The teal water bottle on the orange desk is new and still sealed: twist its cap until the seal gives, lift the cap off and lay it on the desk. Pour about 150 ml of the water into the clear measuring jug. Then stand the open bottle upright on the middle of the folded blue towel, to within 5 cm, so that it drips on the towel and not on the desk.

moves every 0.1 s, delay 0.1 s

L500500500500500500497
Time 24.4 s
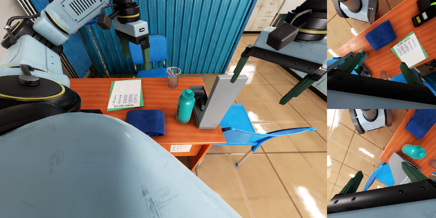C550 R561552311500600500428500569110e595529252 L475557354500600500428500569110e410534338

L505503500500504500500
L512508500500511500495
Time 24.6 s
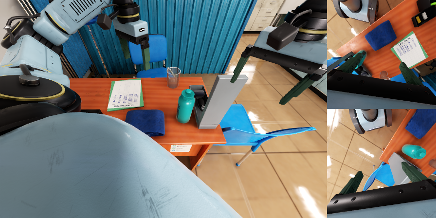C550 R561552311500600500428500569110e595529252 L476557354500600500429500571107e411535339

L522514500500520500500
L531520501500529500494e525513514
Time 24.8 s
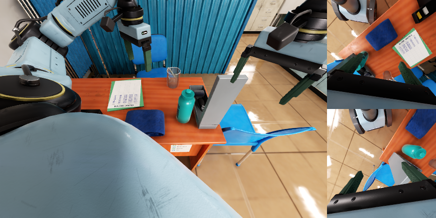C550 R561552311500600500428500569110e595529252 L480560354500600500440500580102e414538341

L539524502500535500500e528508515
L543526501500538500497e531504515
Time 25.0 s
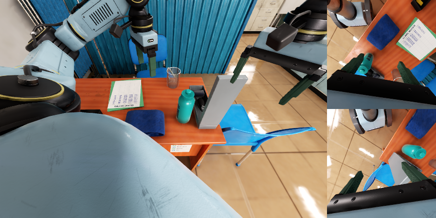C550 R561553311500600500428500569110e595529252 L488565355500600500462500593096e421540344

L545527501500540500500e535504515
L547528503500541499500
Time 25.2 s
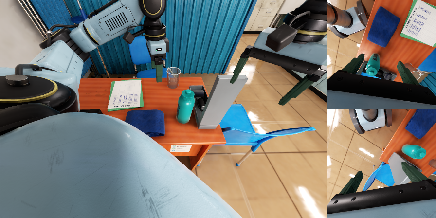C550 R561552311500600500428500569110e595529252 L498571355499600500491500600093e428541348

L547527504500541499500e540511511
L548526503500541500500
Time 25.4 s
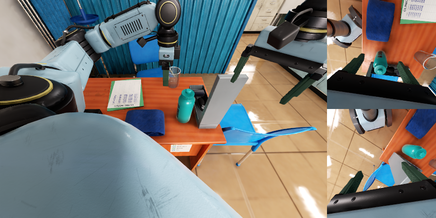C550 R561552311500600500428500569110e595528252 L508576356499600499521501598093e437543350

L547523503501539499500
L544521504501537499503
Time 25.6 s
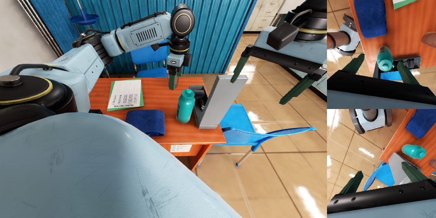C550 R561552311500600500428500569110e595529252 L518582357499600500549501587093e446546352

L536516504500530499500
L526513503500522500496
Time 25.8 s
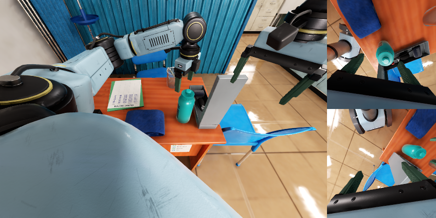C550 R561552311500600500428500569110e595529252 L526586357499600500568501573096e454548352

L516508502501514499500
hold
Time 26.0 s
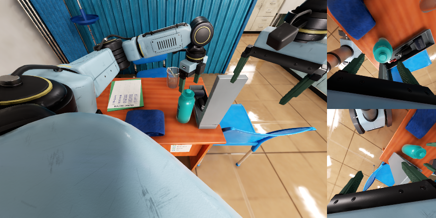C550 R561552311500600500428500569110e595529252 L530588358500600500576500565092e457549352

L501500500
hold
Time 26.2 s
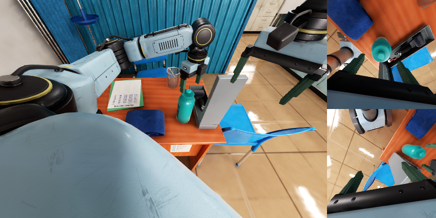C550 R561552311500600500428500569110e595529252 L530588358500600500577500564092e458549352

hold
hold
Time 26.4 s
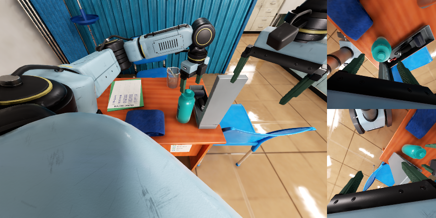C550 R561552311500600500428500569110e595529252 L530588358500600500577499564092e457549352

L499505500
L499510500
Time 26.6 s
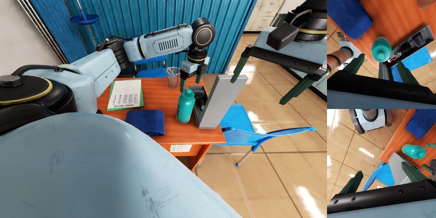C550 R561552311500600500428500569110e595529252 L530588358500600501577499564092e457549352

L499516500
L500520500
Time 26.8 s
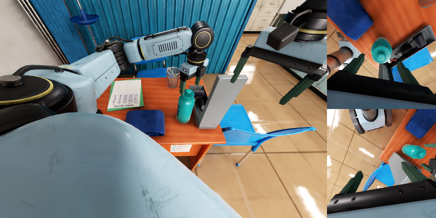C550 R561552311500600500428500569110e595529252 L530591358500600501577499564092e457551352

L499522500
L499521501
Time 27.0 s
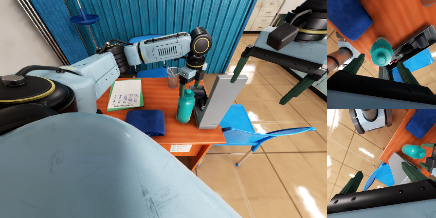C550 R561552311500600500428500569110e595529252 L530596358500600500577500564092e456552351

L499517501
L499512501
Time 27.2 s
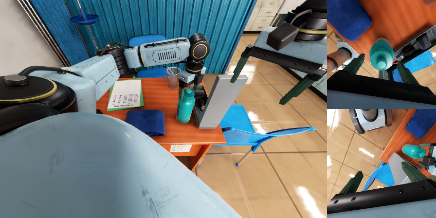C550 R561552311500600500428500569110e595529252 L530600358500600500577500564092e456554351

L499506501
hold
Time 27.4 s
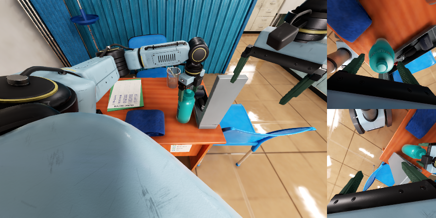C550 R561552311500600500428500569110e595529252 L529602358500600500577500564092e455555351

hold
L500500500500500500460
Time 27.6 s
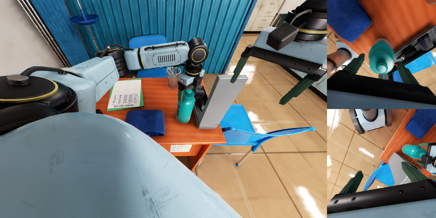C550 R561552311500600500428500569110e595529252 L529602358500600500577499564092e455555351

L500500500500500500460
L500500500500500500461
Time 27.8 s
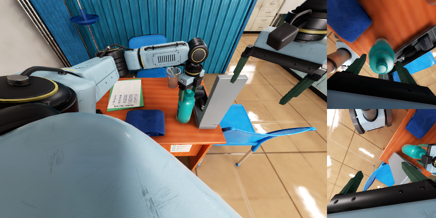C550 R561552311500600500428500569110e595529252 L529602358500600501577499564069e455555351

hold
hold
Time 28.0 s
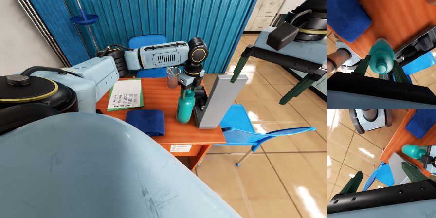C550 R561552311500600500428500569110e595529252 L529602358500600500577500564060e455555351

hold
hold
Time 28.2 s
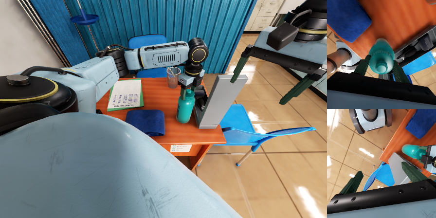C550 R561552311500600500428500569110e595529252 L529602358500600500577500564060e455555351

hold
R496508499499503504500e503504497 L500492499500506500500
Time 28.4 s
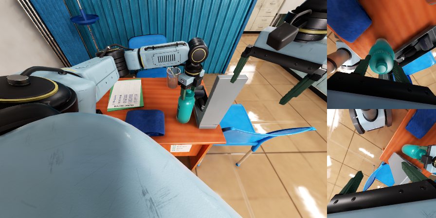C550 R561552311500600500428500569110e595529252 L529602358500600500577500564060e455555351

R492518498498506509500e507506494 L499484499500514500500e500490503
R489529497496510514500e511511490 L498478498500521500500
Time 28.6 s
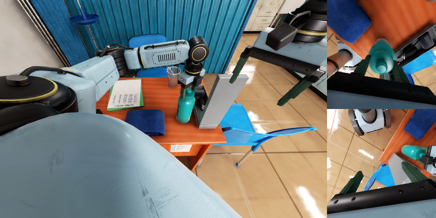C550 R560555311494600499431497572110e596529251 L529598358500600500583500556060e455552351

R486536496495513519500e514515488 L496476496500527500500
R484544495494516522500e514528486 L493482493500533500500
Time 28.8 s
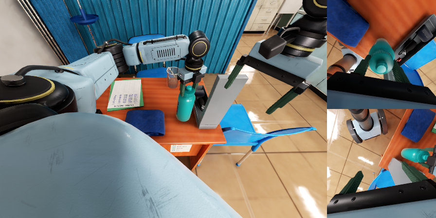C550 R557563310480598496439491579110e599533249 L528594357500600500592500539060e455550352

R482546495494517524500 L491487493500535500500
R481546496494517525500 L490491491500536500500
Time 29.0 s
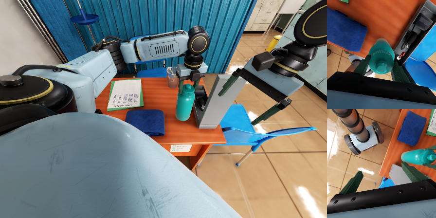C550 R553574309463593495452485586110e602542245 L527592356500600500599500514060e453549352

R482546498493516524500 L489494489500537501500
R483546499493516524500 L490496485500537500500
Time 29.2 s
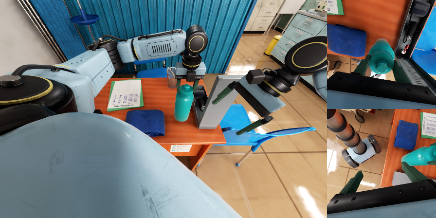C550 R549584309446584496465482592110e602553242 L524591353500600500599500486060e450548352

R484548499494517523500 L492498479500537500500
R486548500495516522500 L495501469499537500500
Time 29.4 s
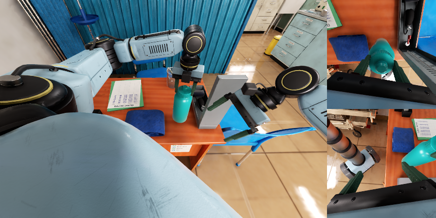C550 R545594308432574500480482596110e602564237 L523591349500600501591500459060e449548352

R488548503495516522500 L497503461499537501500
R489550504494516522500 L498505454500537500500
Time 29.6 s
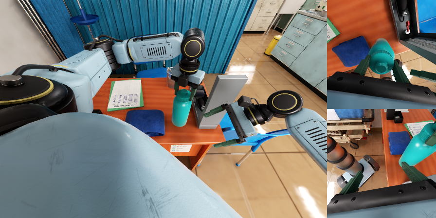C550 R543604309421562505495484599110e599574232 L522592341500600500577500436060e449549352

R491550504494515522500 L499505452500536500500
R492545504495514520500 L499506454499533500500
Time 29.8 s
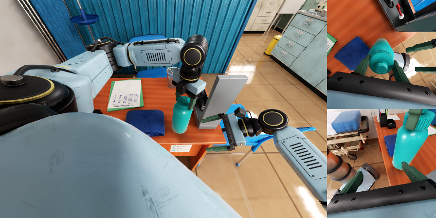C550 R541615310413548512508489599110e594583229 L522593331500600501556501417060e451550351

R494540504495513518500 L499507459499531500500
R495532502496511514500 L499506467500524500500
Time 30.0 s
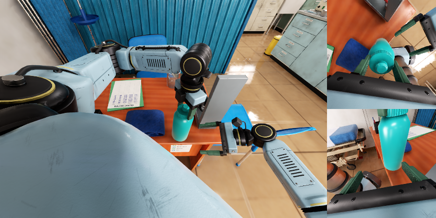C550 R539624311409536519519495598110e588589227 L521595322500600500536500407060e454552351

R497523500497508510500 L499504476500517500500
R498512500499504506500 L499501487500509500500
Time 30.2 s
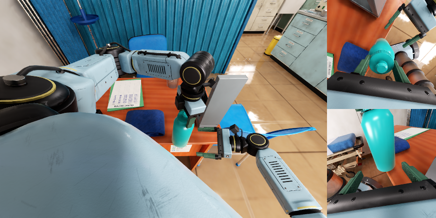C550 R539629311408529524525499597110e585593226 L521596316500600501523500403060e456553351

hold
hold
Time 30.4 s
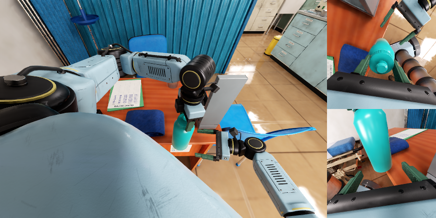C550 R538631311407527525526500597110e584593226 L521596315500600500520500402060e457554351

hold
hold
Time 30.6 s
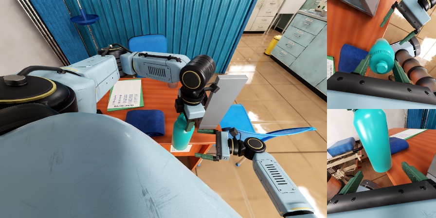C550 R538630311407528525526500597110e584593226 L521596315500600500520500402060e457554351

L500498500
R497500501
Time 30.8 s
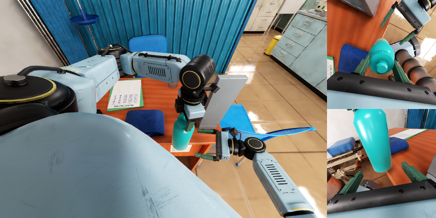C550 R538630311407528525526500597110e584593226 L521596315500600500520500402060e457554351

R493500502
R485499503
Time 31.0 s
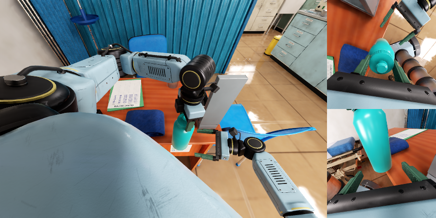C550 R537630311407528525526500597110e583593226 L521596315500600500520500402060e456554351

R478499505
R473500506
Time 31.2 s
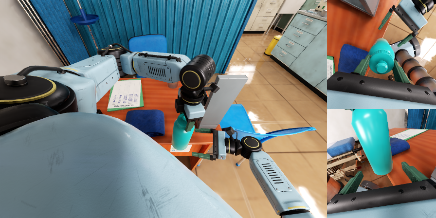C550 R532630312407528525526500597110e581594227 L521596315500600500520500402060e457554351

R470500508
R470500508
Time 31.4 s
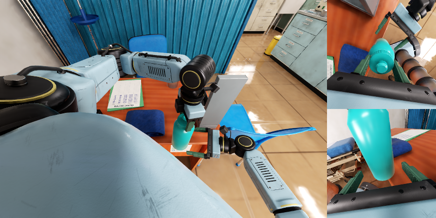C550 R526630314407528525526500597110e579595228 L521596315500600500520500402060e457554351

R472500507
R476500505
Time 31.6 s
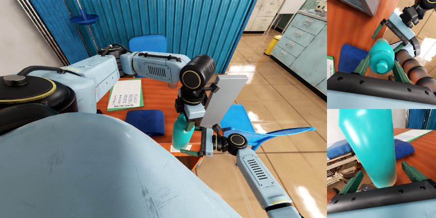C550 R520630315407528525526500597110e576596230 L521596315500600500520500402060e457554351

R483500504
R490501503
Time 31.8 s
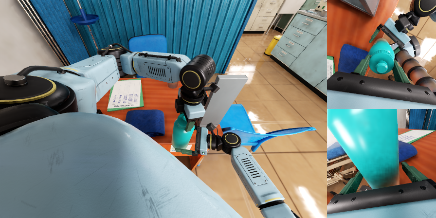C550 R516630316407528525526500597110e574596231 L521596315500600500520500402060e457554351

hold
R499500500
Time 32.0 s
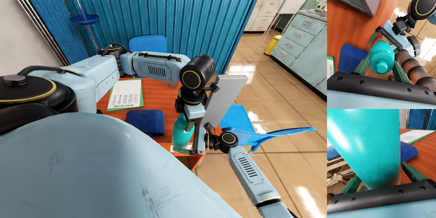C550 R515630317407528525526500597110e573596231 L521596315500600500520500402060e457554351

hold
R500500499500500500460
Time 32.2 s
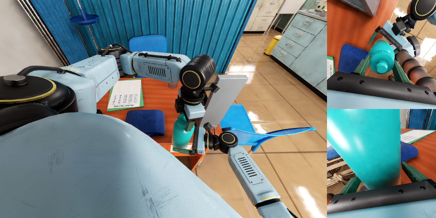C550 R515630317407528525526500597110e573596231 L521596315500600500520500402060e457554351

R500500500500500500460
R500500500500500500464
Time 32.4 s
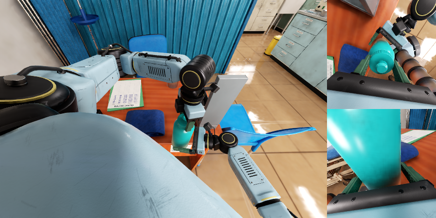C550 R515631317407528525526500597086e573596231 L521596315500600500520500402060e457554351

hold
hold
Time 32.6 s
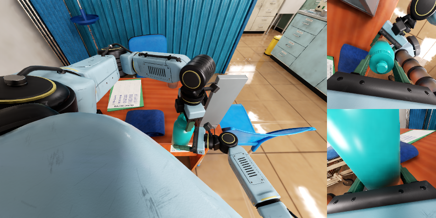C550 R515631317407528525526500597079e573596231 L521596315500600500520500402060e457554351

hold
hold
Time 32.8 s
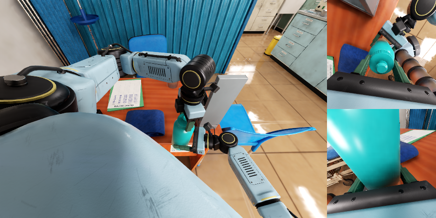C550 R515630317407528525526500597079e573596231 L521596315500600500520500402060e457554351

hold
L500499500500493500500
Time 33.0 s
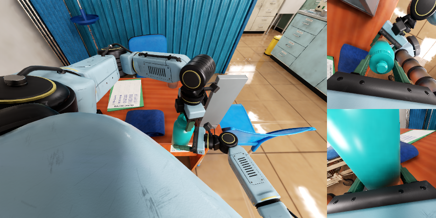C550 R515630317407528525526500597079e573596231 L521596315500600500520500402060e457554351

L500499501500484500500
L501498502501475500500
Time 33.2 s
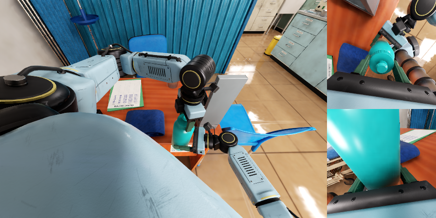C550 R515630316406528521522501598079e572595233 L521596315500600499527499404060e457554351

L501499502501468500500
L501499502501460500500
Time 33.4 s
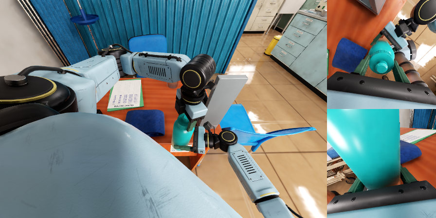C550 R515630316406527521522501598079e572595233 L521596315500600500544500410060e457554351

L500499501501454500500
L500499501501451500500e500501500
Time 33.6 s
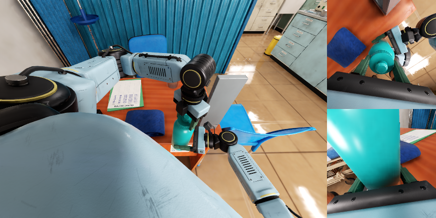C550 R515630317407527523525501597079e573596232 L521596315500600500571500430060e457555350

L500498500500450500500
L500498500500448500500e500496501
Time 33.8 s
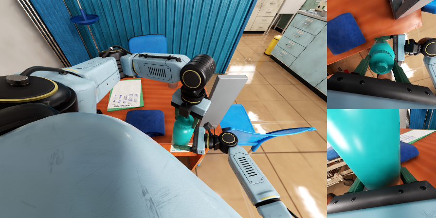C550 R515630317407528525526501597079e573596231 L521596315500600500592500460060e457555351

L500499499500448500500e500493502
L500498499500448500500
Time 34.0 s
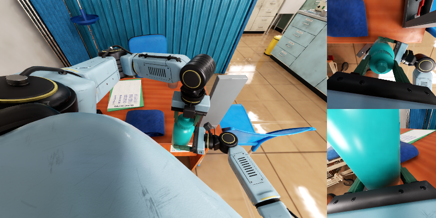C550 R515631317407528525526501597079e573596231 L521596315500600501600500498060e457554351

L501498499500448500500
L501498499499448500500
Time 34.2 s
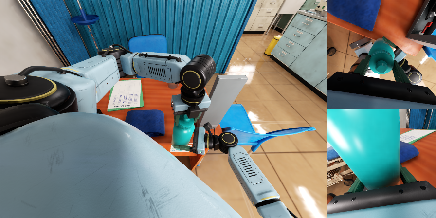C550 R515631317407527525526500597079e573596231 L521596315500600501593500536060e457555351

L501498500499448499500
L501498500499448499500e499496501
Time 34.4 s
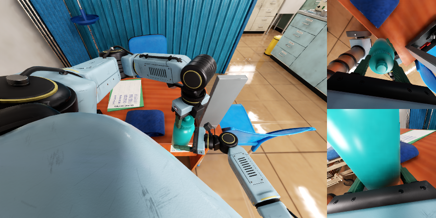C550 R515631317407528525526501597079e573596231 L521596315499600501573500568060e457556350

L501498500499448499500e499491503
Re504499500 L501498500500447499500
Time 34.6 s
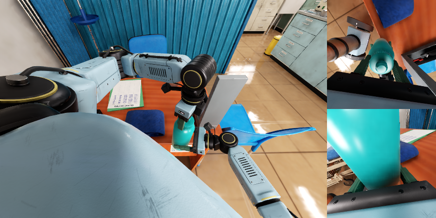C550 R515630317407528525526501597079e573596231 L521596315499600501542500591060e457554351

L501498500500447499500
L501498500500448499500
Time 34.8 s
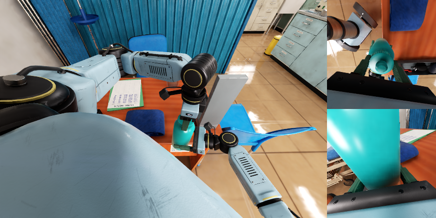C550 R515630317407528525526501597079e574595231 L521596315499600501504499600060e458554351

L501498501500448499500
L501498501500448498500e497500500
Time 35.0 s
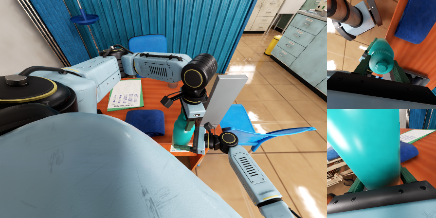C550 R515630317407528525526501597079e574595231 L521596315498600500467499594060e458555350

L501498501500448498500e496492502
L501498501500448499500
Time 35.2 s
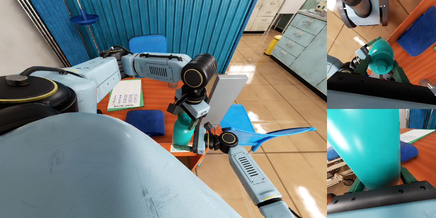C550 R515631317407528525526501597079e574595231 L521596315499600500434499575060e457554351

L501498501500448499500
L501499501501447499500e498502500
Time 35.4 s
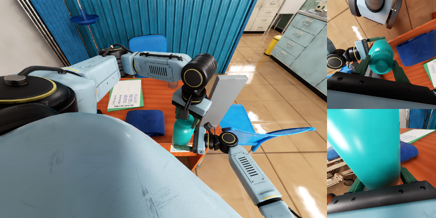C550 R515631317407528525526501597079e574595232 L521596315499600500411499545060e457555351

L501498501501447499500
L501497500501447499500
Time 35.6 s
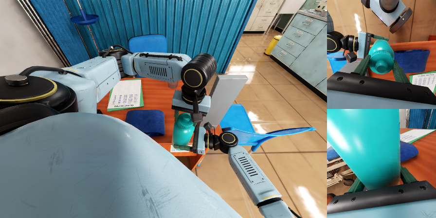C550 R515631317407528525526501597079e574595232 L521596315499600499400499507060e457555351

L501497500501449499500
L500497500501456499500
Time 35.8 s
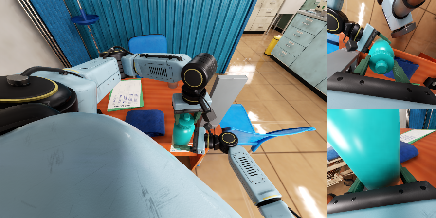C550 R515631317407528525526501597079e574595231 L521595315499600500405499470060e458556350

L500497500501465499500
L500499500500480500500
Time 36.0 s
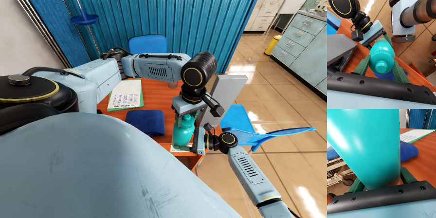C550 R515631317407528525526500597079e574595231 L521595315500600500416500446060e458557350

L500500500500493500500
hold
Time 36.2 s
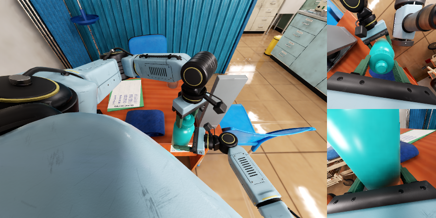C550 R515631317407528525526501597079e574595231 L521595315500600500420500440060e458557350

hold
L500493501500502500500e499493503
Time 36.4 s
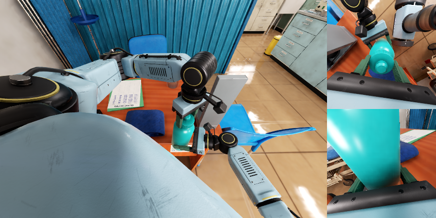C550 R515631317407528525526500597079e574595231 L521595315500600500420500440060e458557350

L499486504500504500500e498484505
L498486511500505500500e493480505
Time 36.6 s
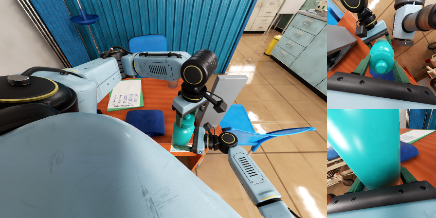C550 R515631317407528525526501597079e574595232 L521592316500600500418500443060e457553351

L497492520500506500500
L495503529500506500500
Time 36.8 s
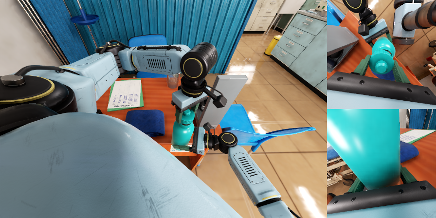C550 R515631317407528525526500597079e574595232 L520590320500600500416500446060e455551352

L494512537500505500500
L492520544500504500500
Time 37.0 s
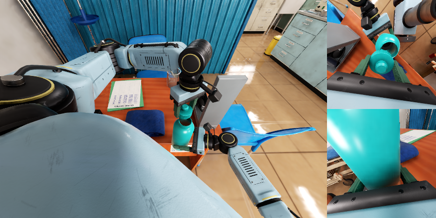C550 R515631317407528525526500597079e574595231 L519592327500600499414499450060e450550351

L490525547501504500500
L488528547501504500500
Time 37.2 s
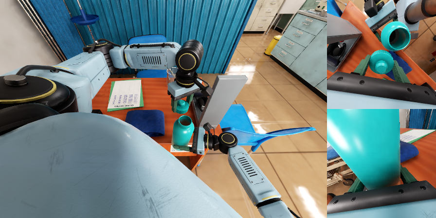C550 R515631317407528525526500597079e574595231 L517598338500600500412499452060e444551350

L487528546501504500500
L489528546501505500500
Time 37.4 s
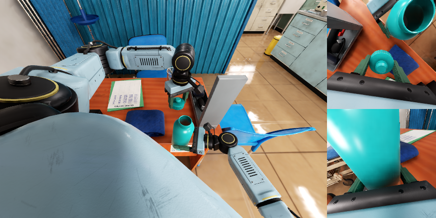C550 R515631317407528525526500597079e574595231 L514604348499600500411499455060e440551350

L491527545500505499500
L491529541500505499500
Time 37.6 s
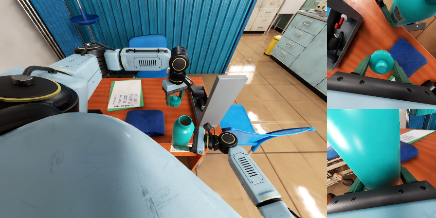C550 R515631317407528525526500597079e574595231 L512610357500600499409499458060e438552349

L490532538501506500500
L490535536501506500500
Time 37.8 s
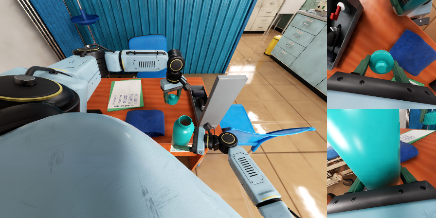C550 R515631317407528525526500597079e574595231 L510617366500600500407500462060e438554348

L490536534500506500500
L491537530500506500500
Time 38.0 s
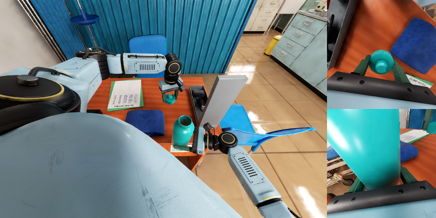C550 R515631317407528525526500597079e574595231 L508624373500600499406499466060e439556348

L492536525501506500500
L494534518501504499500
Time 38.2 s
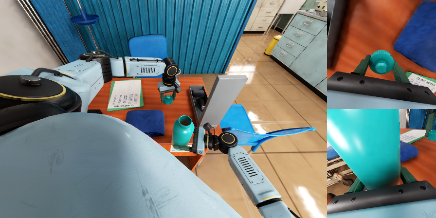C550 R515631317407528525526500597079e574595231 L506632379499600500404499471060e441559347

L495533511501502499500
L498529504
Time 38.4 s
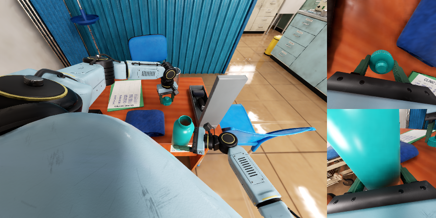C550 R515631317407528525526500597079e574595231 L504639382500600500404500472060e442562347

L500524500
L501518499
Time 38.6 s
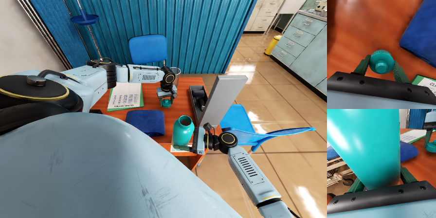C550 R515631317407528525526500597079e574595231 L504645382500600500404500472060e444564346

L500514499500500500524
L499508500
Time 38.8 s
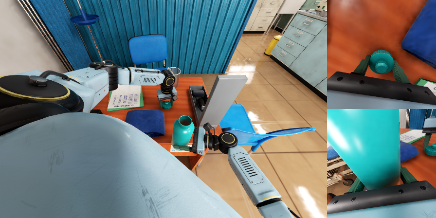C550 R515631317407528525526500597079e574595231 L504648382500600500404500472070e445566346

hold
hold
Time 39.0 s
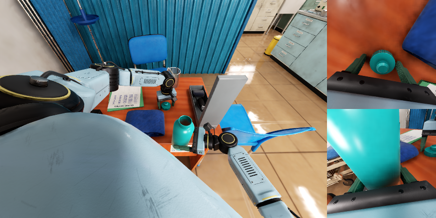C550 R515631317407528525526500597079e574595231 L504649382500600500404500472084e445566345

hold
hold
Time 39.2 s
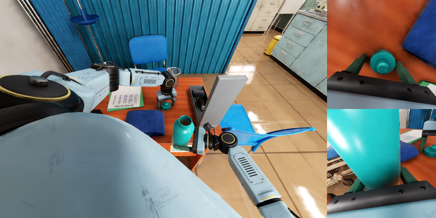C550 R515631317407528525526500597079e574595231 L504649382500600500404500472084e445566345

R500498500 L501491499
R499497500 L501481498499500500505e495489505
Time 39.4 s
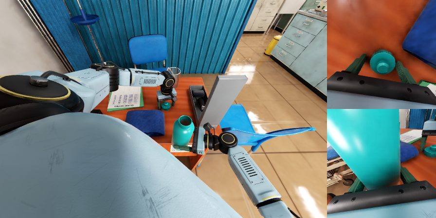C550 R515631317407528525526500597079e574595231 L504648382500600500404500472084e444565346

R500497499 L503473495498499499500
R500497498 L504469489495498497500
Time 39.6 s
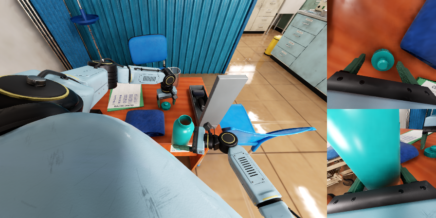C550 R515630317407528525526500597079e574595231 L505641381501600499404500472089e443562347

R501495498500499500500 L507469481490497493500
R500495498 L509473474486495491508
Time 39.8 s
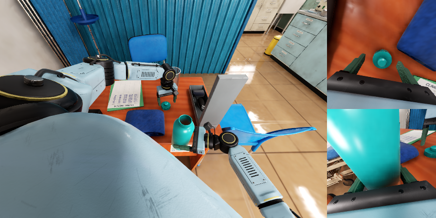C550 R515629316407528524525500597079e575595231 L506634377506600493405503470089e440559347

R500495499 L510480467482493489500
R500495499500499500500 L511484462480492487506
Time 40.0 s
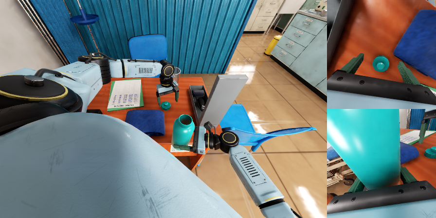C550 R514628316407528524525500597079e575595231 L508630370514597481407506464097e437559347

R500495499 L512485461479492486500
R500495500 L513484461478492486505
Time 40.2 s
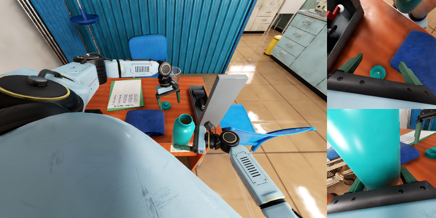C550 R515627316407528523524500597079e576595231 L511627362525591468410510458103e433559345

R500496500 L513483463478492485500
R500495499500499500500 L510483466479492485500
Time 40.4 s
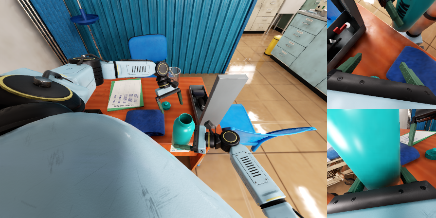C550 R514626316407528523524500597079e576595231 L514623354537582456414512451108e430560344

R499496499 L504485468479492486500
R499496499 L499486469478492486500
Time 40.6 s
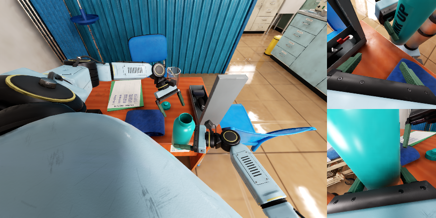C550 R514626316407528522523500597079e576595231 L515620347548570447418513444108e426560342

R499497499 L495488470478492486500
R500497499 L491489472479492486500
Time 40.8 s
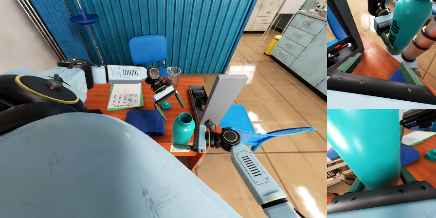C550 R514625315407528522523500597079e576595231 L514617340558555440423511437108e421561339

L489489473478492485500e480499488
L490488473479492485500
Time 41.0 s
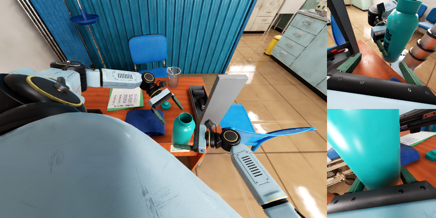C550 R514625315407528522523500597079e576595231 L512615334566538436428509431108e417561337

L490488476480492487500e483506486
L491489478482493488500e485512484
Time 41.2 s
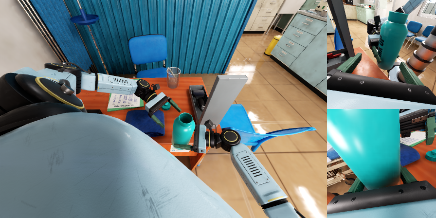C550 R514625315407528522523500597079e576595231 L510612329574522436433505426108e413562334

L492491483485495490500
L495494488489497493500e492512486
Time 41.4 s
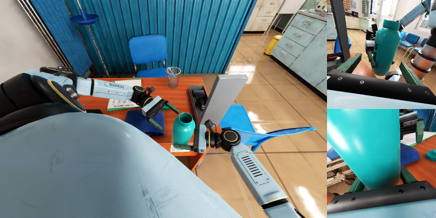C550 R514625315407528522523500597079e577595231 L508610325578509437437502422108e410564331

R500499500 L497497493
L499499497498499499500
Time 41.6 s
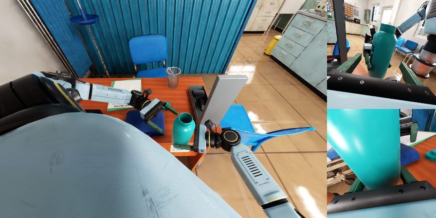C550 R514625315407528522523500597079e576595231 L507610324578504438438500422108e409566329

hold
L500500500500500500500
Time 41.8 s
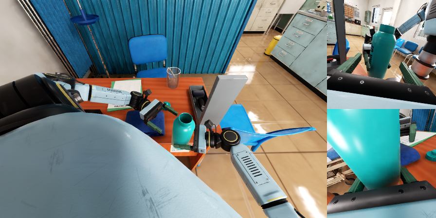C550 R514625315407528522523500597079e576595231 L507610324579503439439500421108e409566328

L500501499
L504501496e500506497
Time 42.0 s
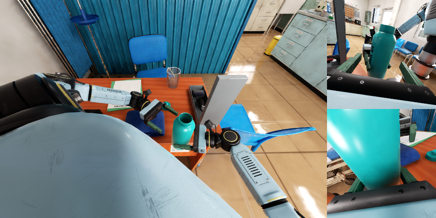C550 R514625315407528522523500597079e576595231 L507610324579504438438500421108e409566328

L510500492
L516499489e504513495
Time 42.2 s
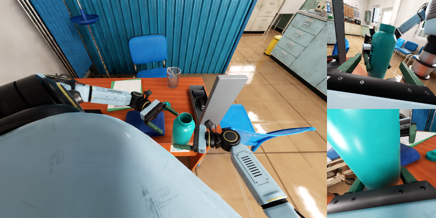C550 R514625315407528522523500597079e576595231 L509609322579503438438500421108e409568328

L519499486e505517493
L522500483e506522489
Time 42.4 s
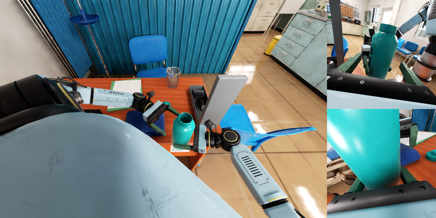C550 R514625315407528522523500597079e576595231 L513609319579504438438500421108e410571326

L523500481e508524488
L523500483e510523488
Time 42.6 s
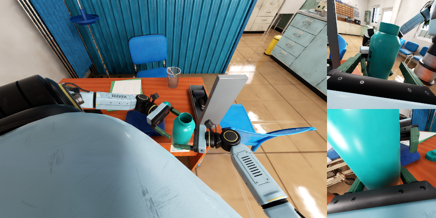C550 R514625315407528522523500597079e576595231 L518609315579503438438500421108e412577324

L521500486e511520490
L517499489
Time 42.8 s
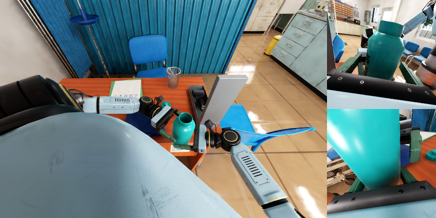C550 R514625315407528522523500597079e576595231 L523610312579503438438500421108e414581321

L512500491
L506500495
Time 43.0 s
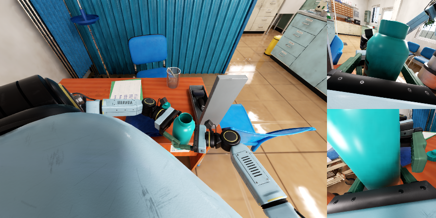C550 R514625315407528522523500597079e576595231 L526610310579504438438500421108e416583321

hold
hold
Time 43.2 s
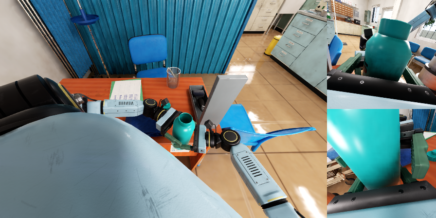C550 R514625315407528522523500597079e576595231 L526610310579504438438500421108e416583321

L499500499500500500460
L500500499500500500460
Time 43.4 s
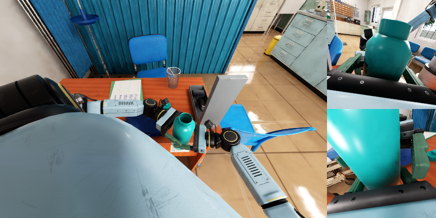C550 R514625315407528522523500597079e576595231 L526610310579504438438500421102e416583321

L500500500500500500463
hold
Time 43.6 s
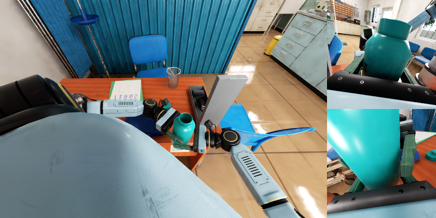C550 R514625315407528523524500597079e576595231 L526610309579504438438500421081e416583321

hold
hold
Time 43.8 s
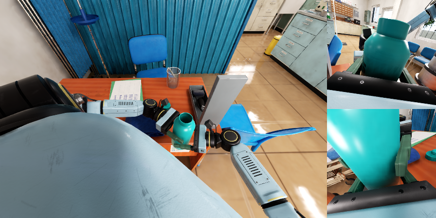C550 R514625315407528522524500597079e576595231 L526610309579504438438500421081e416583321

R499499499501499500500
hold
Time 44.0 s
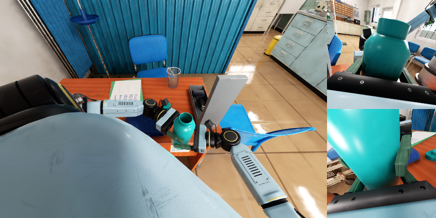C550 R514625315407528522523500597079e576595231 L526610309579504438438500421081e416583321

hold
R499500499500500500531
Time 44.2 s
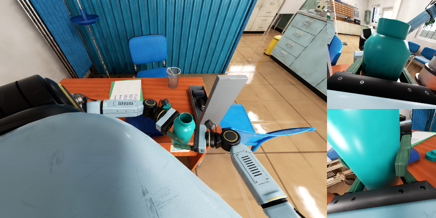C550 R514625315407528522523500597079e576595231 L526610309579504438438500421081e416583321

hold
hold
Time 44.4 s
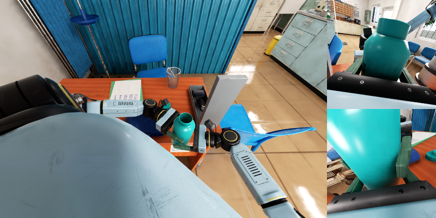C550 R514625315407528522523500597101e576595231 L526610310579504438438500421081e416583321

hold
R502501499
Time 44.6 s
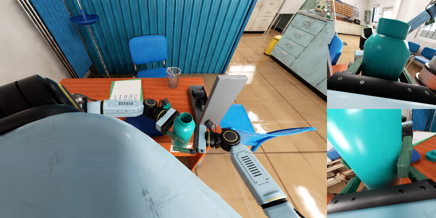C550 R514625315407528522523500597110e576595231 L526610310579504438438500421081e416583321

R508500498
R516500496
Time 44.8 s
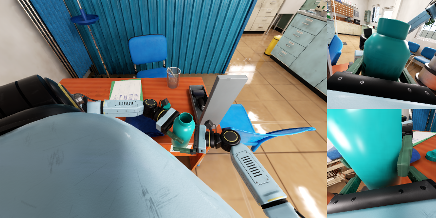C550 R515625315407528522523500597110e577595230 L526610310579504438438500421081e416583321

R525500495
R531501494 L500499501
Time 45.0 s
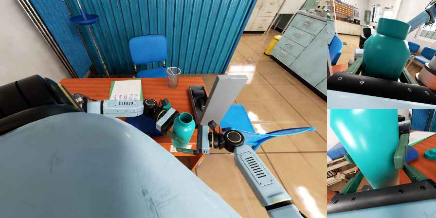C550 R521625314407528522523500597110e579594229 L526610310579504438438500421081e416583321

R533501492 L502498509499498500500
R533501491 L505496519497494501500
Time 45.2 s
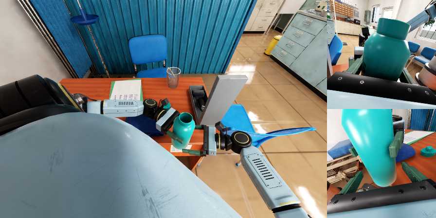C550 R528626312407528522523500597110e582594227 L527610311579503439439499421081e416583321

R527500492 L507496531495491501500e502507496
R520500495 L507496540494489502500e505513490
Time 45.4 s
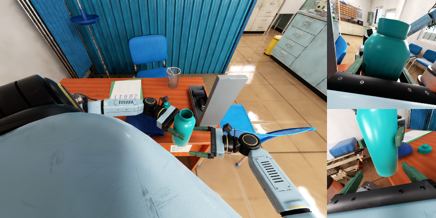C550 R534625311407528523523500597110e584593226 L528609317583502444444496417081e417584320

R510500497 L509495546493487502500
L511495549492485502500e510512494
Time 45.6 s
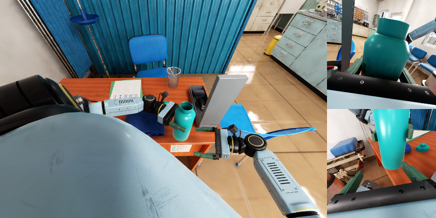C550 R537625310407528522523500597110e585592225 L530608327588501452452491413081e418587319

L509496550492484502500
L506497550492484502500e509508497
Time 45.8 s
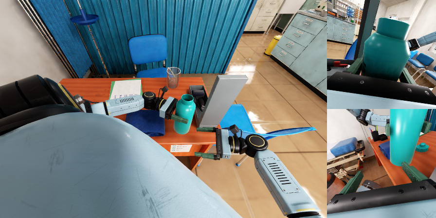C550 R536625310407528522523500597110e585592225 L532607338593500463463485408081e421589318

L503496550492484502500e510509496
L502497550491484502500
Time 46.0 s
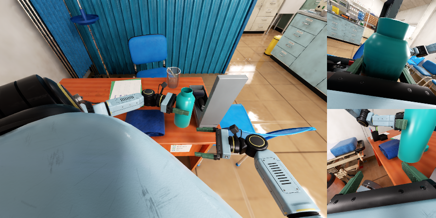C550 R536625310407528522523500597110e585592225 L532607349596499473474479406081e423591317

L501497550492485502500
L501498550492485502500
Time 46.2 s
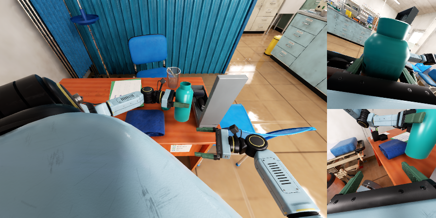C550 R536625310407528522523500597110e585592225 L533606359599499484485473405081e425592318

L500501550492484503500
L498502551491485503500
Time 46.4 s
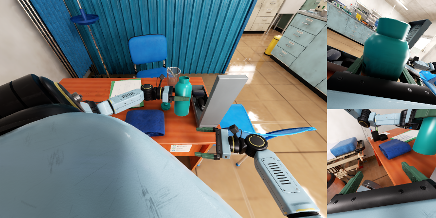C550 R536625310407528522523500597110e585592225 L533606370600500496496467406081e427591320

L498502550490487502500e516501509
L498502546489489501500
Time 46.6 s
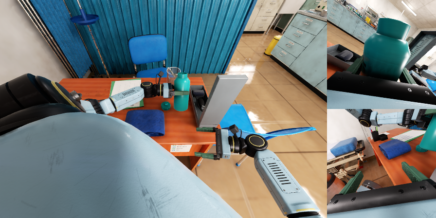C550 R536625310407528522523500597110e585592225 L532607381600502505506460408081e430591322

L498501541487492500500
L496500538485495499500
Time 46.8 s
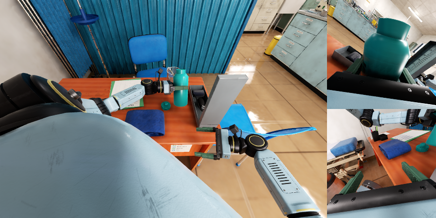C550 R536625310407528522523500597110e585592225 L532607390599502511511452413081e434590325

L496500534484498499500
L496499532484499498500
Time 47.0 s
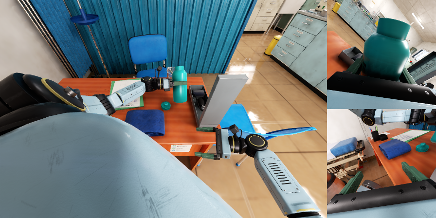C550 R536625310407528522523500597110e586592225 L531608398599503513512442420081e438588329

L496499531484499498500
L497500529485500498500
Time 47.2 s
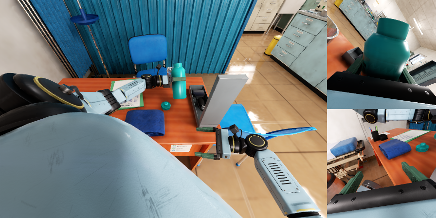C550 R536625310407528522523500597110e585592225 L530608404599502513511432427081e444586333

L498500523488500499500
L498499515492499499500
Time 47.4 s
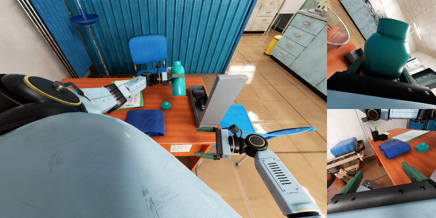C550 R536625310407528522523500597110e585592225 L529608410599502512510426434081e450582337

L499500506496499499500
L499499502
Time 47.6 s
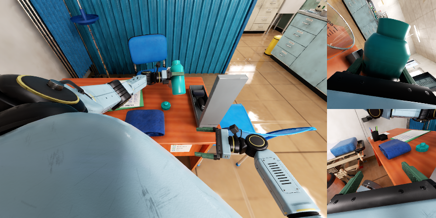C550 R536625310407528522523500597110e585592225 L529608411599502513510424436081e453581338

L500499500499500500500
L500499500
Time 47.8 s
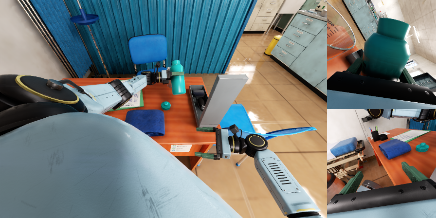C550 R536625310407528522523500597110e585592225 L529608412599502513510424436081e453581338

hold
L500499500498500500500
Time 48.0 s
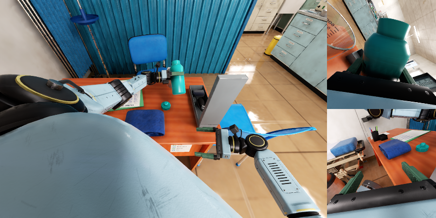C550 R536625310407528522523500597110e585592225 L529608412599502513510424436081e453581338

L500498500492500499500
L500497501485500498500
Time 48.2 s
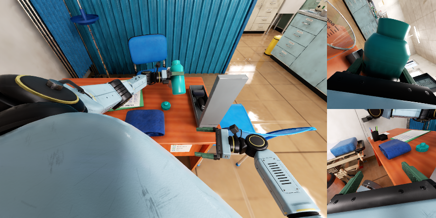C550 R536625310407528522523500597110e585592225 L529608412599502513509421440081e453581338

L500497502482500497500
L500497502482500497500
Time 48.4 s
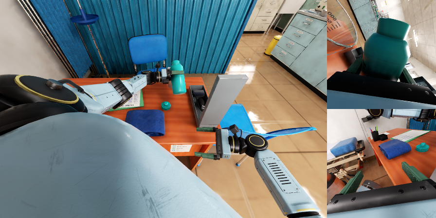C550 R536625310407528522523500597110e585592225 L529608412599502512508413451081e454580338

L501497503483500497500
L500496504483500498500
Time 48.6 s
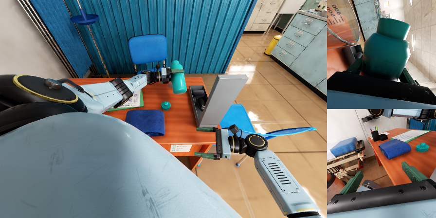C550 R536625310407528522523500597110e585592225 L529607413599501512506408462081e455579339

L499495503485500498500
L498494503487500498500
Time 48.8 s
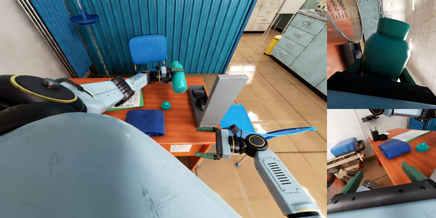C550 R536625310407528522523500597110e585592225 L529606413599501512504404473081e455578340

L499494502489500498500
L500494502489500499500
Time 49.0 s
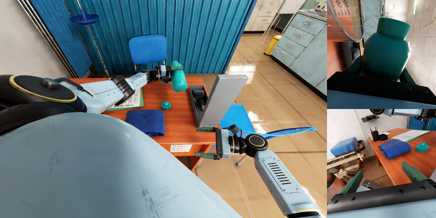C550 R536625310407528522523500597110e585592225 L528605414599501512503402481081e456577340

L500495501491500499500
L500496501493500499500
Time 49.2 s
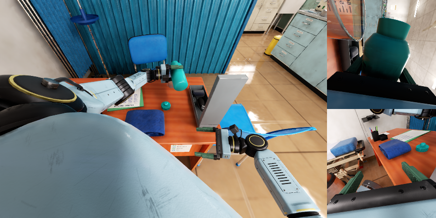C550 R536625310407528522523500597110e585592225 L528604414599501512502401488081e455577340

L500496501495500499500
L500497500497500499500
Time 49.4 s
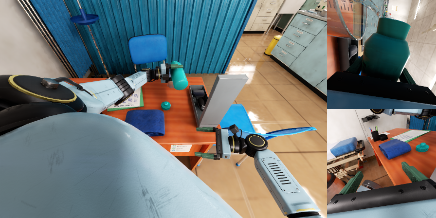C550 R536625310407528522523500597110e585592225 L528604414599501512501400492081e455577340

L500497500498500500500
L500497500498500500500
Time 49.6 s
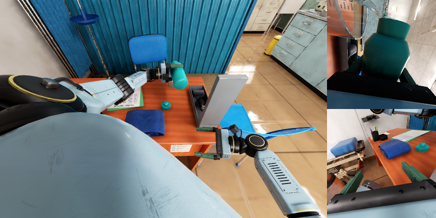C550 R536625310407528522523500597110e585592225 L528603414599500512501400493081e455577340

L500497500498500500500
L500498500498500499500
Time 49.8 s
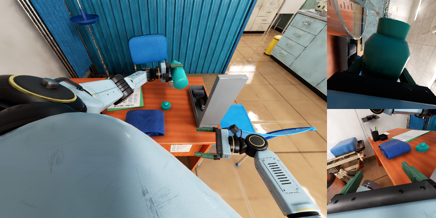C550 R536625310407528522523500597110e585592225 L528603414599501512501400494081e454577340

L500498500498500499500
L500498500
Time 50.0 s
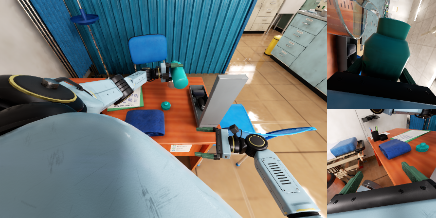C550 R536625310407528522523500597110e585592225 L528603414599500512501400496081e455577340

L500498501498500500500
L500498501
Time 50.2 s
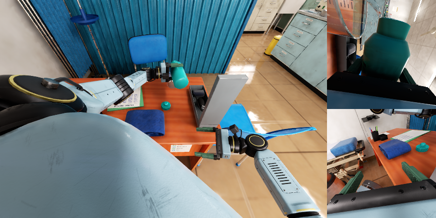C550 R536625310407528522523500597110e585592225 L528603415599500512501400497081e455577341

L500498500498500500500
hold
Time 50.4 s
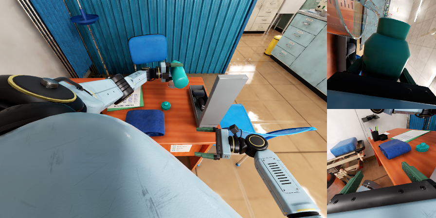C550 R536625310407528522523500597110e585592225 L528602415599500512501400498081e455577341

L500499500
L500498501498500499500
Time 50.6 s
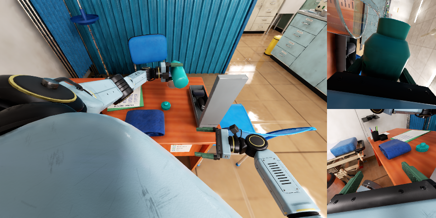C550 R536625310407528522523500597110e586592225 L528602415599500512501400498081e455577341

hold
L500498500498500500500
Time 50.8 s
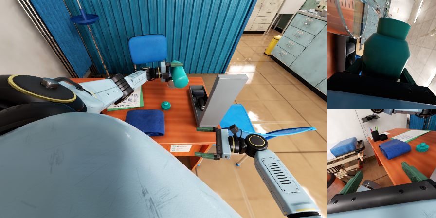C550 R536625310407528522523500597110e585592225 L528602415599500512500400500081e455576341

hold
L500498500499500500500
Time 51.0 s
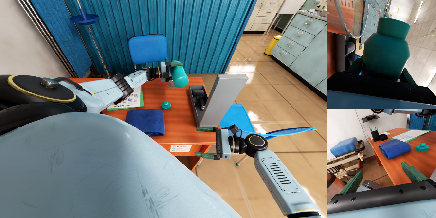C550 R536625310407528522523500597110e585592225 L528602415599500512500400501081e455577341

hold
L500498500498500500500
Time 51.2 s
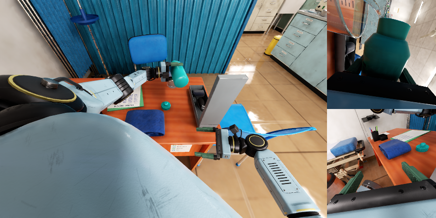C550 R536625310407528522523500597110e585592225 L528602415599500512500400501081e454576341

L500498500
hold
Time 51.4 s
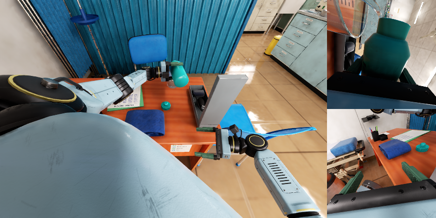C550 R536625310407528522523500597110e585592225 L528601415599500512500400503081e454576341

L501503498507500501500
L501508497515500502500
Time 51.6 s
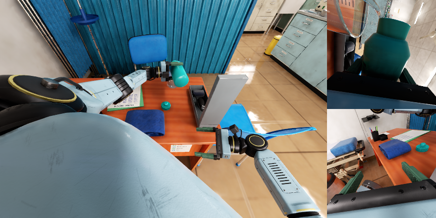C550 R536625310407528522523500597110e585592225 L528602415599501512501400499081e454577341

L501510496519500502500
L500509496518500502500
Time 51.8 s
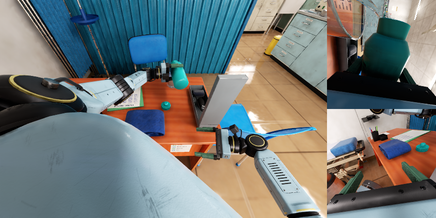C550 R536625310407528522523500597110e585592225 L529604414599501512503401484081e455578340

L500507496516500502500
L501505496515500502500
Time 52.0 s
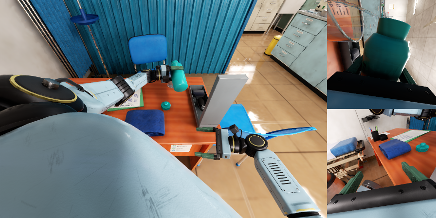C550 R536625310407528522523500597110e585592225 L529606413599501512504404472081e455579339

L501503496514500502500
L501501496513500502500
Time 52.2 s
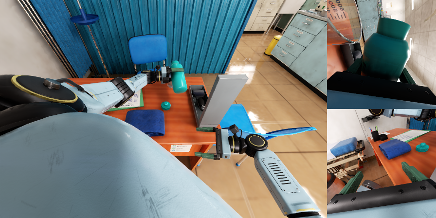C550 R536625310407528522523500597110e585592225 L529607412599501512506408461081e455580339

L500501497513500502500
L500501498514500502500
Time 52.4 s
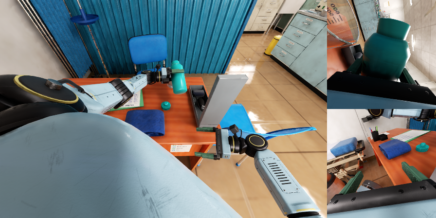C550 R536625310407528522523500597110e585592225 L529607412599502512507413452081e454581338

L500500498514500502500
L500500499512500502500
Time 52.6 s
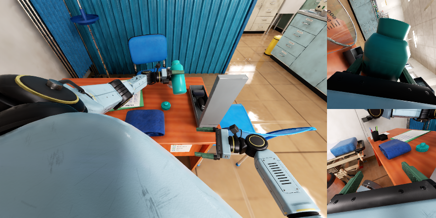C550 R536625310407528522523500597110e585592225 L529607411599502512509419442081e453581337

L499500500507500501500
L500499500
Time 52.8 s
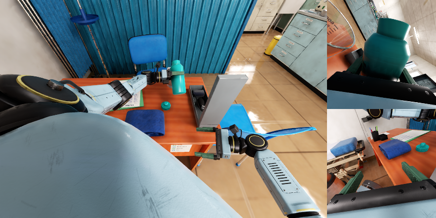C550 R536625310407528522523500597110e585592225 L529608411599502513510423437081e453581337

L501499500500500500500
hold
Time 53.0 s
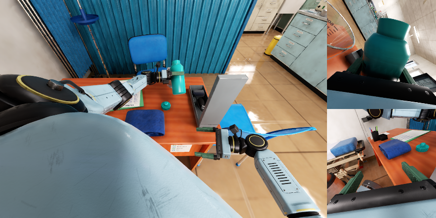C550 R536625310407528522523500597110e585592225 L529608411599502513510423437081e453581337

L500499500
hold
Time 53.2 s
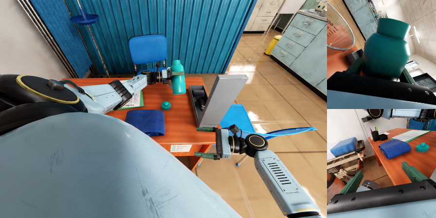C550 R536625310407528522523500597110e585592225 L529608411599502513510423437081e453581337

hold
L493496495502500500500
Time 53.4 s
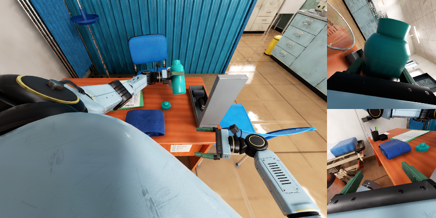C550 R536625310407528522523500597110e585592225 L529608411599502513510423437081e453581337

L486493489506500501500
L476491482509500502500
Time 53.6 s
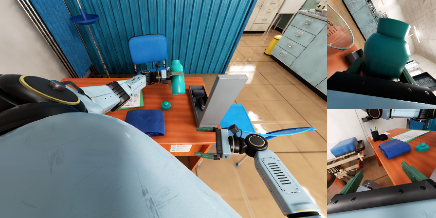C550 R536625310407528522523500597110e585592225 L526606409599503513511426433081e447583335

L470488476512500501500
L464487472514501501500
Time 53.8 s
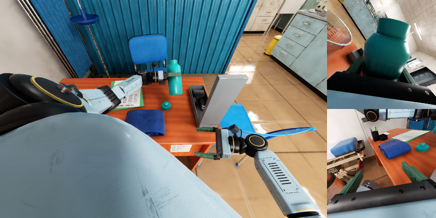C550 R536625310407528522523500597110e585592225 L520604404599503514512433427081e436585330

L462485469515501502500e451503472
L462484468516501502500
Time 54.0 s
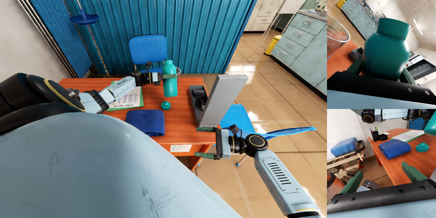C550 R536625310407528522523500597110e585592225 L512601398599504514513441420081e425586324

L463484468516502501500
L468488465515504501500
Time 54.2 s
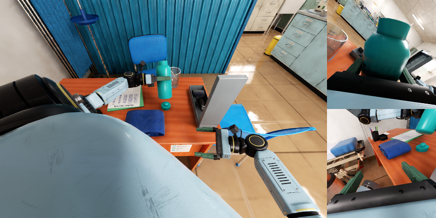C550 R536625310407528522523500597110e585592225 L504598391599504513513452413081e416586318

L474492460515505500500
L477497454515507499500
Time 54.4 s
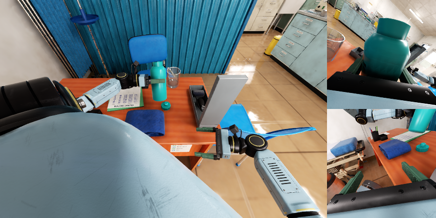C550 R536625310407528522523500597110e585592225 L498597383599503510511462408081e409585311

L478500451514508499500
L478502452514509500500
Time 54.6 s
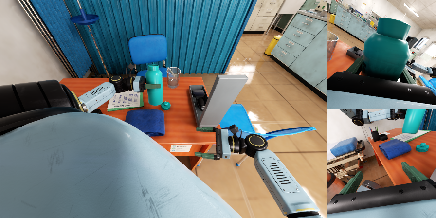C550 R536625310407528522523500597110e585592225 L493597372600502505506472404081e404586303

L477502454514510500500
L478502456513510499500
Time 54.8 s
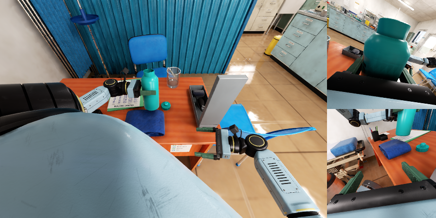C550 R536625310407528522523500597110e585593225 L488597362600503499499482402081e401586296

L479504459512509499500
L483508466510507499500
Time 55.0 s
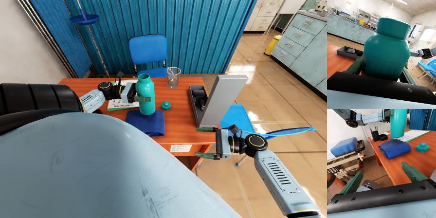C550 R536625310407528522523500597110e585593225 L484598353600503492493491401081e398586290

L488513474508505500500
L493516485505503500500
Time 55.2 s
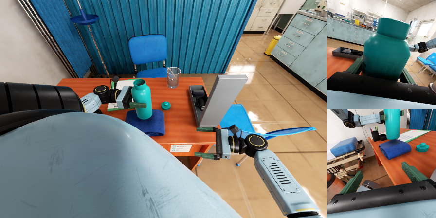C550 R536625310407528522523500597110e585593225 L481600348599504489489498401081e398586286

L497516493502502500500
L499512498
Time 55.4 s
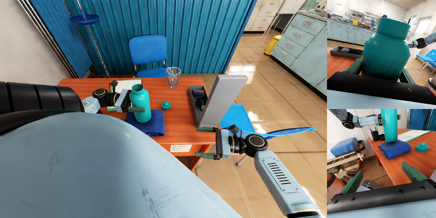C550 R536625310407528522523500597110e585593225 L480604346599504488488499401081e399587285

L500507499
hold
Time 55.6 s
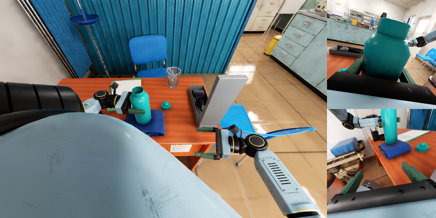C550 R536625310407528522523500597110e585592225 L480606346599504487487500401081e399588285

hold
hold
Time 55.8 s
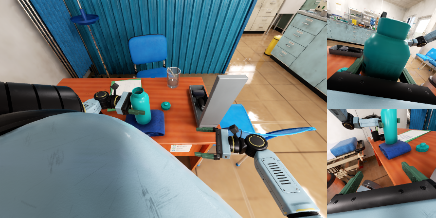C550 R536625310407528522523500597110e585593225 L480606346599504487487500401081e399588285

L499501500
L499502499
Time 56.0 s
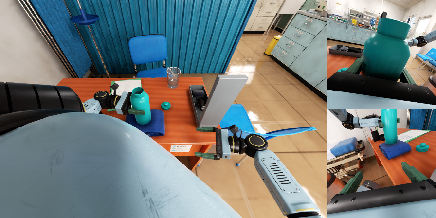C550 R536625310407528522523500597110e585592225 L480606346599504487487499401081e399588285

L500503499
L500499500
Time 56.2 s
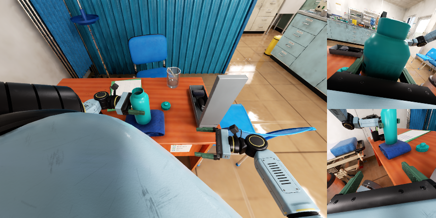C550 R536625310407528522523500597110e585593225 L480606346599504487487500401081e399588285

L500499500
hold
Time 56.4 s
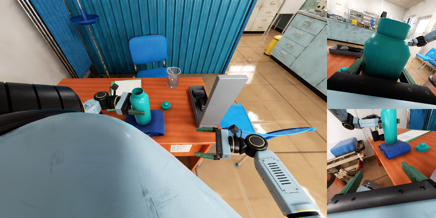C550 R536625310407528522523500597110e585592225 L480606346599504487487499401081e399588284

hold
hold
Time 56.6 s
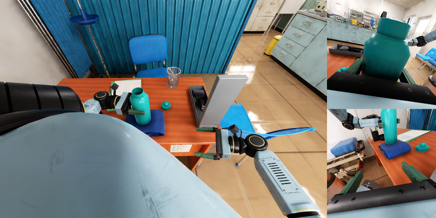C550 R536625310407528522523500597110e585592225 L480606346599504487487499401081e399588285

hold
L500500500500500500529
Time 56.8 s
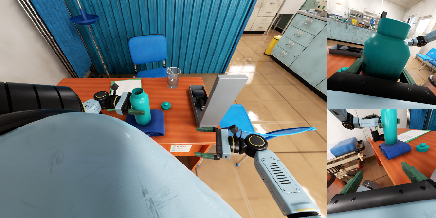C550 R536625310407528522523500597110e585593225 L480606346599504487487499401081e399588284

hold
hold
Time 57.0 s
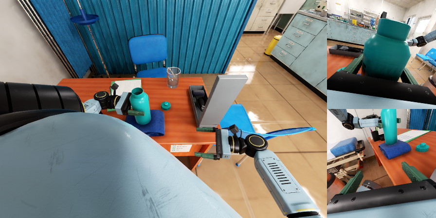C550 R536625310407528522523500597110e585593225 L480606346599504487487499401104e399588285

hold
hold
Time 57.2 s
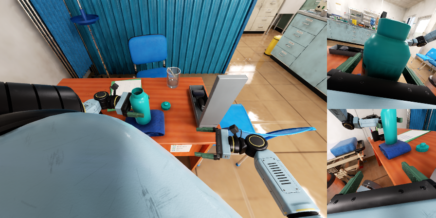C550 R536625310407528522523500597110e585592225 L480606346599504487487499401110e399588285

L495499500
L487497502501500500500
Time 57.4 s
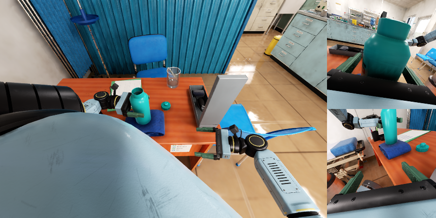C550 R536625310407528522523500597110e585593225 L479606346599504487487499401110e399588284

L475493504
L465489504
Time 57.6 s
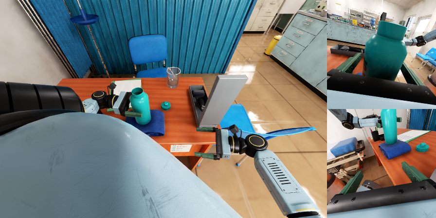C550 R536625310407528522523500597110e585593225 L474605347599504488487500401110e397586284

L461485504500500499500
L462481503
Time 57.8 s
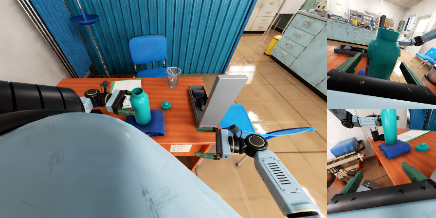C550 R536625310407528522523500597110e585593225 L466602347599504488488500401110e395584283

L469480503
L479483503e499499498
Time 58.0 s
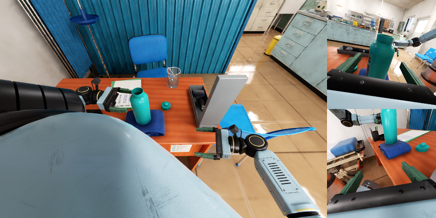C550 R536625310407528522523500597110e585592225 L459597348599503488488500401110e393581282

L489489502
hold
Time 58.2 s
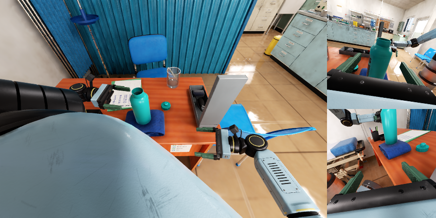C550 R536625310407528522523500597110e585593225 L456595348599503488488501401110e393582282

hold
hold
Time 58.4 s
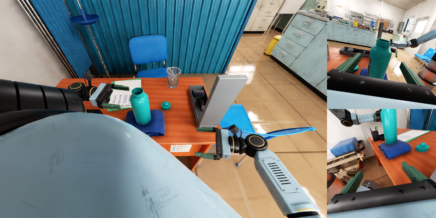C550 R536625310407528522523500597110e585593225 L456595348599503488488500401110e393582282

hold
hold
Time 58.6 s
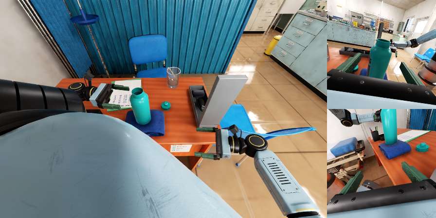C550 R536625310407528522523500597110e585593225 L456595348599503488487500401110e393582282

hold
hold
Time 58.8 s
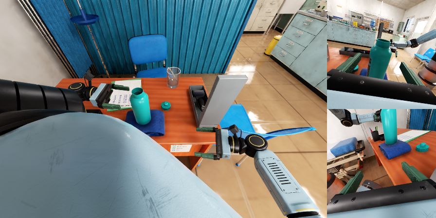C550 R536625310407528522523500597110e585593225 L456595348599503488487500401110e393582282

hold
hold
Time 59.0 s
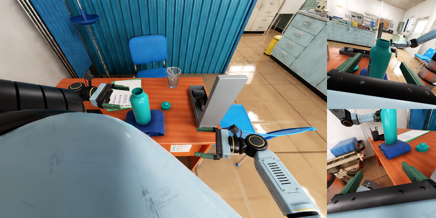C550 R536625310407528522523500597110e585593225 L456595348599503488487500401110e393582282

hold
hold
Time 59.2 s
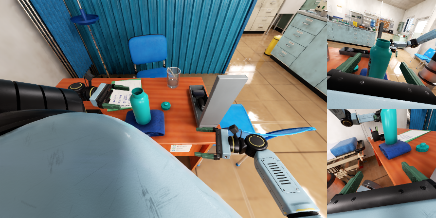C550 R536625310407528522523500597110e585593225 L456595348599503488487500401110e393582282

hold
hold
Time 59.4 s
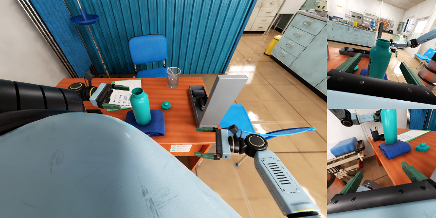C550 R536625310407528522523500597110e585593225 L456595348599503488487500401110e393582282

hold
hold
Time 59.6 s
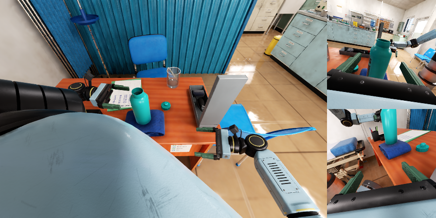C550 R536625310407528522523500597110e585593225 L456595348599503488487500401110e393582282

done
